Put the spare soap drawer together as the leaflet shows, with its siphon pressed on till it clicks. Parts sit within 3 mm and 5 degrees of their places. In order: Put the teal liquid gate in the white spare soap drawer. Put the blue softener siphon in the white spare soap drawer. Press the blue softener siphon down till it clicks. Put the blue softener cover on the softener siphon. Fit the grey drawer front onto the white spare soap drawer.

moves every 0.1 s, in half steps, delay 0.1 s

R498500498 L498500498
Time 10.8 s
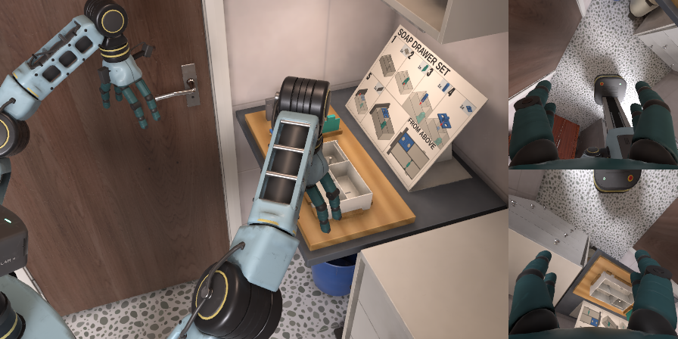C542 R516650391500600500422500563112t519434631i519566631m481566631r481434631e490631329 L425647464500600500579500438112t519566631i519434631m481434631r481566631e374628420

B502500499
B508502495
B515504490
B523505485
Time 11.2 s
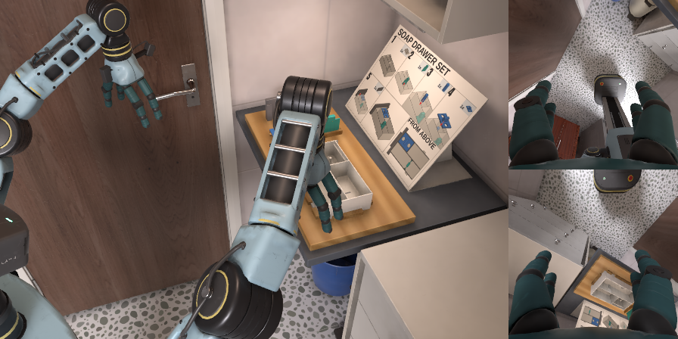C542 R517650391500600500423500564112t519434631i519566631m481566631r481434631e490631330 L427647465500600500578500437112t519566631i519434631m481434631r481566631e376628422

B530506480
B537508476
B542509472
B547509469
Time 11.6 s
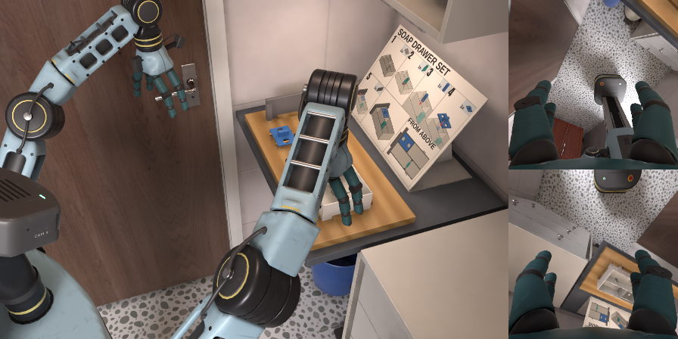C542 R529650396500600500427500569112t519434631i519566631m481566631r481434631e496632336 L443647476500600500574500432112t519566631i519434631m481434631r481566631e388629434

B550510467
B553510466
B555510465
B555511464
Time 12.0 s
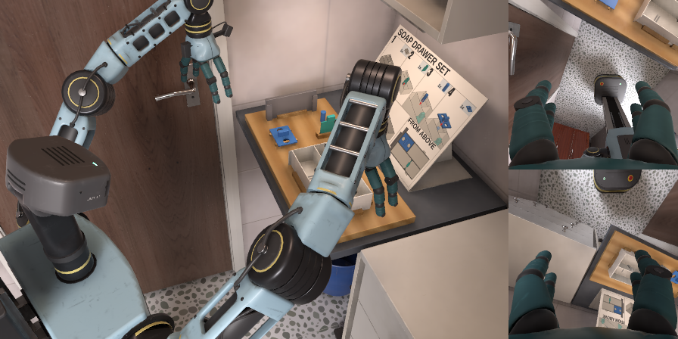C542 R546650402500600500435500576112t519434631i519566631m481566631r481434631e508631344 L469647490500600500566500425112t519566631i519434631m481434631r481566631e409629453

B553511464
B552510466
B549510469
B545509471
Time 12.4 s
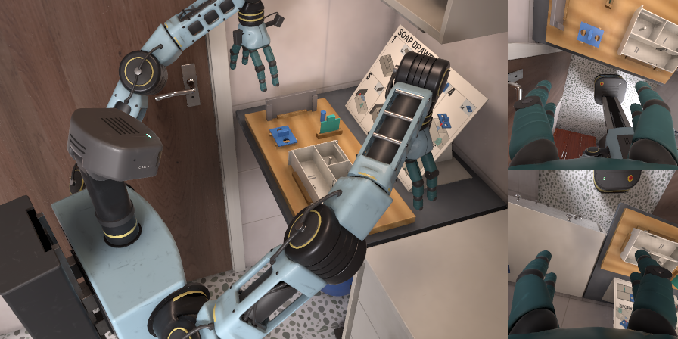C542 R565650406500600500443500582112t519434631i519566631m481566631r481434631e521631352 L498647502500600500558500419112t519566631i519434631m481434631r481566631e434628471

B540508474
B534507478
R495498495 B527506482
B520504486
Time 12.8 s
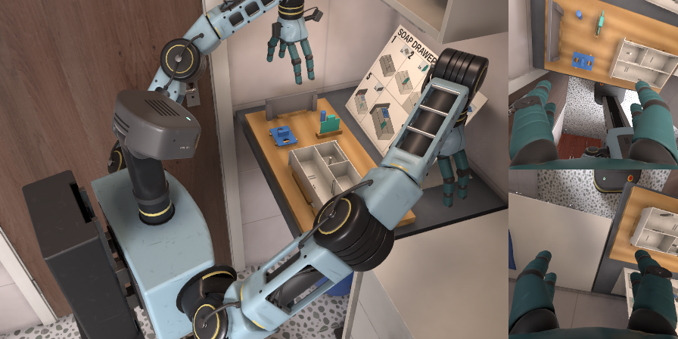C542 R579651407500600500450500586112t519434631i519566631m481566631r481434631e531631357 L520647508499600500552500414112t519566631i519434631m481434631r481566631e454628483

B512502492
hold
hold
hold
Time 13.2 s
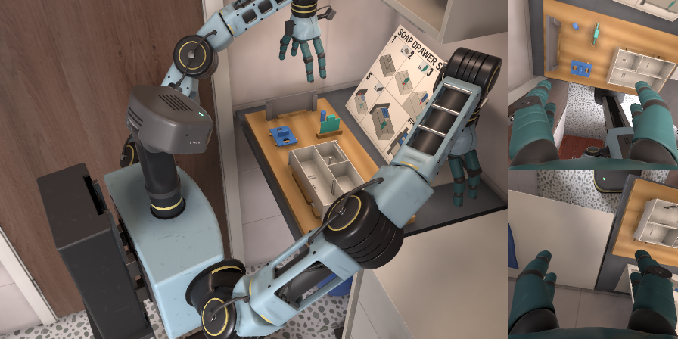C542 R583650407500600500451500587112t519434631i519566631m481566631r481434631e535631358 L525647509499600500550500413112t519566631i519434631m481434631r481566631e461628487

hold
hold
hold
hold
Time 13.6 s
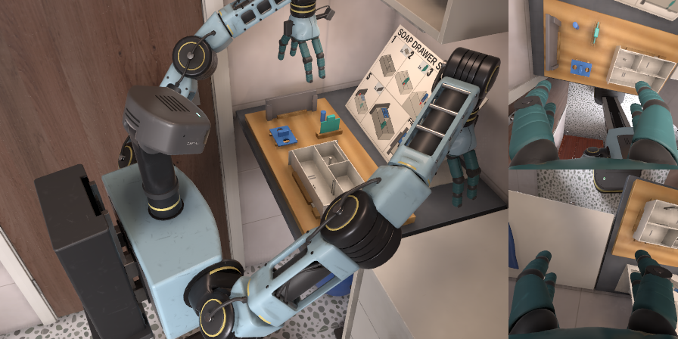C542 R582650407500600500451500587112t519434631i519566631m481566631r481434631e535631359 L525647509500600500550500413112t519566631i519434631m481434631r481566631e462628487

hold
L496504500500508498500t500494500i500506500m500506500r500494500
L498510502500520498500t500488500i500512500m500512500r500488500
L497520508502542496500t500488500i500512500m500512500r500488500e482508528
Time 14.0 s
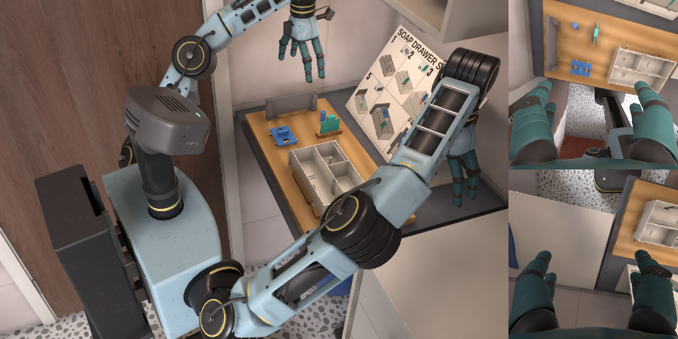C542 R582650407500600500451500587112t519434631i519566631m481566631r481434631e535631359 L525647509500600500548500412111t519563631i519436631m481436631r481564631e461628487

L497530512503564494500t500489500i500511500m500511500r500489500e471510537
L498542516505588491500t500489500i500511500m500511500r500489500e462512546
L500552520507608491500t500489500i500511500m500511500r500489500e460516547
L505558523511622489500t500489500i500511500m500511500r500489500e466522548
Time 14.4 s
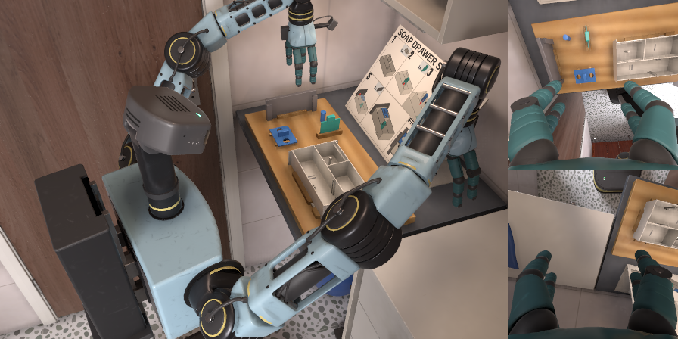C542 R582650407500600500451500587112t519434631i519566631m481566631r481434631e535631359 L525653511504600501510501401082t519548631i519450631m481450631r481550631e457629492

L513562524513630490500t500489500i500511500m500511500r500489500e474528545
L521560523517632490500t500489500i500511500m500511500r500489500e485532540
L528558522519632492500t500489500i500511500m500511500r500489500e494534535
L534556518521632493500t500488500i500512500m500512500r500488500e502534529
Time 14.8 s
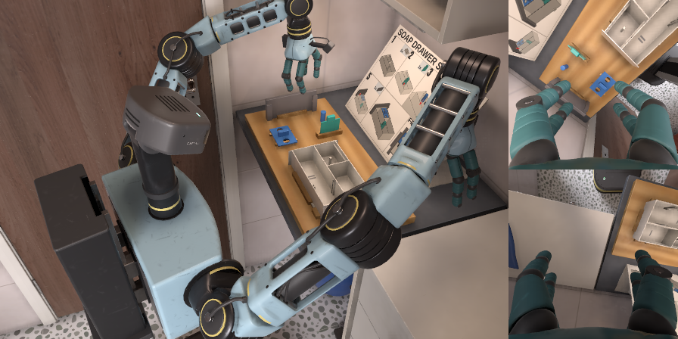C542 R582650407500600500451500587112t519434631i519566631m481566631r481434631e535631359 L529664516511599504440510421056t519535631i519462631m481462631r481538631e451633500

L538556515523632493500t500488500i500512500m500512500r500488500e509534523
L545556514527632493500t500488500i500512500m500512500r500488500e516534518
L549552512531632494500t500494500i500511500m500511500r500489500e520534515
L553548509533632494500t500496500i500506500m500506500r500494500e525532511
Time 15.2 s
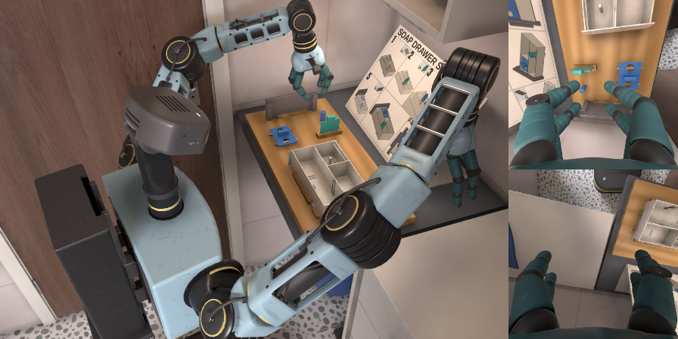C542 R582650407500600500451500587112t519434631i519566631m481566631r481434631e535631359 L536673519519598506403520488029t519521631i519476632m481476632r481525632e452639505

L556544505535630496500t500496499i500504499m500504499r500496499e530530506
L556540503537628497500t500499500e532528502
L554536501539622497500e532528500
L550528500537608497500t500501500i500501500m500501500r500499500e531524498
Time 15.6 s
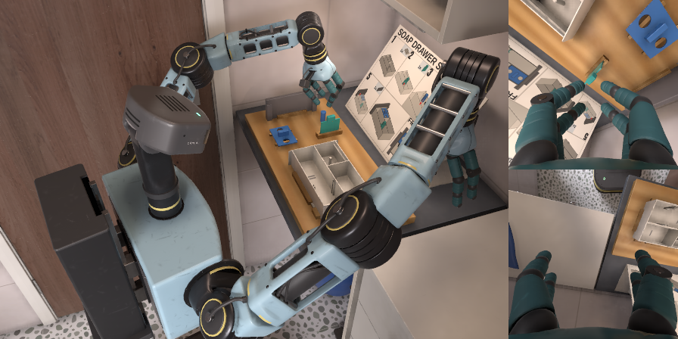C542 R582650407500600500451500587112t519434631i519566631m481566631r481434631e535631359 L546681520527596508423516562021t519518631i519481631m481481631r481519631e456644506

L542520499532590498500e529520496
L531512498524566499500e521514495
L519508496516544498500
hold
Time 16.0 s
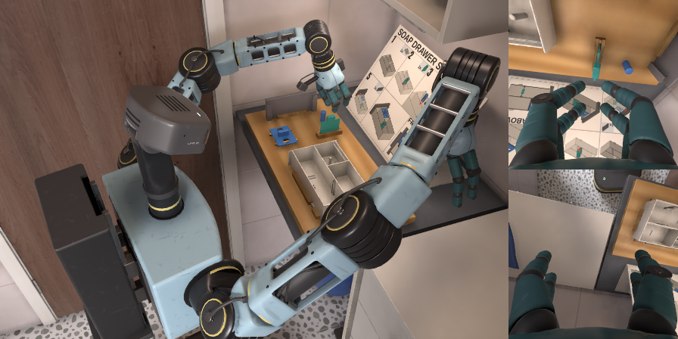C542 R582650407500600500451500587112t519434631i519566631m481566631r481434631e535631359 L553685520532594510463503593021t519518631i519481631m481481631r481519631e460647506

L502502498504510499500
hold
hold
L498498498
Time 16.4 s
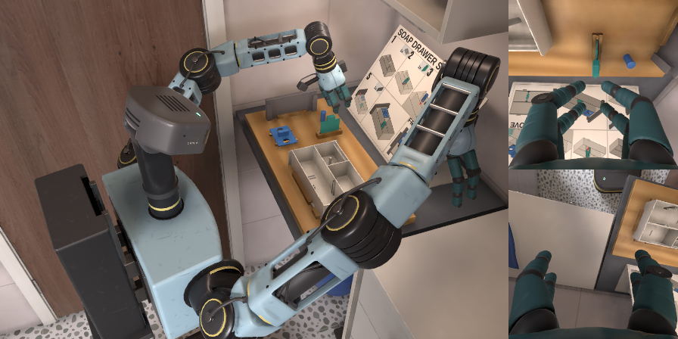C542 R582650407500600500451500587112t519434631i519566631m481566631r481434631e535631359 L554685520533594510470501595021t519518631i519481631m481481631r481519631e461648506

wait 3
L496498498
L494496497
hold
L496498498
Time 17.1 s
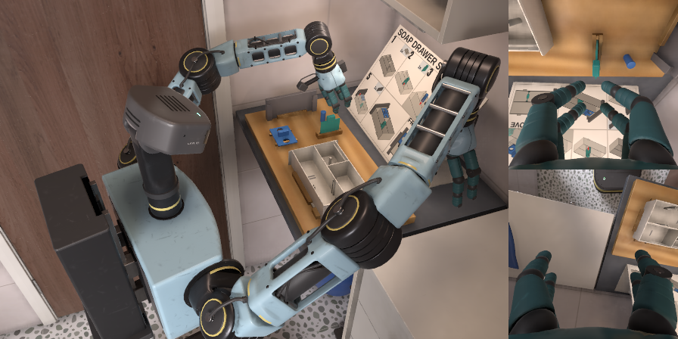C542 R582650407500600500451500587112t519434631i519566631m481566631r481434631e535631359 L554685520533594510470501595021t519518631i519481631m481481631r481519631e461648506

hold
hold
L496510501
L496524503
L495540505
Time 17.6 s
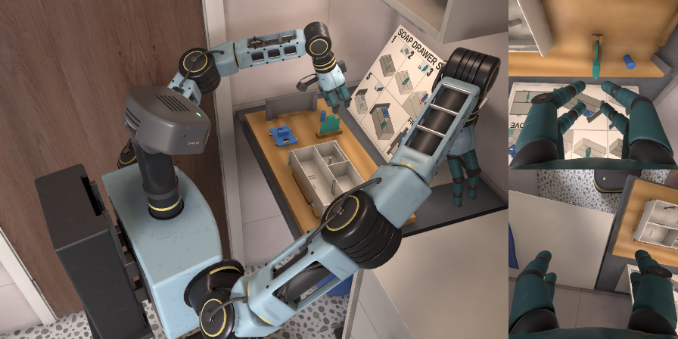C542 R582650407500600500451500587112t519434631i519566631m481566631r481434631e535631359 L554686520533594510470501595021t519518631i519481631m481481631r481519631e460648506

L496548503
L496544500
L496532500
L496518500
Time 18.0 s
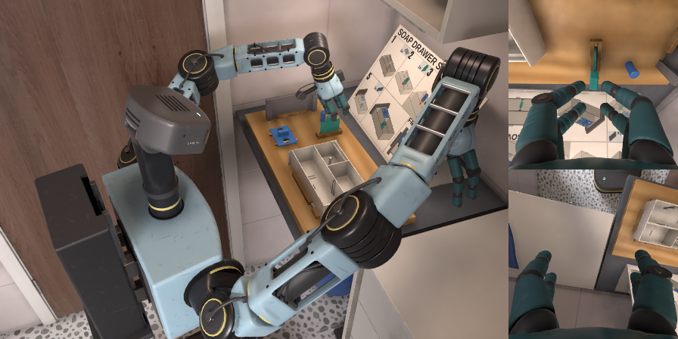C542 R582650407500600500451500587112t519434631i519566631m481566631r481434631e535631359 L554693521533594510470501595021t519518631i519481631m481481631r481519631e459651508

hold
hold
hold
Lt500495500i500505500m500505500r500495500
hold
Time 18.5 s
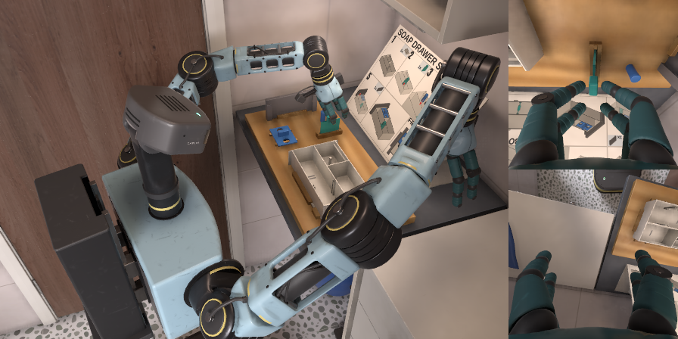C542 R582650407500600500451500587112t519434631i519566631m481566631r481434631e535631359 L553695521533594510470501595021t519518631i519482631m481482631r481518631e458652509

Lt500495500
Lt500495500i500505500m500505500r500495500
Lt500495500i500505500m500505500r500495500
Lt500497500i500502500m500505500
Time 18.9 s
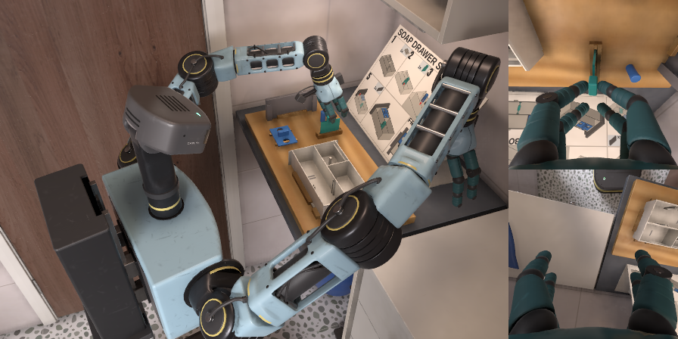C542 R582650407500600500451500587112t519434631i519566631m481566631r481434631e535631359 L553695521533594510470501595010t519513631i519486631m481487631r481513631e459652509

Lt500501500i500500499m500505500r500495500
Li500500499m500505500r500495500
Lm500505500r500495500
Lt500493498i500509497m500507497r500493497
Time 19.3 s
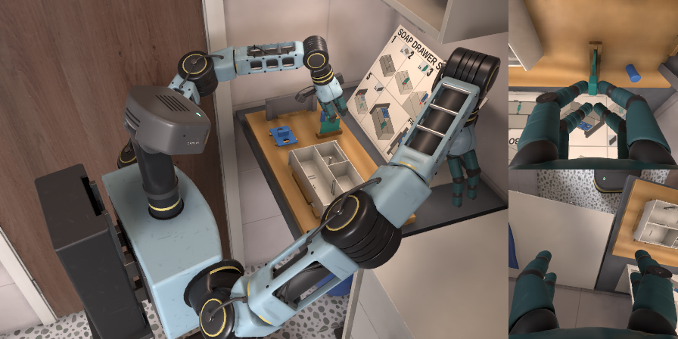C542 R582650407500600500451500587112t519434631i519566631m481566631r481434631e535631359 L553695521533594510470501595011t519513632i519486631m481493631r481508631e459652509

Lt500480491i500527486m500524485r500476485
L498498498t500471482i500541471m500537469r500463469
Lt500469478i500544464m500540463r500460463
Lt500470479
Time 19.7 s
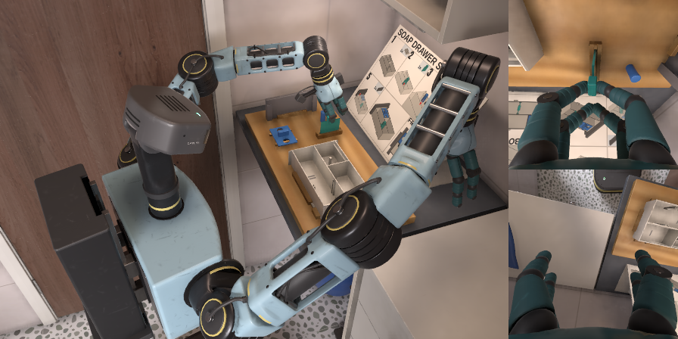C542 R582650407500600500451500587112t519434631i519566631m481566631r481434631e535631359 L553695521533594510470501595005t519509630i519488631m481495630r481505630e459652509

Lt500471480r500461464
L498494498t500471481i500544463
L498484498
L497464496
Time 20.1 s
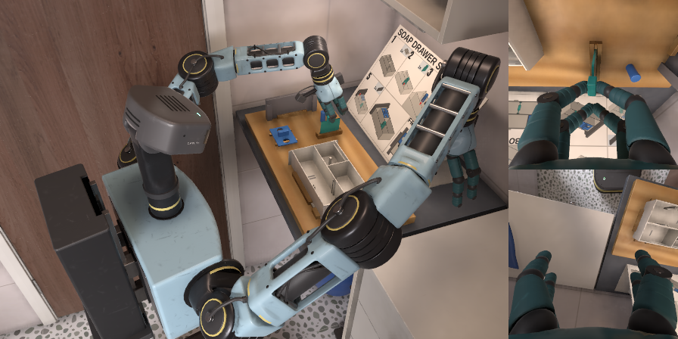C542 R582650407500600500451500587112t519434631i519566631m481566631r481434631e535631359 L553694521533594510470501595005t519509630i519488631m481496630r481505630e459652509

L495440489e510476483
L492426469e505466478
L486426436e497460479
L478440403500500498500
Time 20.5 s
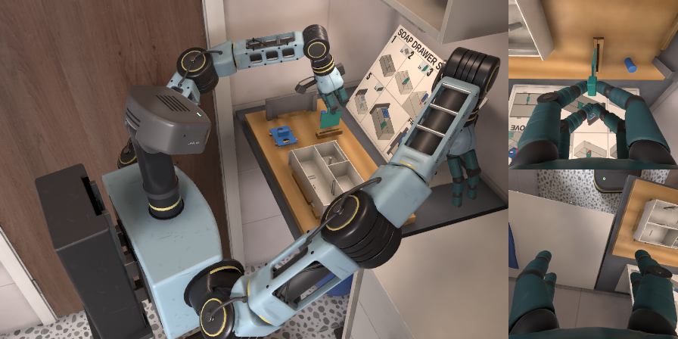C542 R582650407500600500451500587112t519434631i519566631m481566631r481434631e535631359 L553685518533594510470501595005t519509630i519488631m481496630r481505630e459648507

L470462381499500496500
L466482371499500494500
L464492369497500492500e474476497
L464496371497500492500e479476493
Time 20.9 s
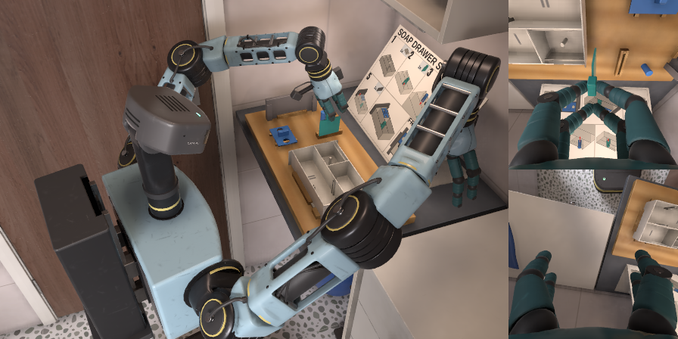C542 R582650407500600500451500587112t519434631i519566631m481566631r481434631e535631359 L549679498536593510470501595005t519509630i519488631m481496630r481505630e455643506

L466496369495502489500e485476490
L466496369495502489500e492476485
L468496367495502489500e499474480
L469498377497500492500
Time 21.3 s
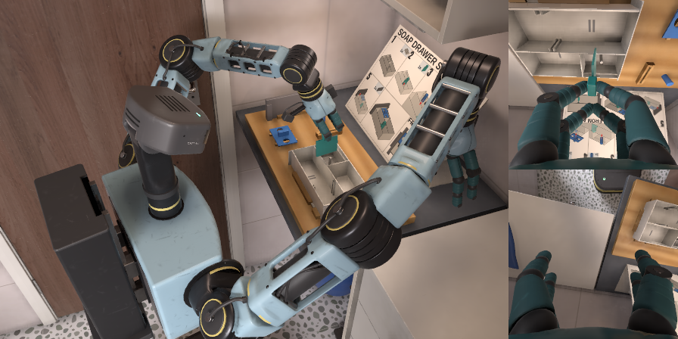C542 R582650407500600500451500587112t519434631i519566631m481566631r481434631e535631359 L543678476542590509470505595005t519509630i519488631m481496630r481505630e451638504

L471502394497500492500
L476506418497502494500
L483508443497502494500
L490508467
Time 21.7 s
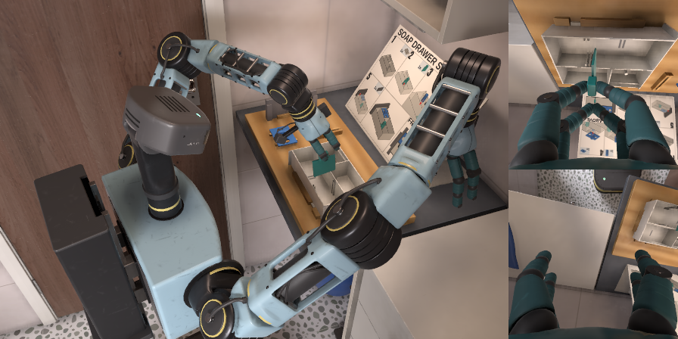C542 R582650407500600500451500587112t519434631i519566631m481566631r481434631e535631359 L539678459547588508470507595005t519509630i519488631m481496630r481505630e451634501

hold
L497502494
hold
hold
hold
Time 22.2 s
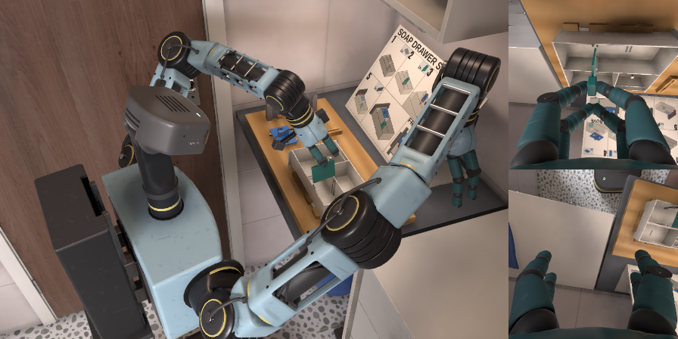C542 R582650407500600500451500587112t519434631i519566631m481566631r481434631e535631359 L538679456548588507471508595005t519509630i519488631m481496630r481505630e452633500

hold
L498500502
Lt500472482i500544462
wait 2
L498500500
L500502500
L500504498500500502500
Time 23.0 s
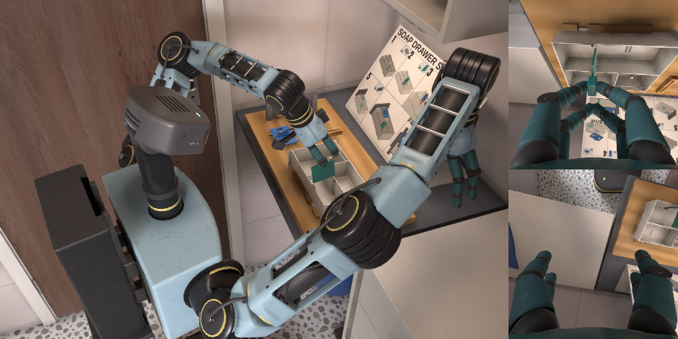C542 R582650407500600500451500587112t519434631i519566631m481566631r481434631e535631359 L538679457548588507471508595005t519509630i519488631m481496630r481505630e452634500

L502506498
L502506498498500504500
L500508498
L498510500
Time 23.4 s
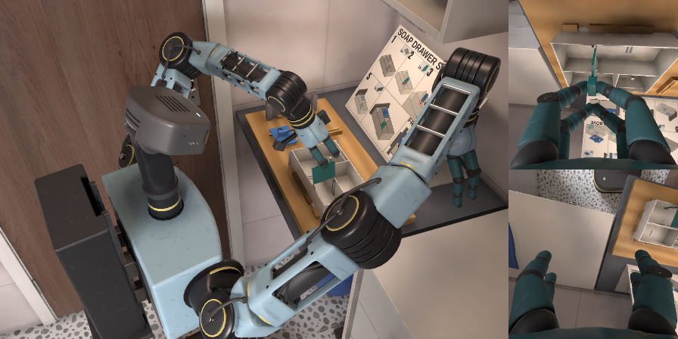C542 R582650407500600500451500587112t519434631i519566631m481566631r481434631e535631359 L539680457546588507471508595005t519509630i519488631m481496630r481505630e453634500

L494508497
L490506499
L494506499500500504500
L500506500497500510500
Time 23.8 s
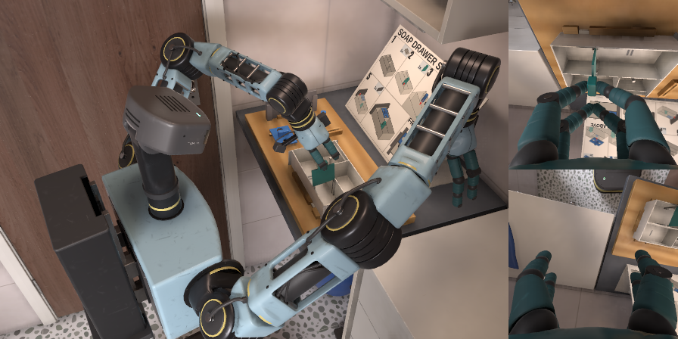C542 R582650407500600500451500587112t519434631i519566631m481566631r481434631e535631359 L539682456546589506471509595005t519509630i519488631m481496630r481505630e453635500

L506508501496500514500
L508508501496500514500e519502490
L508510503497500512500i500544461
L506510503497500510500
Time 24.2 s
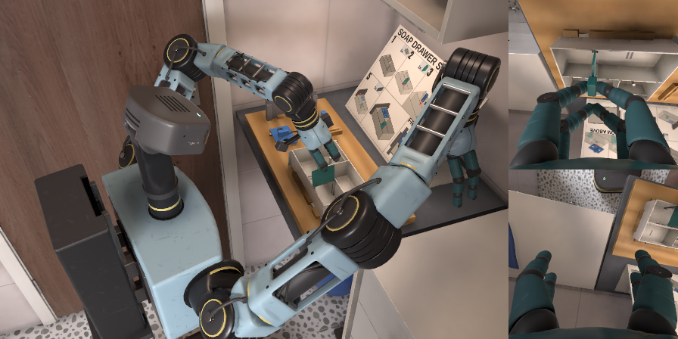C542 R582650407500600500451500587112t519434631i519566631m481566631r481434631e535631359 L539683457540591504470509595005t518509630i519488631m481496630r481505630e455635500

L506510503497500508500
L504510502499500506500
L504510500500500504500
L502512500
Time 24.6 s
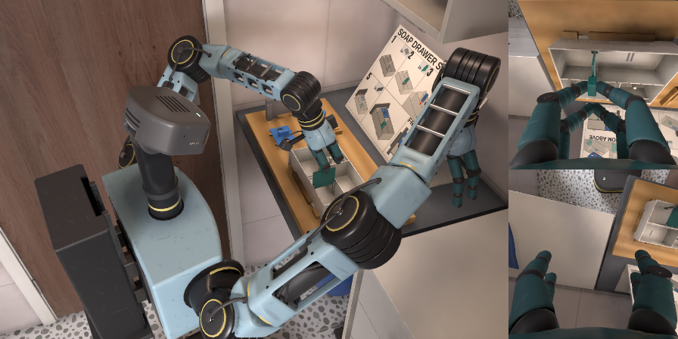C542 R582650407500600500451500587112t519434631i519566631m481566631r481434631e535631359 L541685457535594503470508595005t518509630i519488631m481496630r481505630e458636499

L500512500500500502500
L500512500
L500512500
L498512500
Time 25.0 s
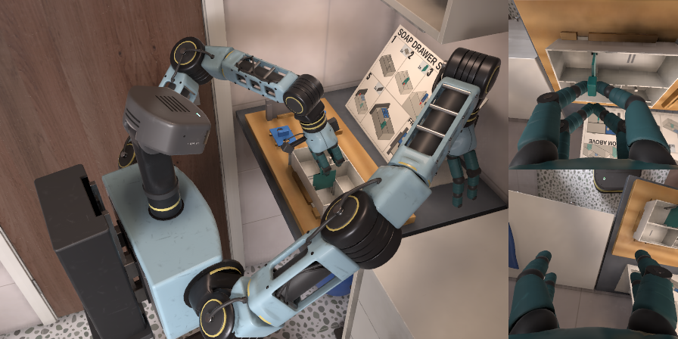C542 R582650407500600500451500587112t519434631i519566631m481566631r481434631e535631359 L541688457534594503470508595005t518509630i519488631m481496630r481505630e459637499

L498512500
L496512501
L496512501
L498512502
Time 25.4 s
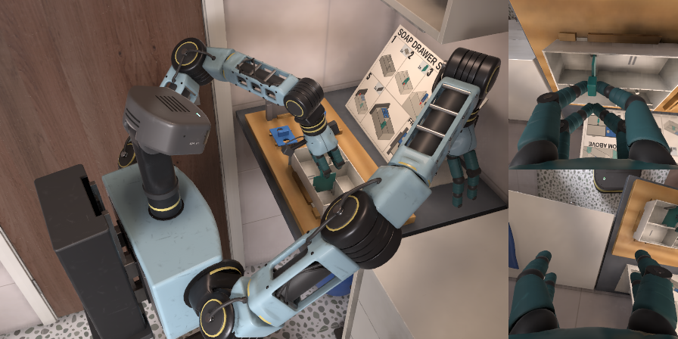C542 R582650407500600500451500587112t519434631i519566631m481566631r481434631e535631359 L541690457534594503470508595005t518509630i519488631m481496630r481505630e459638499

L498514500
L498514498t500473483
L498514498
L498512500
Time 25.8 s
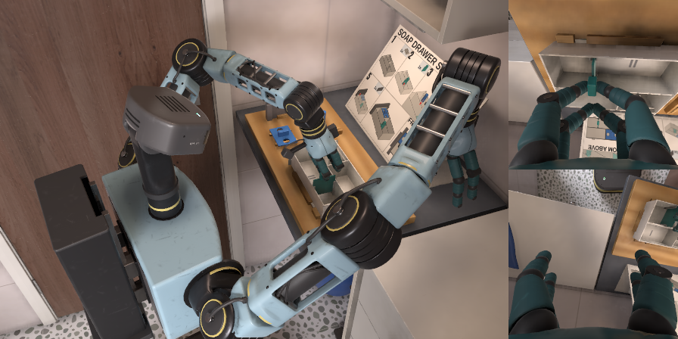C542 R582650407500600500451500587112t519434631i519566631m481566631r481434631e535631359 L541692457534594503470508595005t518509630i519488631m481496630r481505630e459638500

L498512500
L498512500
hold
hold
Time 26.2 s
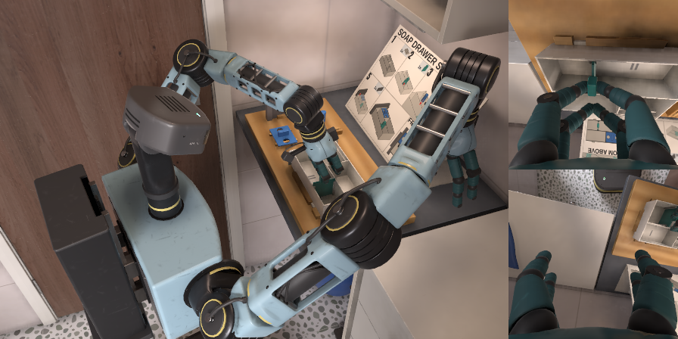C542 R582650407500600500451500587112t519434631i519566631m481566631r481434631e535631359 L541694457534594503470508595005t518509630i519488630m481496630r481505630e460639500

hold
Lt500479488i500537473m500532475r500468475
L500502502t500492497i500514494m500512494r500488494
Lt500501500i500499500m500499500r500501500
L498498500t500503500i500497500m500497500r500503500
L498490500t500505500i500495500m500495500r500505500e499492496
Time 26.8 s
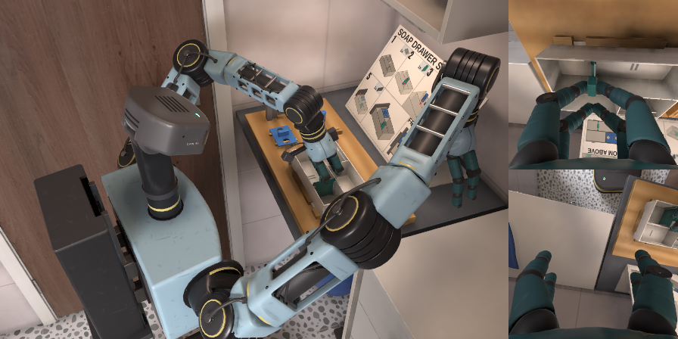C542 R582650407500600500451500587112t519434631i519566631m481566631r481434631e535631359 L541694457534594503470508595008t518511630i519486631m481494630r481506630e460639500

L500476504t500510500i500492500m500489500r500511500e495490495
L501460526500500498500t500509501i500492500m500489501r500511501e488492502
L503452553t500505501i500497500e480500514
L507462588503500494500m500495500e471508525
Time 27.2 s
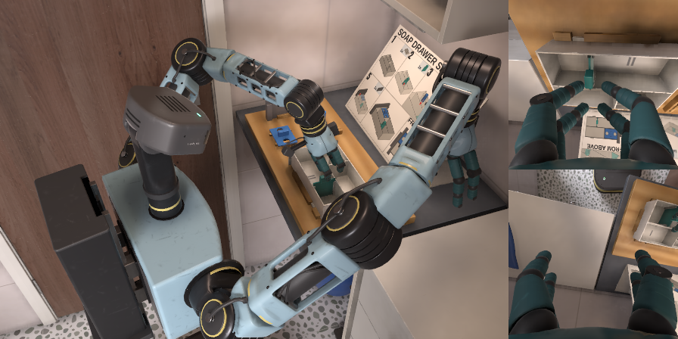C542 R582650407500600500451500587112t519434631i519566631m481566631r481434631e535631359 L542690460534594503470508595025t518520631i519479631m481484631r481516631e459638500

L510478612505500493500t500499500i500502500m500497500
L512492628507500489500r500502500
L511496634507498489500r500501500
L511498634508498487500
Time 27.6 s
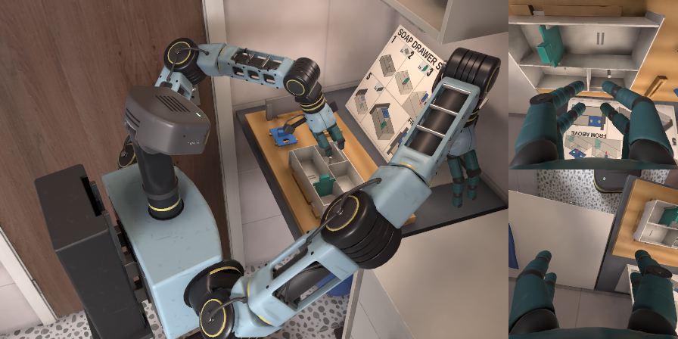C542 R582650407500600500451500587112t519434631i519566631m481566631r481434631e535631359 L544686478538592505470508595024t518520631i519480631m481481631r481519631e453640505

L512500632510498487500e468526528
L512500632510500485500e471524525
L512498632510500485500
L511496634510498485500
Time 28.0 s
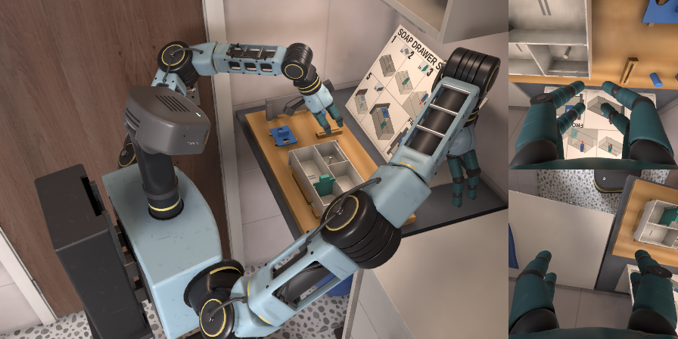C542 R582650407500600500451500587112t519434631i519566631m481566631r481434631e535631359 L547686501545589508471506595023t518520631i519480631m481480631r481519631e447645511

L513496635510498485500
L513500635510498485500
L512506628510498485500e499524512
L509522608510498487500
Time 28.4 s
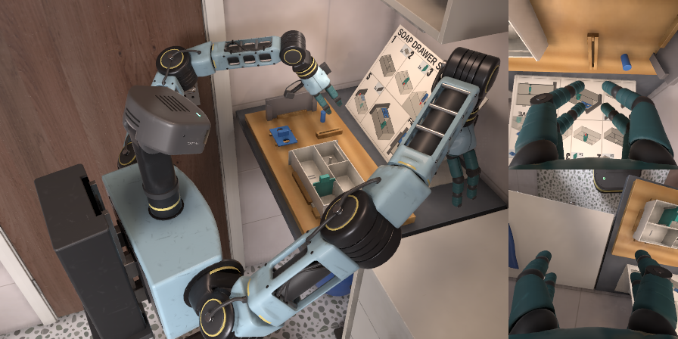C542 R582650407500600500451500587112t519434631i519566631m481566631r481434631e535631359 L549686524552585512471504596023t518520631i519480631m481480631r481519631e445651514

L506536581509498489500
L504542547507498491500
L501534522
L499522506
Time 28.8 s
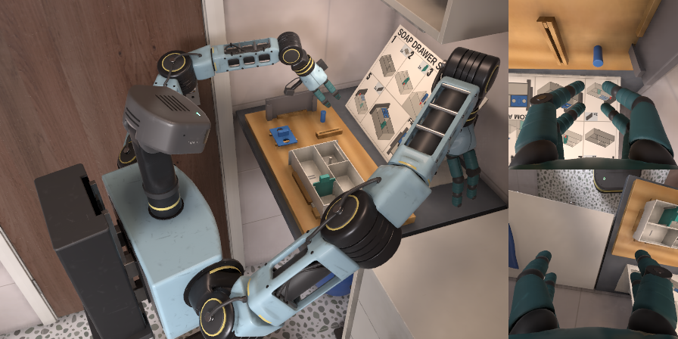C542 R582650407500600500451500587112t519434631i519566631m481566631r481434631e535631359 L551692538557581516470502595023t518520631i519480631m481480631r481519631e444655516

L500508500502500498500
hold
hold
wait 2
L499498496
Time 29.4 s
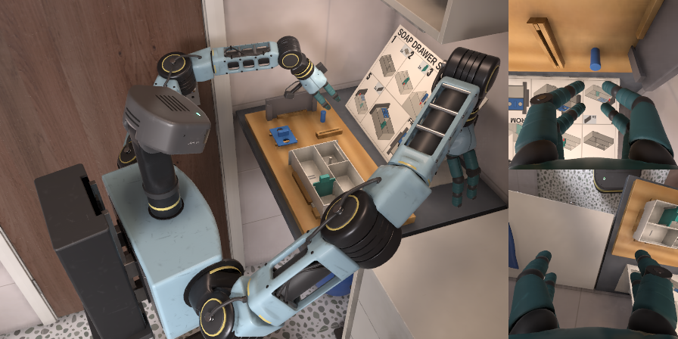C542 R582650407500600500451500587112t519434631i519566631m481566631r481434631e535631359 L551694538557580517470501595023t518520631i519480631m481480631r481519631e443656517

hold
hold
hold
L496510500
L492522501
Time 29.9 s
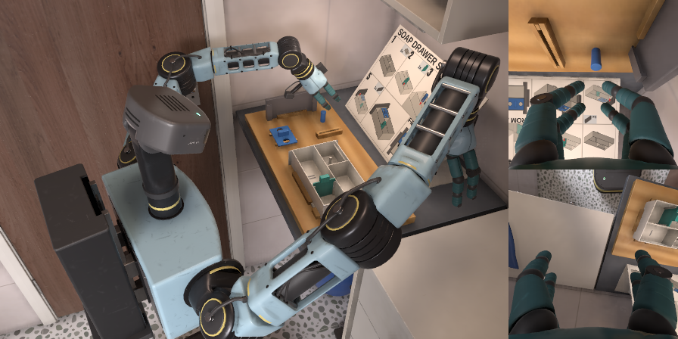C542 R582650407500600500451500587112t519434631i519566631m481566631r481434631e535631359 L551694538557580517470501595023t518520631i519480631m481480631r481519631e443656517

L492538503
L494546503
L496544500
L498532500
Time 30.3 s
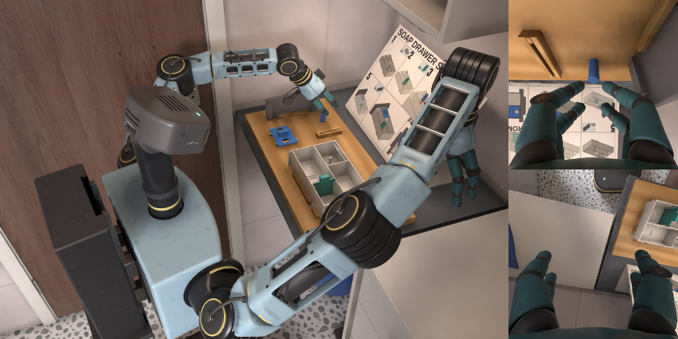C542 R582650407500600500451500587112t519434631i519566631m481566631r481434631e535631359 L550700539558580517470501595023t518520631i519480631m481480631r481519631e442658518

L498516500
L498506498
hold
hold
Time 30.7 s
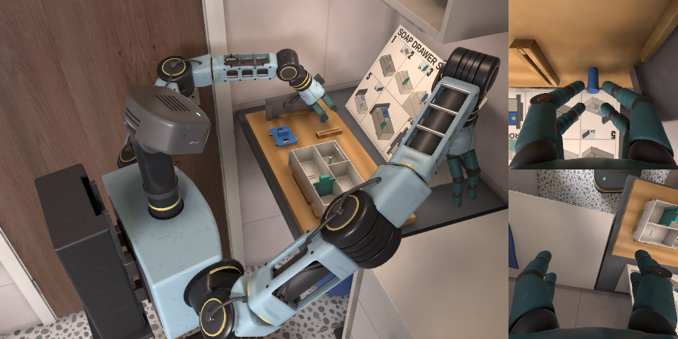C542 R582650407500600500451500587112t519434631i519566631m481566631r481434631e535631359 L550703539558580517470501595023t518520631i519480631m481480631r481519631e442660518

hold
Lt500496500i500504500m500505500r500495500
hold
Lt500496500i500504500r500495500
Lt500496500i500504500m500505500r500495500
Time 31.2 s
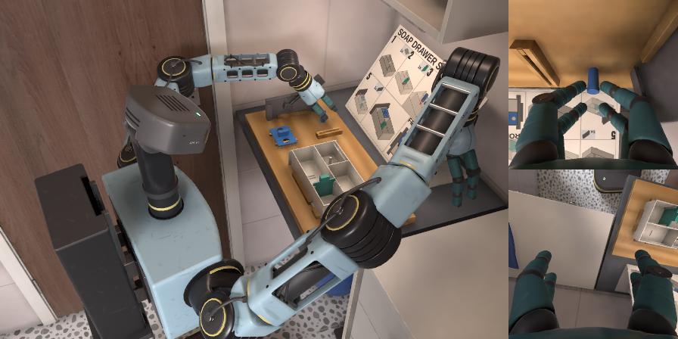C542 R582650407500600500451500587112t519434631i519566631m481566631r481434631e535631359 L550703539557580517470501595017t518516631i519483631m481484631r481516631e442660518

Lt500496500i500504500m500505500r500495500
Lt500496500i500504500r500495500
Lt500501500i500499500m500505500r500495500
Lt500501500m500505500r500495500
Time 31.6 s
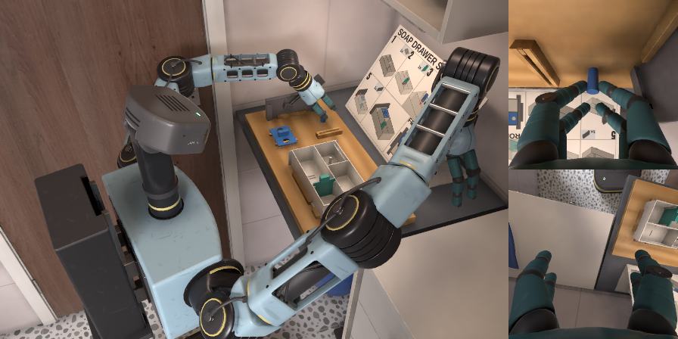C542 R582650407500600500451500587112t519434631i519566631m481566631r481434631e535631359 L550703539557580517470501595012t518514631i519485631m481489631r481511631e442660518

Lr500495500
Lm500505500r500495500
Lt500493497i500510496m500508496r500491496
Lt500481491i500529486m500526484r500474484
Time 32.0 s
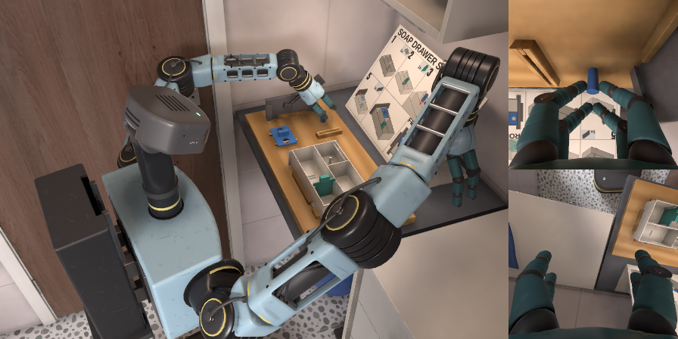C542 R582650407500600500451500587112t519434631i519566631m481566631r481434631e535631359 L550703539557580517470501595015t518515631i519484631m481493631r481506632e442660518

Lt500498499i500503499m500505498r500495498
Lt500487494i500521490m500522488r500478487
Lt500476486i500535476m500536472r500464471
Lt500470480i500543466m500542461r500458460
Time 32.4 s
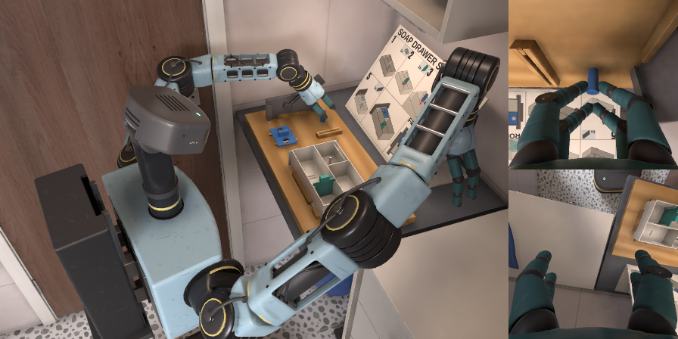C542 R582650407500600500451500587112t519434631i519566631m481566631r481434631e535631359 L550703539557580517470501595009t518512630i519487630m481494631r481505631e442660518

L498496498t500471482m500541462r500458461
L496486498
L497470496e503484494
L498446488
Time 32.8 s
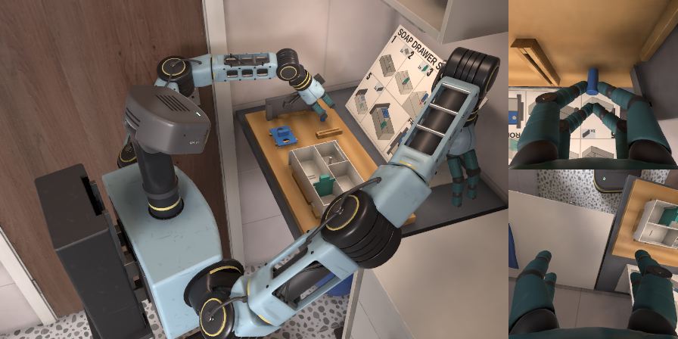C542 R582650407500600500451500587112t519434631i519566631m481566631r481434631e535631359 L550702539558580517470501595008t518511629i519487630m481495630r481504630e442660518

L499426474
L499422443
L497432409
L497454383e500466486
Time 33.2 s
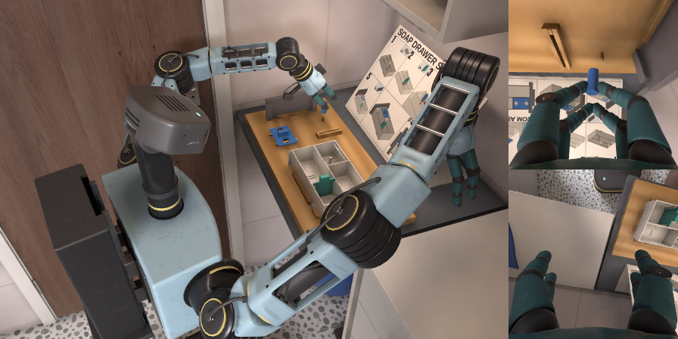C542 R582650407500600500451500587112t519434631i519566631m481566631r481434631e535631359 L550691533558580517470501595008t518511629i519487630m481495630r481504630e442655517

L497474367498500500500e506466485
L497488361e510468483
L498494359e518470482
L497498361498502500500e523470479
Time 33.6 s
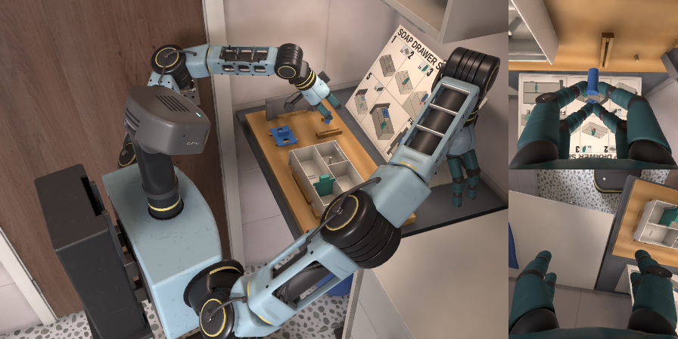C542 R582650407500600500451500587112t519434631i519566631m481566631r481434631e535631359 L550687511558580517470501595008t518511629i519487630m481495630r481504630e441649514

L495504366496502500500
L494516386
L493528412
L495534445
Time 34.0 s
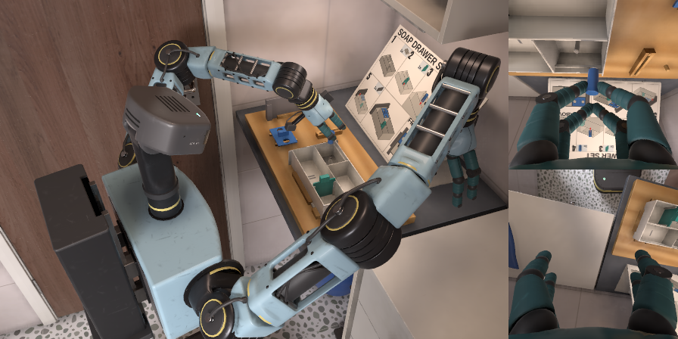C542 R582650407500600500451500587112t519434631i519566631m481566631r481434631e535631359 L549688490558580516470502595008t518511629i519487630m481495630r481504630e445645511

L498532471498500500500t500473483i500542465
L498520488
hold
L496502498
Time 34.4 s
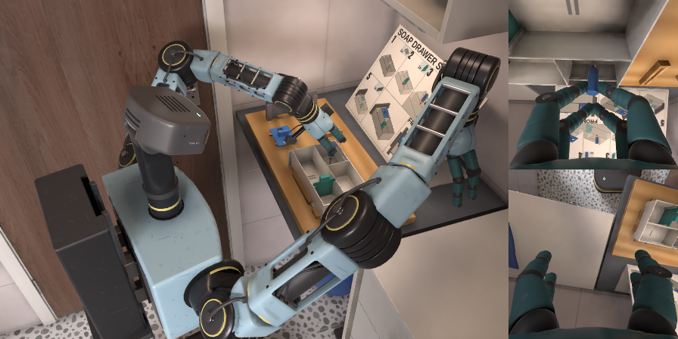C542 R582650407500600500451500587112t519434631i519566631m481566631r481434631e535631359 L549693485558580516470503595008t518511629i519487630m481495630r481504630e448645510

hold
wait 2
L500502500498500500500
L500504500496500500500
L500508500
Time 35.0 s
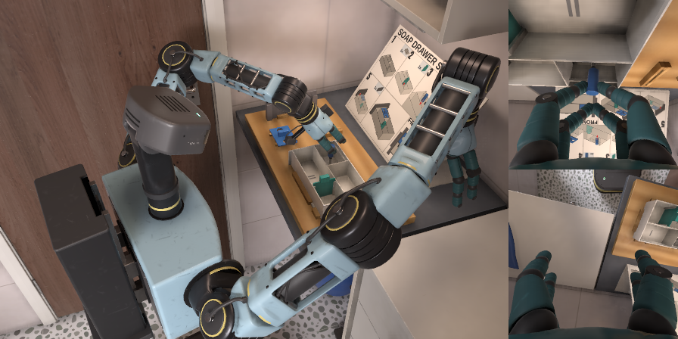C542 R582650407500600500451500587112t519434631i519566631m481566631r481434631e535631359 L549693485558580515470504595008t518511629i519487630m481495630r481504630e447645510

L498510500
L496512500498500500500
L496512500t501473484
L498512500
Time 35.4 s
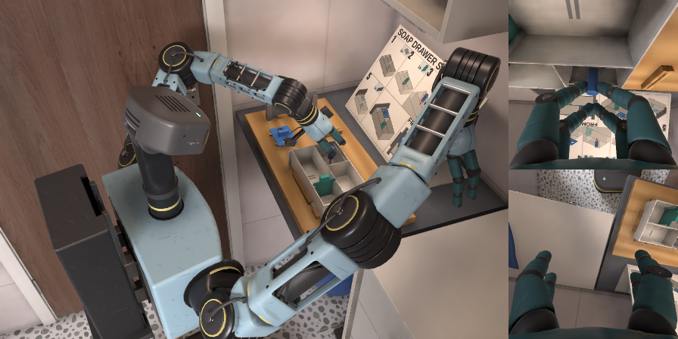C542 R582650407500600500451500587112t519434631i519566631m481566631r481434631e535631359 L549695485558580514470506595008t518511629i519487630m481495630r481504630e447646511

L498512498
L498510498
L498510498
L498510498e504498497
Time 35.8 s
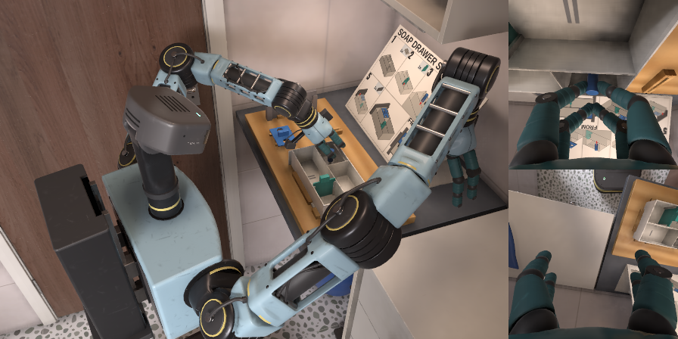C542 R582650407500600500451500587112t519434631i519566631m481566631r481434631e535631359 L549697485558580514470506595008t519511629i519487630m481495630r481504630e448647511

L498510500
L498510500
L498510500
L498510498
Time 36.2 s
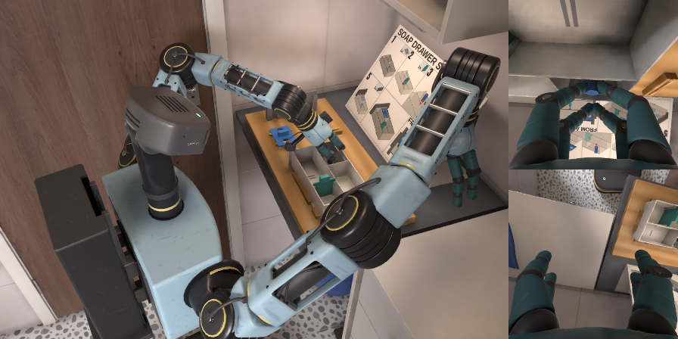C542 R582650407500600500451500587112t519434631i519566631m481566631r481434631e535632359 L549699485558580514470506595008t519511629i519487630m481495630r481504630e448647511

hold
hold
hold
Lt500486494i500525486m500524485r500475484
L498500500t499500500i500501500m500499500r500499500
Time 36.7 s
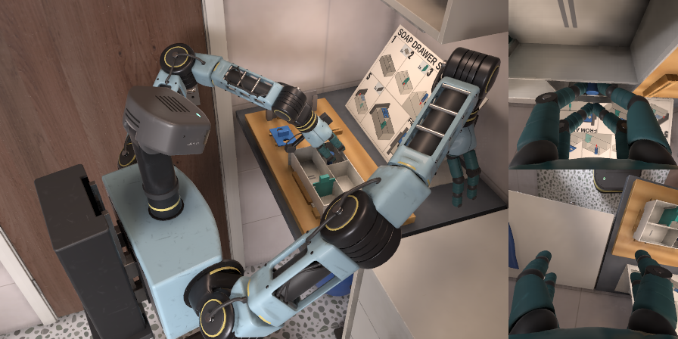C542 R582650407500600500451500587112t519434631i519566631m481566631r481434631e535632359 L549700485559580514470506595008t519511629i519487630m481495630r481504630e448647511

Lt500502500i500498500m500498500r500502500
L498498500500500504500t500504500i500496500m500496500r500504500
L500492500498500514500t500506500i500495500m500491500r500511500
L502488500499500524500t500508501i500494500m500491500r500515500
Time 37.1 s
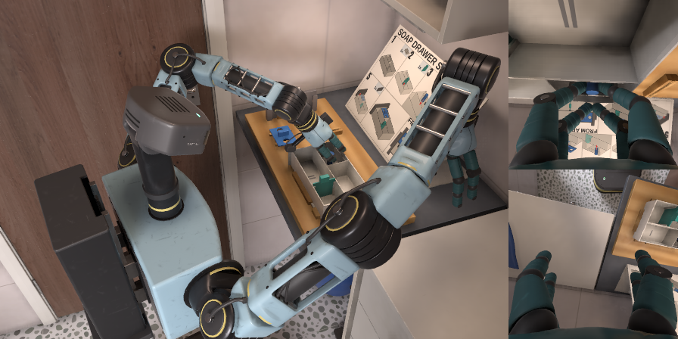C542 R582650407500600500451500587112t519434631i519566631m481566631r481434631e535632359 L549700485558581513470505595015t519514629i519484630m481491631r481506631e448647511

L504482499498500532500t500505501i500497500m500492500
L504482497498502534500t500500501i500500501r500506500
L503486494497502524500
hold
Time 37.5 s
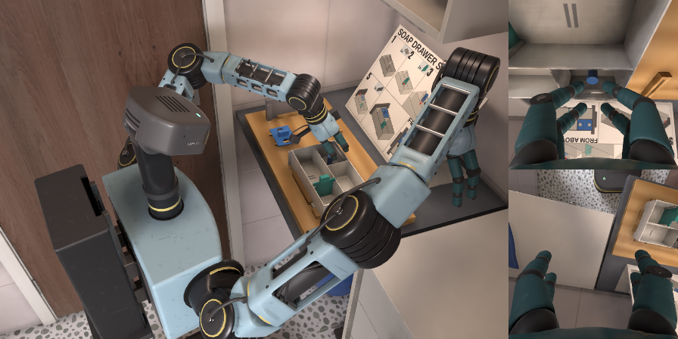C542 R582650407500600500451500587112t519434631i519566631m481566631r481434631e535632359 L549698485542590512470501595023t519520631i519480631m481483631r481519631e454646508

L498496498500500504500i500501500m500499500
hold
hold
hold
Lt500496500i500505500m500505500r500496500
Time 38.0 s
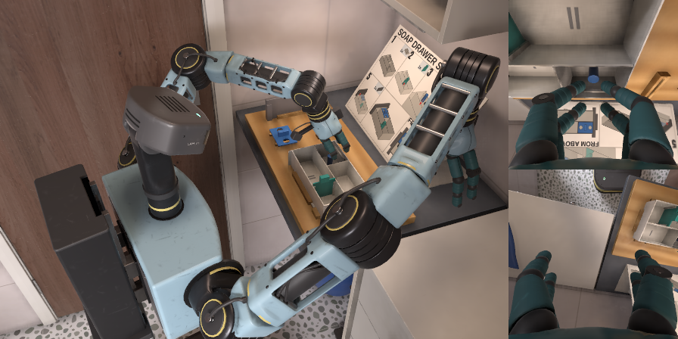C542 R582650407500600500451500587112t519434631i519566631m481566631r481434631e535632359 L549697485539591511470501595020t519518631i519482631m481482631r481519631e456645507

L498500500
L496502500i500505500r500496500
Lt500496500i500505500m500505500r500496500
L498502498t500496500i500505500m500505500r500496500
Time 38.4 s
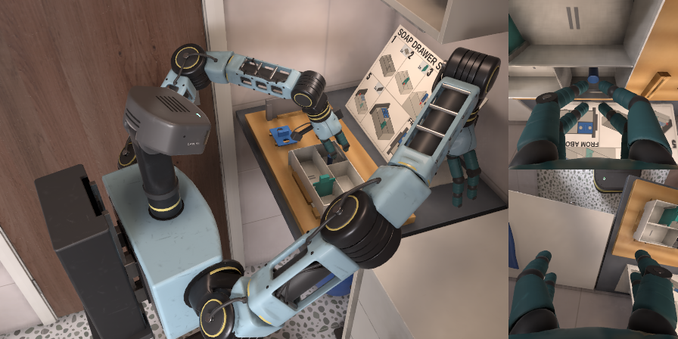C542 R582650407500600500451500587112t519434631i519566631m481566631r481434631e535632359 L549697485539591512470501595012t519514631i519486631m481486631r481515631e456645507

L498502498t500496500i500505500r500496500
L498502498t500496500i500505500m500505500r500496500
L498502500t500496500i500505500m500505500r500496500
L498502500t500496500i500505500m500505500r500496500
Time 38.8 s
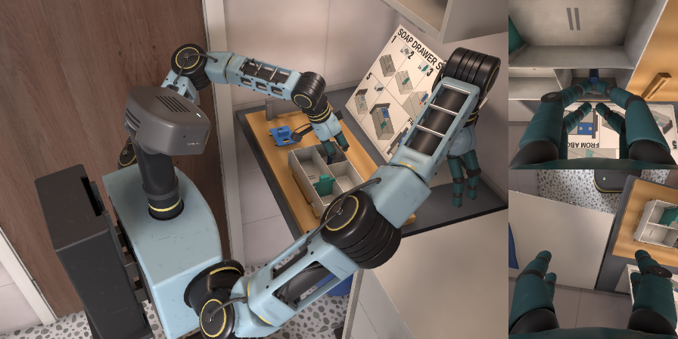C542 R582650407500600500451500587112t519434631i519566631m481566631r481434631e535632359 L549698485539591512470501595002t519510631i519492631m481491631r481511631e456645507

L498504500t500496500m500504500r500496500
L498506500t500501500i500501499r500496500
L498508500t500499499i500504498r500499499
L498510500t500487493i500521488m500519489r500481490
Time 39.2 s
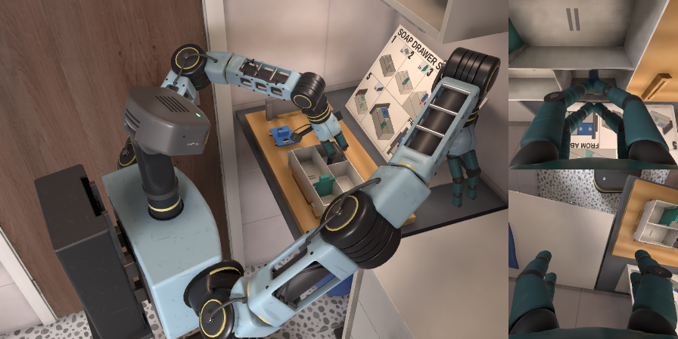C542 R582650407500600500451500587112t519434631i519566631m481566631r481434631e535632359 L549698485539591511470501595000t519508631i519493632m481494632r481508631e456646507

L498510500t500476485i500536474m500534474r500466475
Lt500468478i500544460m500542461r500458463
Lm500540462
Lr500460464
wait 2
L498506502t500471480i500541465m500537467r500463469
L498502502t500485491i500524484m500520485r500479486
L498498502t500502498i500499497m500496498r500502498
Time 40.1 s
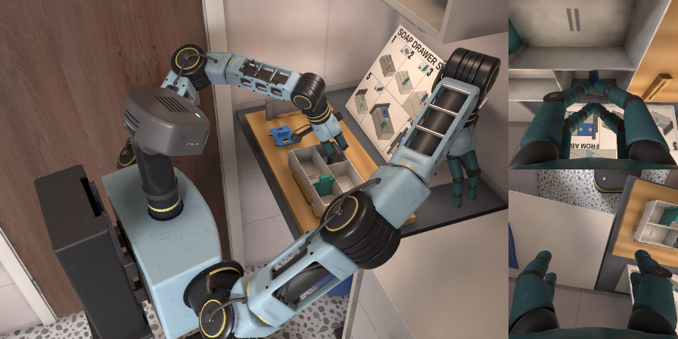C542 R582650407500600500451500587112t519434631i519566631m481566631r481434631e535632359 L549698485539591511470501595000t519508631i519493631m481497630r481506630e456646507

L498494500t500509500i500489500m500486501r500511501
L498484500t500510501i500488500e501488494
L494472501i500489501
L485460510t500503501i500495501r500505501
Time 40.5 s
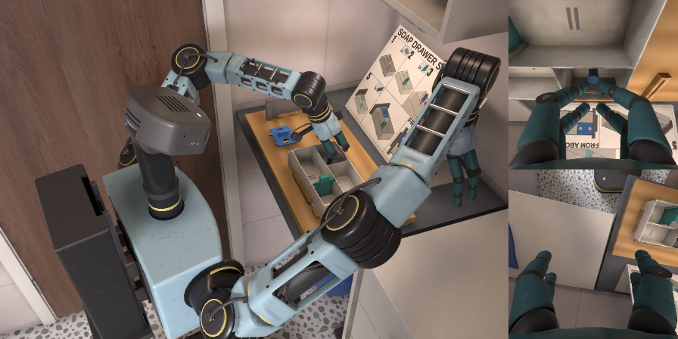C542 R582650407500600500451500587112t519434631i519566631m481566631r481434631e535632359 L549697485539591511470501595015t519516631i519485631m481486631r481514630e456645507

L472452527i500499500
L451462552500500502500
L432478574i500501500
L420490591500500504500e421520536
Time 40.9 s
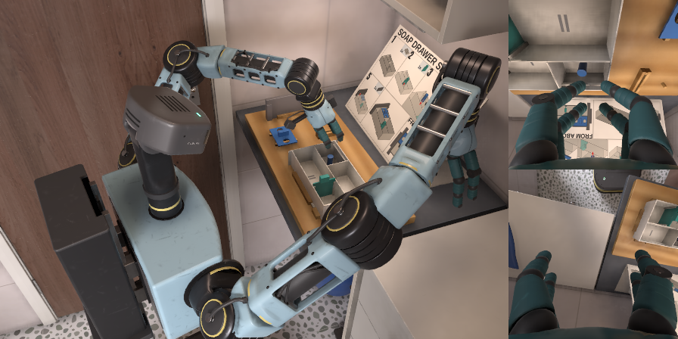C542 R582650407500600500451500587112t519434631i519566631m481566631r481434631e535631359 L544691490539591511470501595019t519518631i519482631m481483631r481517631e451644508

L413498596499500506500e417526534
L411500596499498508500e418530530
L412504594499498508500e420538528
L423510583e433536522
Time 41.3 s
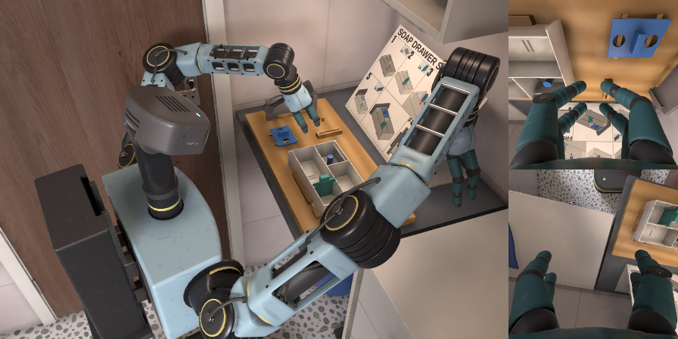C542 R582650407500600500451500587112t519434631i519566631m481566631r481434631e535632359 L530690507537592511470501595019t519518631i519483631m481483631r481517631e437648515

L437516569499500506500e448532516
L456520545499500506500e467520508
L475520525
L487514510
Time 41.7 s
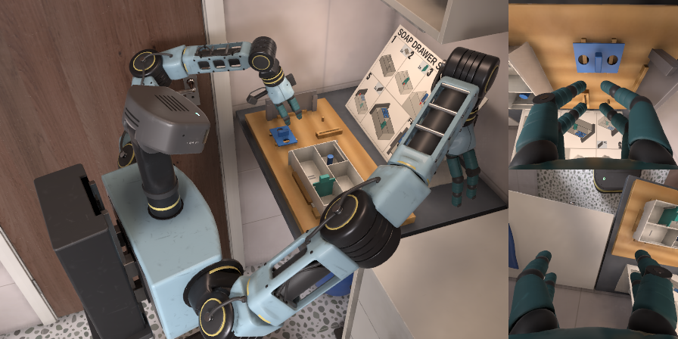C542 R582650407500600500451500587112t519434631i519566631m481566631r481434631e535631359 L520693518534593510470501595019t519518631i519483631m481483631r481517631e426654518

hold
hold
hold
L500512500
L500528500
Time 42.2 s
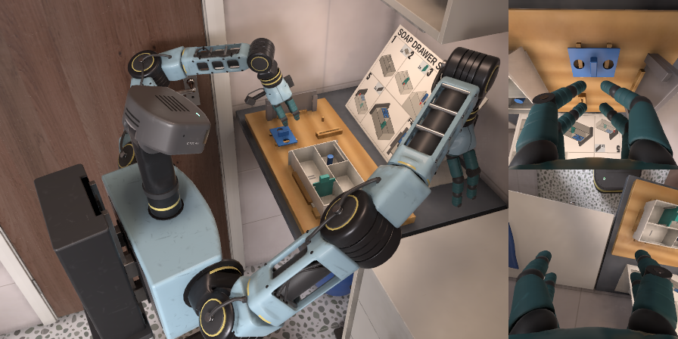C542 R582650407500600500451500587112t519434631i519566631m481566631r481434631e535631359 L519694519533594510470501595019t519518631i519483631m481483631r481517631e425655518

L500544500
L500552498
L498546498
L498534500
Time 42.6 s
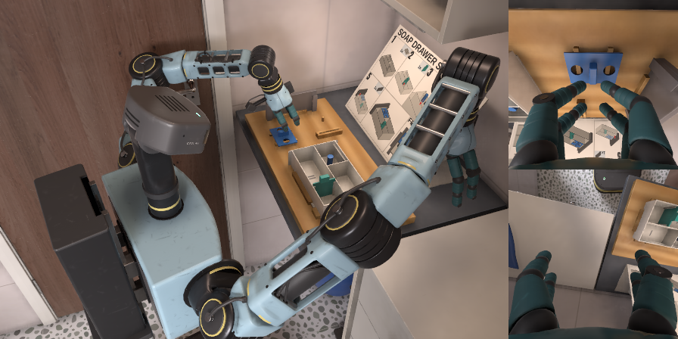C542 R582650407500600500451500587112t519434631i519566631m481566631r481434631e535631359 L519701519533594510470500595019t519518631i519483631m481483631r481517631e425657519

L496518498
L498508498500500500500
hold
hold
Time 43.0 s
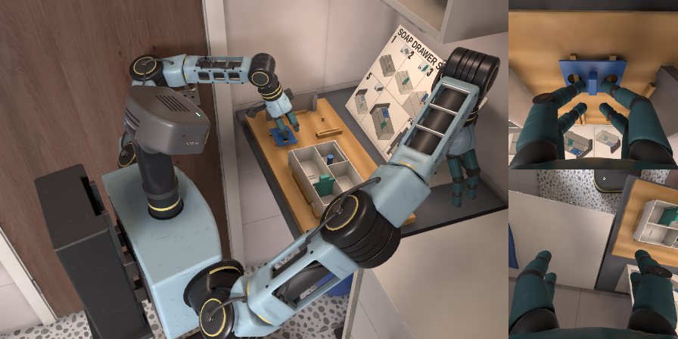C542 R582650407500600500451500587112t519434631i519566631m481566631r481434631e535631359 L519705519533594510470501595019t519518631i519483631m481483631r481517631e424659519

L498498498
hold
Lt500495500i500505500m500505500r500495500
hold
Lt500495500m500505500
Lt500495500i500505500m500505500r500495500
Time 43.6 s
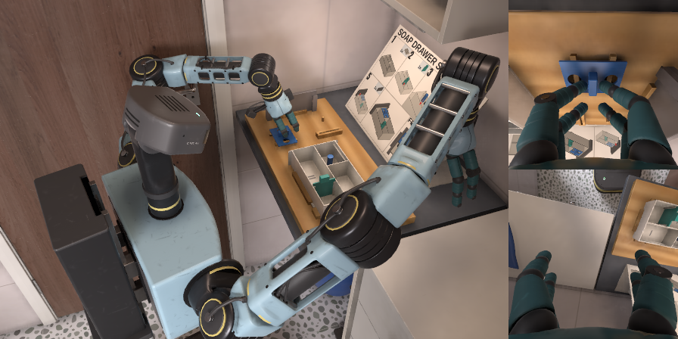C542 R582650407500600500451500587112t519434631i519566631m481566631r481434631e535631359 L519705519533594510470501595013t519514631i519486631m481486631r481514631e424659519

Lt500499500i500501500m500505500r500495500
Lm500505500r500495500
Li500500499m500505500r500495500
Lm500505500r500495500
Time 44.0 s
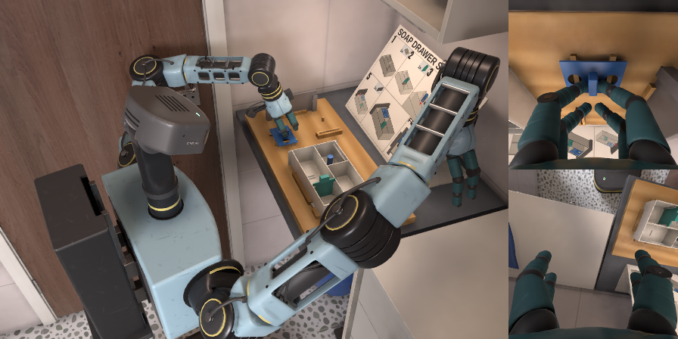C542 R582650407500600500451500587112t519434631i519566631m481566631r481434631e535631359 L519705519533594510470501595010t519513632i519487632m481491631r481509631e424659519

Lt500492497i500512496m500509496r500491496
Lt500480490i500530484m500526483r500474483
Lt500470481i500542469m500538467r500462467
Lt500469479i500543464m500540463r500460463
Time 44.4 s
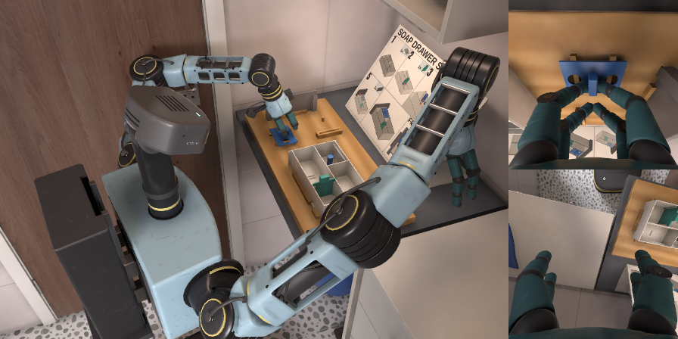C542 R582650407500600500451500587112t519434631i519566631m481566631r481434631e535631359 L519705519533594510470501595007t519511631i519488631m481495631r481505631e424659519

Li500543464
hold
L498496498
L500486498
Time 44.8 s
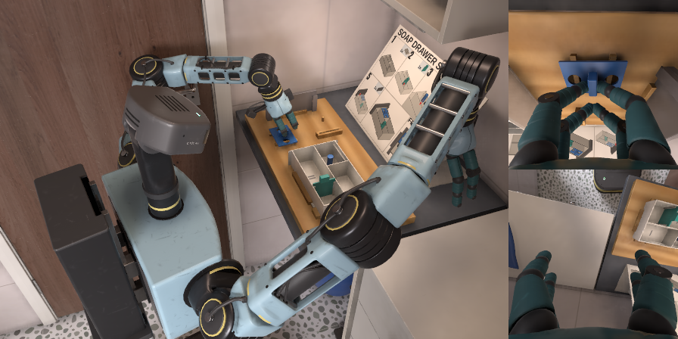C542 R582650407500600500451500587112t519434631i519566631m481566631r481434631e535631359 L519705519533594510470501595005t519510630i519489631m481495630r481504630e424659519

L500470496
L505446491
L514426482e524464489
L533424458500500502500
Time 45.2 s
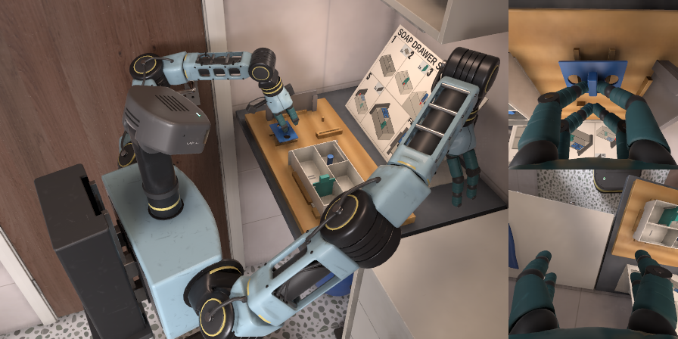C542 R582650407500600500451500587112t519434631i519566631m481566631r481434631e535631359 L520700518533594510470501595005t519510630i519489631m481495630r481504630e425657519

L557434433501502504500
L578458411501502508500
L589480400501502510500e614450456
L594494397501502510500e620458446
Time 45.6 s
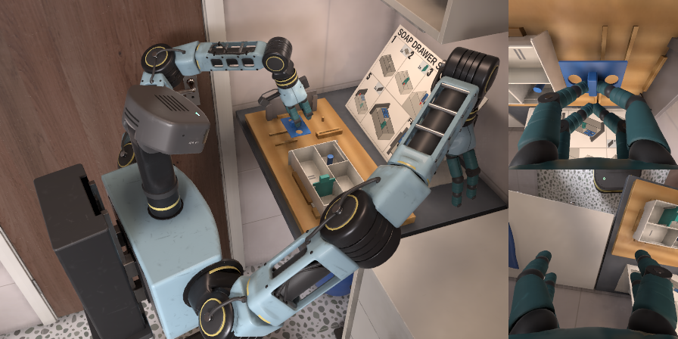C542 R582650407500600500451500587112t519434631i519566631m481566631r481434631e535631359 L530690508530595510470499595005t519510630i519489631m481495630r481504630e435649515

L591500399503504508500e616470440
L580502407503504508500e606482439
L566504422501504508500e590492443
L547508443501502506500
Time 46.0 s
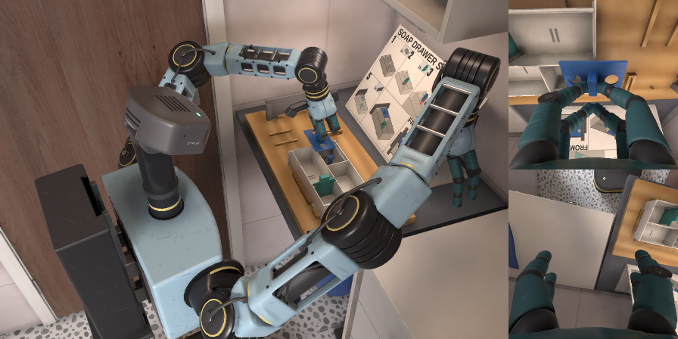C542 R582650407500600500451500587112t519434631i519566631m481566631r481434631e535631359 L545690491524597511472496596005t519510630i519489631m481495630r481504630e455643506

L531510466
L514508482
L505502493500500500500
hold
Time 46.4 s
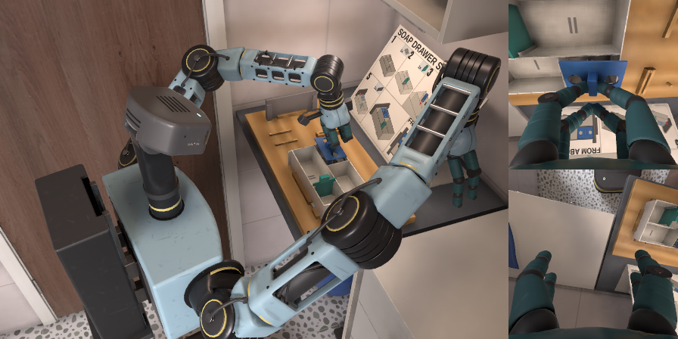C542 R582650407500600500451500587112t519434631i519566631m481566631r481434631e535631359 L550691485521597511473495596005t519510630i519489631m481495630r481504630e464643500

hold
hold
Lt499471481i500544463
hold
L496500501
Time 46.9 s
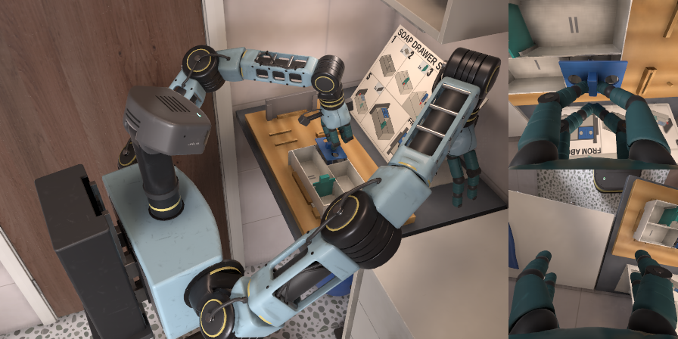C542 R582650407500600500451500587112t519434631i519566631m481566631r481434631e535631359 L550691485521597511473495596005t519510630i519489631m481495630r481504630e464643499

hold
hold
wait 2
L496500500
L494504499498496500500
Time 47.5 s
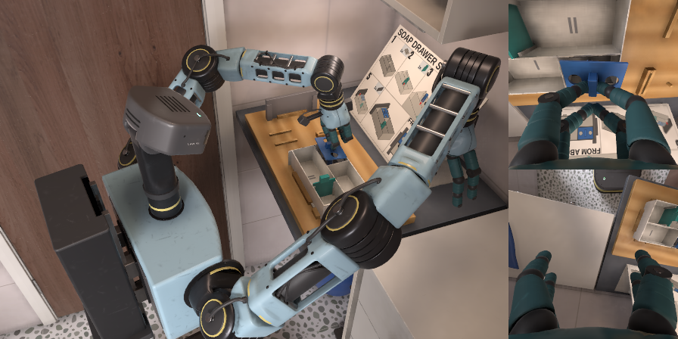C542 R582650407500600500451500587112t519434631i519566631m481566631r481434631e535631359 L550691486521597511473495596005t518510630i519489631m481495630r481504630e464643500

L494508499496494500500
L496512498
L500510498
L502508496
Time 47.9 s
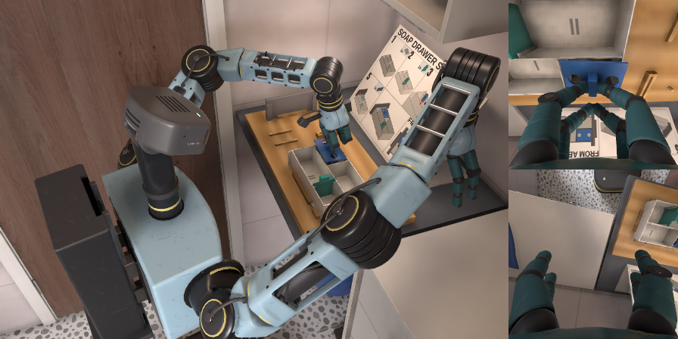C542 R582650407500600500451500587112t519434631i519566631m481566631r481434631e535631359 L549693485521597510470497595005t518510630i519489631m481495630r481504630e464643500

L505504495
L505500495
L502500496500500496500
L500502498497500492500
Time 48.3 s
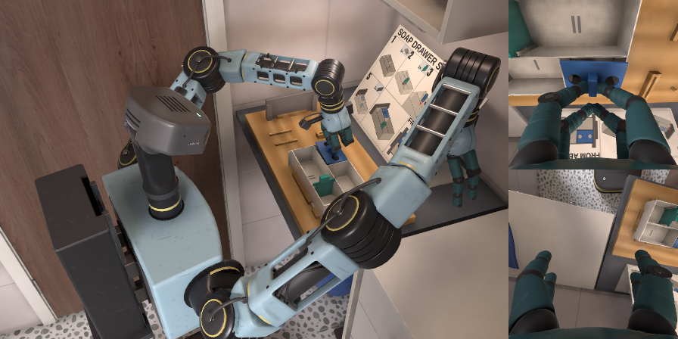C542 R582650407500600500451500587112t519434631i519566631m481566631r481434631e535631359 L551694485521597510470497595005t518510630i519489631m481495630r481504630e465644500

L496504500496498485500
L494506501494498483500
L492508501494500483500
L492508503494500485500
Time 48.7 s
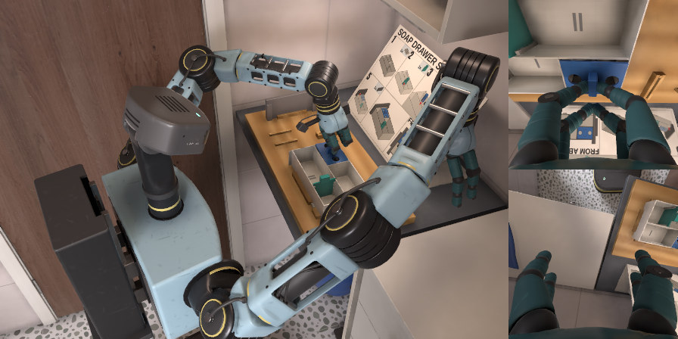C542 R582650407500600500451500587112t519434631i519566631m481566631r481434631e535631359 L550695485528596508469501595005t518510630i519489631m481495630r481504630e462644503

L492508501495500489500
L494508501
hold
L496504500t501471482i499544462
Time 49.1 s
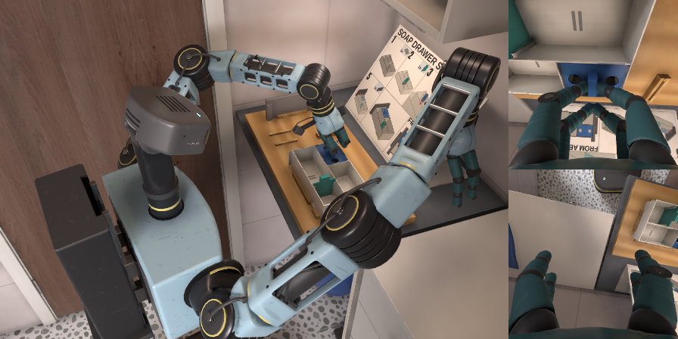C542 R582650407500600500451500587112t519434631i519566631m481566631r481434631e535632359 L550696485534594506470505595005t518510630i519489631m481495630r481504630e458646506

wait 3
L498500500t500478487i499536474m500532475r500468475
Lt500492497i500514494m500512494r500488494
L498498500t500501500i500499500m500499500r500501500
L498496500t500503500i500497500m500497500r500503500
L498486500t500505500i500495500m500495500r500505500
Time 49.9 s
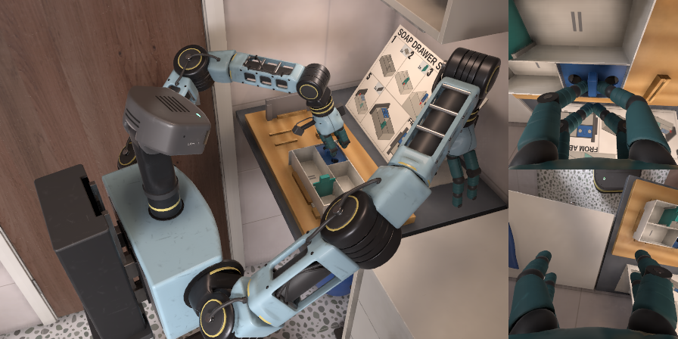C542 R582650407500600500451500587112t519434631i519566631m481566631r481434631e535631359 L549696485534594505470505595008t519511630i519487631m481494631r481506630e458646506

L496474501t500510500i500492499m500489500r500511500e497486494
L488454515i500492500m500489501r500511501
L478444533500500504500t500504501i500497500
L462448564499500508500m500495500r500505500
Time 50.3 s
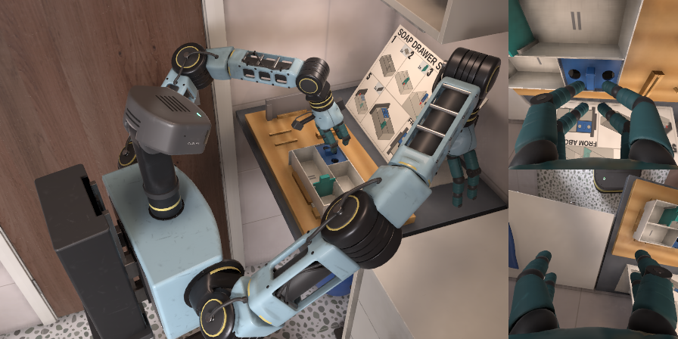C542 R582650407500600500451500587112t519434631i519566631m481566631r481434631e535631359 L549691487534594505470505595025t519520630i519479631m481484631r481516631e457644506

L448466590499500512500r500503500
L438482607498500516500e461512525
L435494615498500518500e463514524
L435498617498500520500e471514519
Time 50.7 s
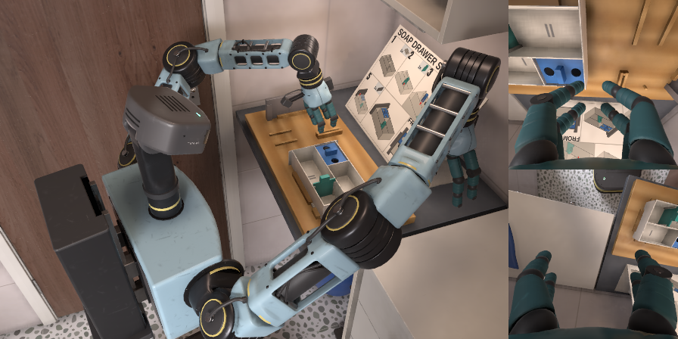C542 R582650407500600500451500587112t519434631i519566631m481566631r481434631e535631359 L540686502527596504470505595023t519520631i519480631m481481631r481519631e451645509

L435500617498500520500e480516516
L435502617498500520500e486514512
L433504615497500522500e493514509
L434504613500500520500e501514508
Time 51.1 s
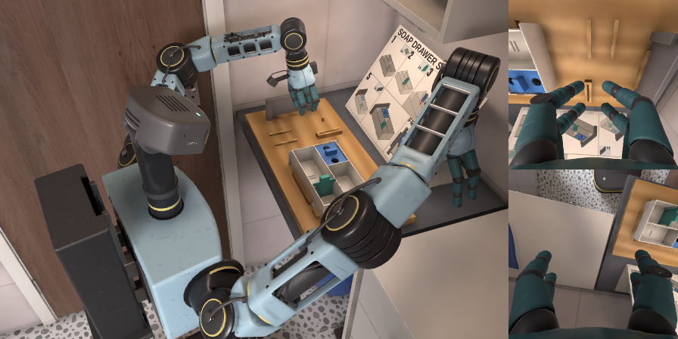C542 R582650407500600500451500587112t519434631i519566631m481566631r481434631e535631359 L529686522517599502470504595023t519520631i519480631m481481631r481520631e446647512

L436506611500500520500e508512503
L443506602500500518500
L451504585500500516500
L464502562500500514500
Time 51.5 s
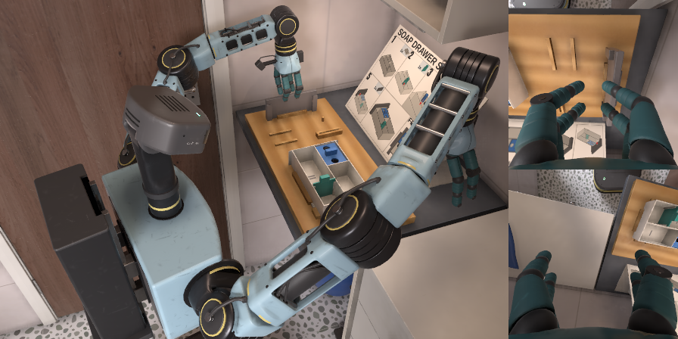C542 R582650407500600500451500587112t519434631i519566631m481566631r481434631e535631359 L519687540506600500470502595023t519520631i519480631m481481631r481520631e445650513

L475502539501500510500
L487502521
L493500507
hold
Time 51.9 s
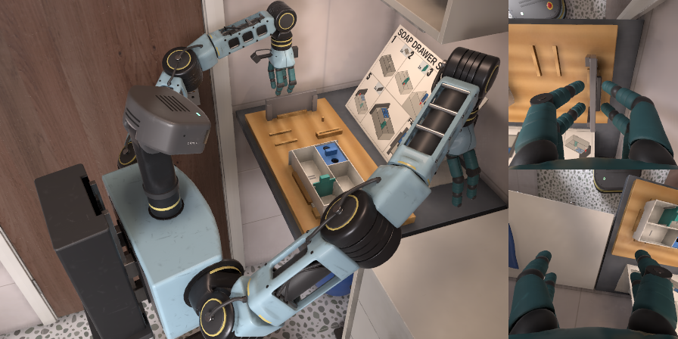C542 R582650407500600500451500587112t519434631i519566631m481566631r481434631e535631359 L515687547501600499470501595023t519520631i519480631m481481631r481520631e448651513

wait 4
L500498496
hold
hold
hold
L499510496
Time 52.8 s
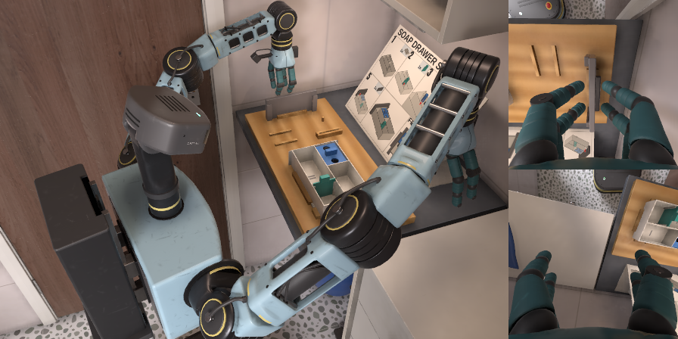C542 R582650407500600500451500587112t519434631i519566631m481566631r481434631e535631359 L515687547501600500470500595023t519520631i519480631m481481631r481520631e448651513

L499520494
L499534494
L499542496
L498538498
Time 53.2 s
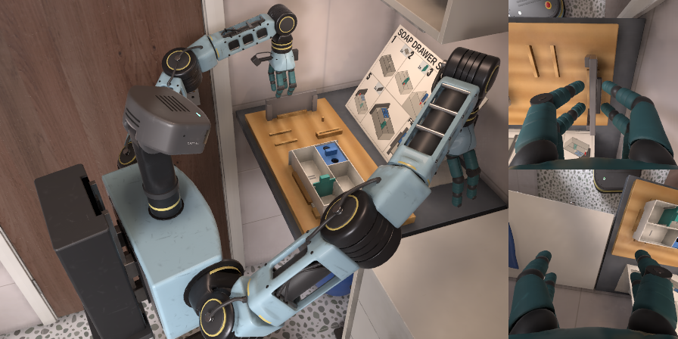C542 R582650407500600500451500587112t519434631i519566631m481566631r481434631e535631359 L515690546501600500470500595023t519520631i519480631m481481631r481520631e447652514

L498528498
L498514498
hold
hold
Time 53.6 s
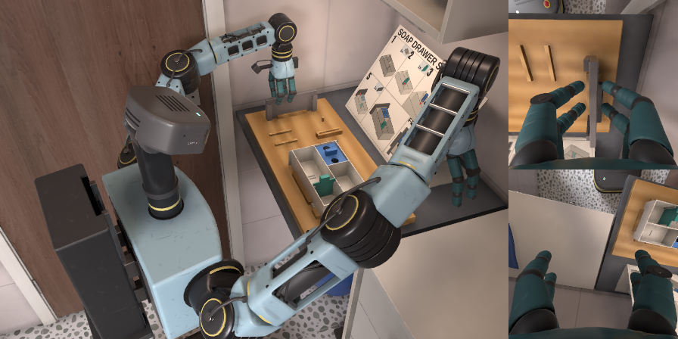C542 R582650407500600500451500587112t519434631i519566631m481566631r481434631e535631359 L515696546500600500470500595023t519520631i519480631m481481631r481520631e446654515

hold
Lt500495500i500505500m500504500r500495500
hold
Lt500495500m500504500
Lt500495500i500505500m500504500r500495500
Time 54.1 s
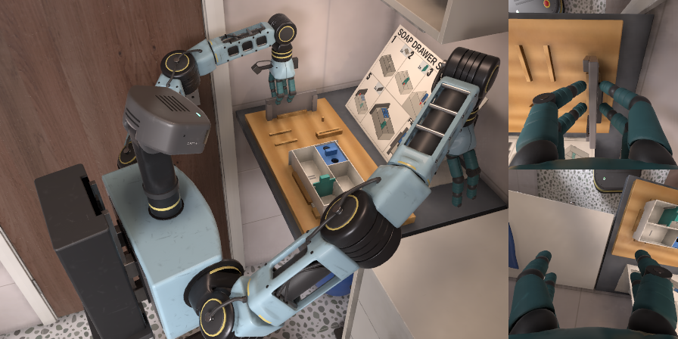C542 R582650407500600500451500587112t519434631i519566631m481566631r481434631e535631359 L515696547501600500470500595016t519516631i519484631m481483631r481516631e446654515

Lt500495500i500505500m500504500r500495500
Lt500495500m500504500
Lt500499500i500499500m500504500r500495500
Lt500493497i500510496m500509496r500491496
Lt500481490i500529484m500527485r500473485
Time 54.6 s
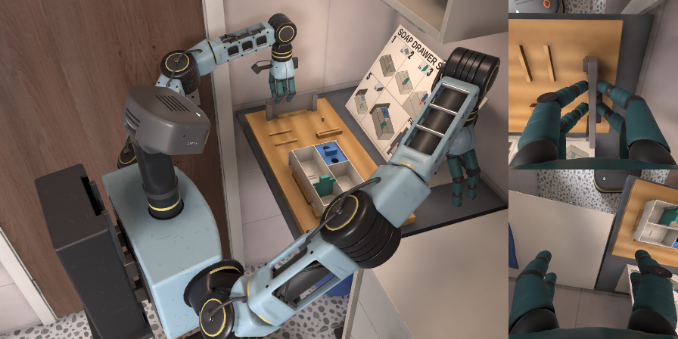C542 R582650407500600500451500587112t519434631i519566631m481566631r481434631e535631359 L515696547501600500470500595009t519512632i519486632m481486631r481512631e446654515

Lt500471481i500542468m500540469r500460469
Lt500469479i500544464m500542465r500458464
Lr500459465
Lt500471480
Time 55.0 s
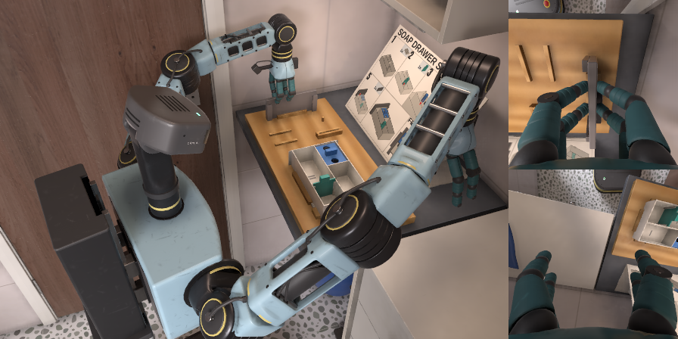C542 R582650407500600500451500587112t519434631i519566631m481566631r481434631e535631359 L515696547501600500470500595005t519509630i519488631m481489630r481510630e446654515

hold
hold
L498488498
L499474496e511486491
L500448488e516476486
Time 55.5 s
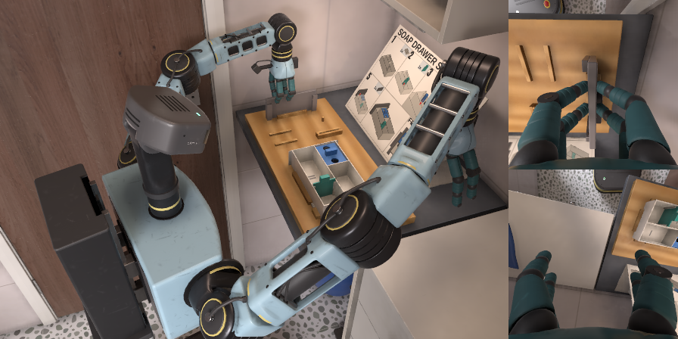C542 R582650407500600500451500587112t519434631i519566631m481566631r481434631e535631359 L515695547500600500470500595005t519509630i519488631m481489630r481510630e446654515

L501428474e516470482
L509422445e510468481
L515432415e504468484
L520452388e498472488
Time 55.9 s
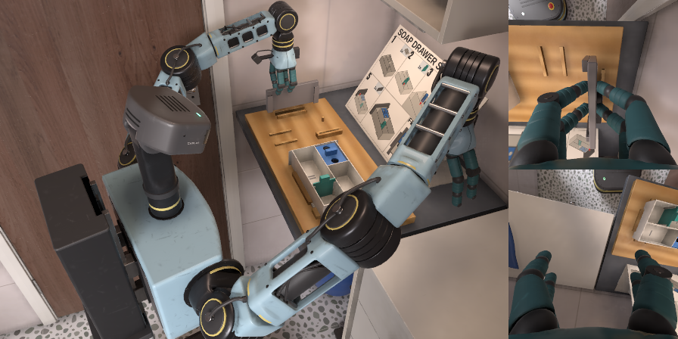C542 R582650407500600500451500587112t519434631i519566631m481566631r481434631e535631359 L516685541501600500470500595005t519509630i519488631m481489630r481510630e447649513

L522472374e497478490
L523486368498502500500e501482488
L523494366e510484487
L525496366e516484484
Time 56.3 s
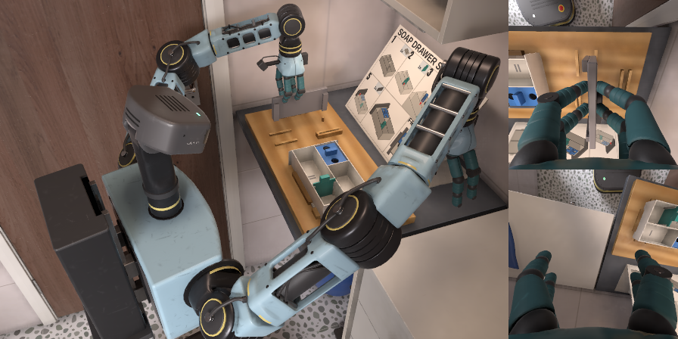C542 R582650407500600500451500587112t519434631i519566631m481566631r481434631e535631359 L520680521501600501470500595005t519509630i519488631m481489630r481510630e446645511

L524498370e522484483
L521500382e525486481
L519504400e525488481
L513506425
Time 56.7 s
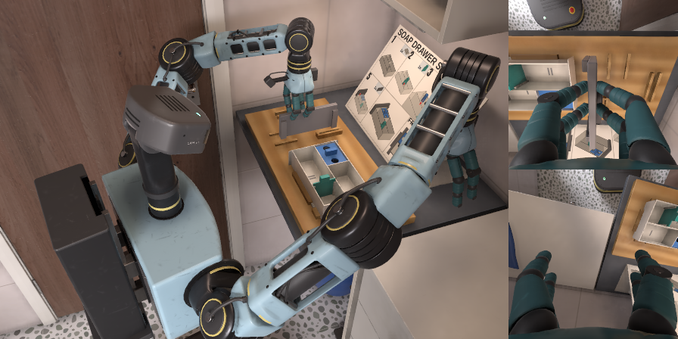C542 R582650407500600500451500587112t519434631i519566631m481566631r481434631e535631359 L524680500501600500470500596005t519509630i519488631m481489630r481510630e449642508

L508508451496500498500t500472482i500543464
L503506472
hold
hold
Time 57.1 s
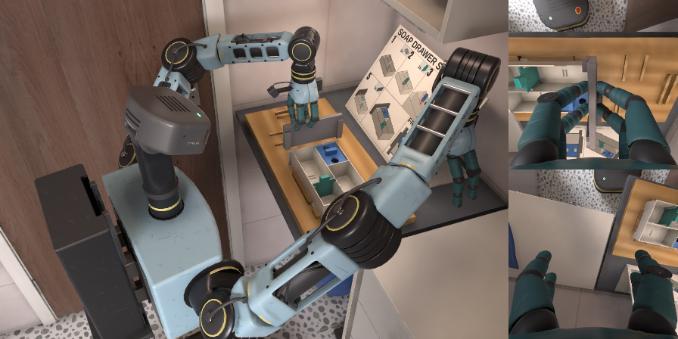C542 R582650407500600500451500587112t519434631i519566631m481566631r481434631e535631359 L526681492501600499470501596005t519509630i519488631m481489630r481510630e451641506

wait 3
L500500498
L500502498
L500506500
L500510500
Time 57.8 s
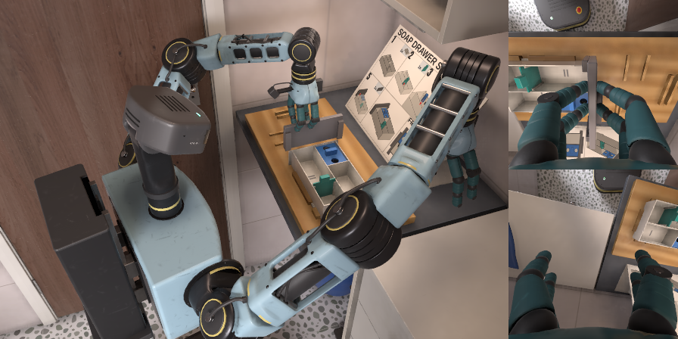C542 R582650407500600500451500587112t519434631i519566631m481566631r481434631e535631359 L527681492501600499470502595005t519509630i519488631m481489630r481510630e452641506

L500512500
L500512500
L498512500
L498512500
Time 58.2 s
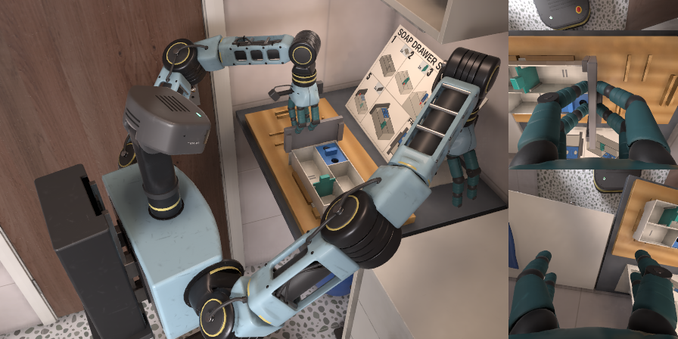C542 R582650407500600500451500587112t519434631i519566631m481566631r481434631e535631359 L527683492501600499470502595005t519509630i519488631m481489630r481510630e452642507

L498512498
L498512498
L498512498
L498512498
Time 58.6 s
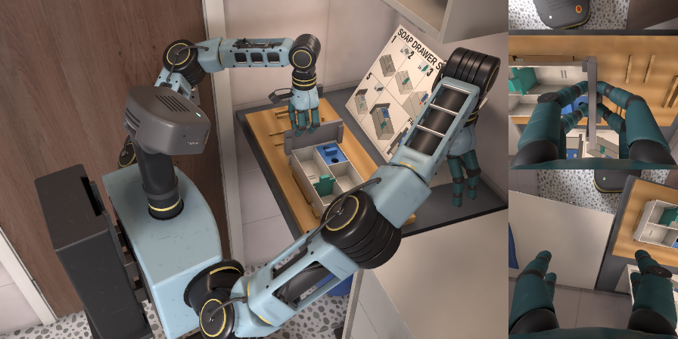C542 R582650407500600500451500587112t519434631i519566631m481566631r481434631e535631359 L527686492501600499470502595005t519509630i519488631m481489630r481510630e452643507

L498512498
L498512498
L498512498
L498512498i500543463m500542465
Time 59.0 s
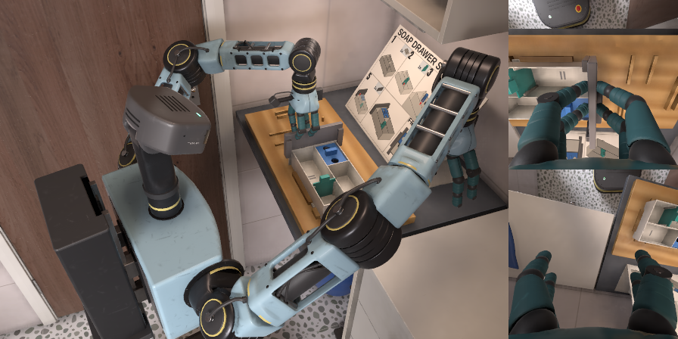C542 R582650407500600500451500587112t519434631i519566631m481566631r481434631e535631359 L527688492501600499470502596005t519509630i519488631m481489630r481510630e452644508

L498512498
L498510500
L498512500e502498498
L498512500
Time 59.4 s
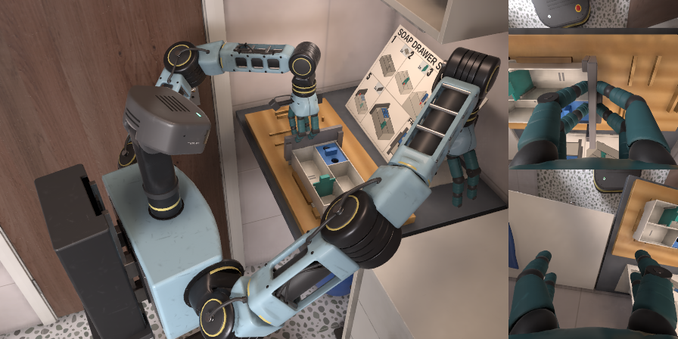C542 R582650407500600500451500587112t519434631i519566631m481566631r481434631e535631359 L527691492501600499470502596005t519509630i519488630m481489630r481510630e451645508

L498512498
L498510500
L498512498
L498512498
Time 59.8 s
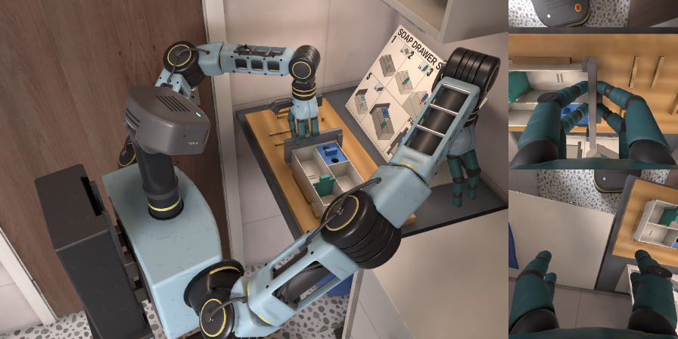C542 R582650407500600500451500587112t519434631i519566631m481566631r481434631e535631359 L527693492501600499470502595005t519509630i519488630m481489630r481510630e451644509

L498512498
L498510498
L498510498
L498510498
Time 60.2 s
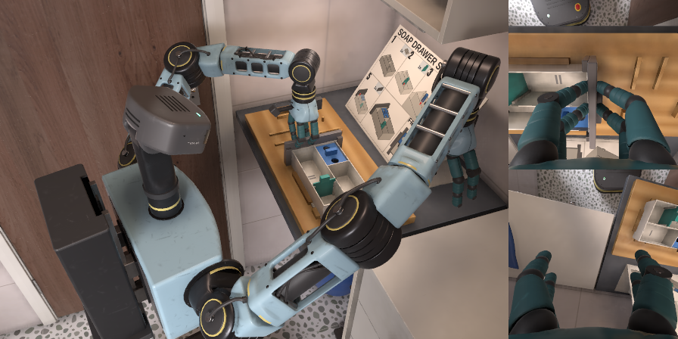C542 R582650407500600500451500587112t519434631i519566631m481566631r481434631e535631359 L527695492501600499470502595005t519509630i519488630m481489630r481510630e451645509

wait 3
Lt500479488i500536474m500534476r500466476
L498500498t500492497i500514494m500513494r500487494
L498498498t500501500i500499500m500499500r500501500
L498496498t500503500i500497500m500497500r500503500
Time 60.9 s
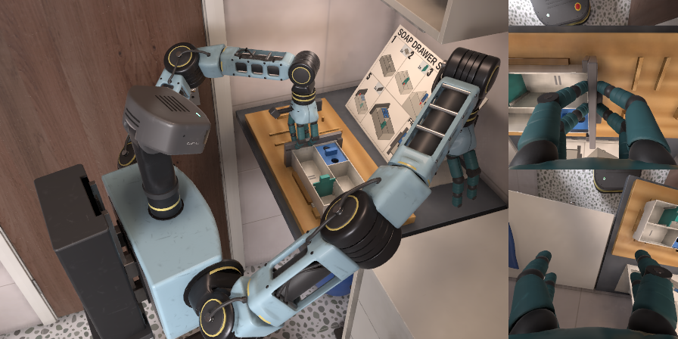C542 R582650407500600500451500587112t519434631i519566631m481566631r481434631e535631359 L527696492502600499470502595006t519510630i519488631m481488630r481511630e451646509

L498486498t500505500i500495500m500495500r500505500
L498472498t500518500i500483500m500482500r500518500
L496446498t500523500i500478500m500478500r500523500
L489424495t500518500i500483500m500483500r500518500
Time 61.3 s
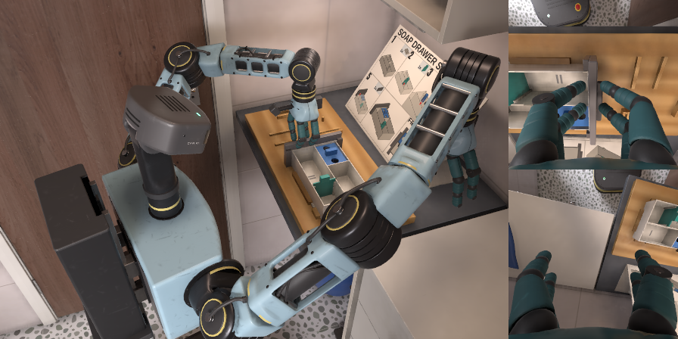C542 R582650407500600500451500587112t519434631i519566631m481566631r481434631e535631359 L527693492502600499470502596027t519521631i519479631m481478631r481520631e451645509

L467410490t500508500i500491500m500492500e484468486
L444410483
L426428479r500501500
L422454476
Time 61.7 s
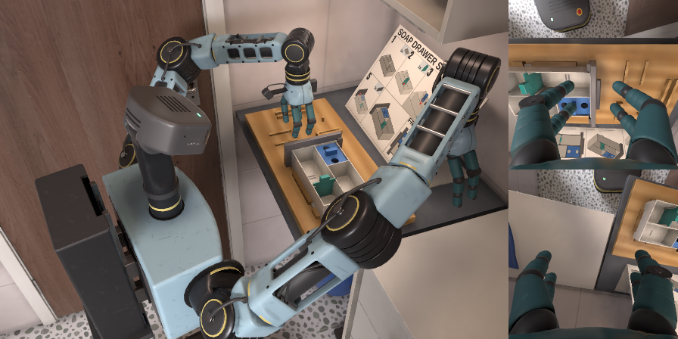C542 R582650407500600500451500587112t519434631i519566631m481566631r481434631e535631359 L521679490502600499470502595052t519534631i519466631m481466631r481534631e448641507

L434476482
L453488486
L473494491
hold
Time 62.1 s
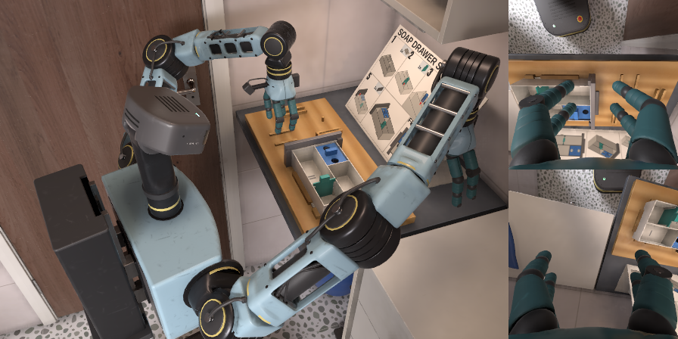C542 R582650407500600500451500587112t519434631i519566631m481566631r481434631e535632359 L511675487502600499470502596052t519534631i519466631m481466631r481534631e440640509

hold
hold
hold
hold
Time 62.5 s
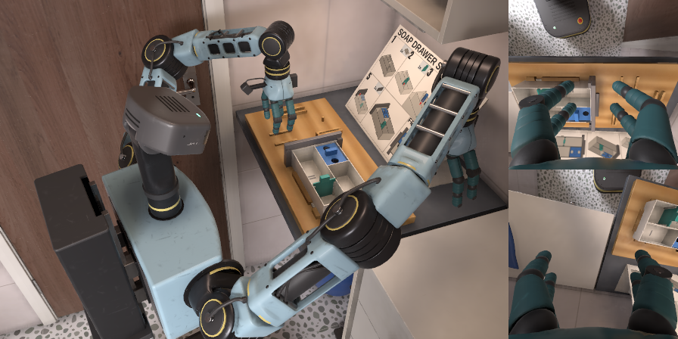C542 R582650407500600500451500587112t519434631i519566631m481566631r481434631e535632359 L510674487502600499470502595052t519534631i519466631m481466631r481534631e439640510

hold
hold
hold
hold
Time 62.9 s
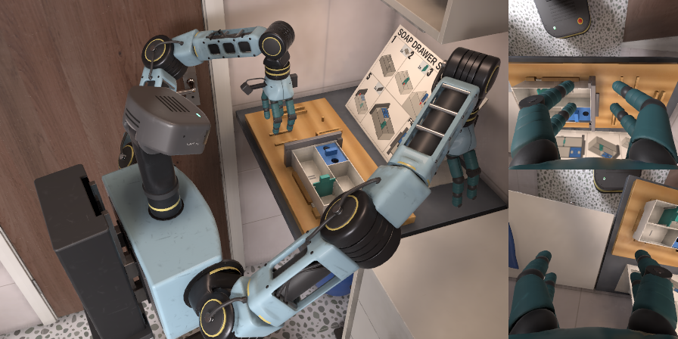C542 R582650407500600500451500587112t519434631i519566631m481566631r481434631e535632359 L510674487502600499470502595052t519534631i519466631m481466631r481534631e439640510

done
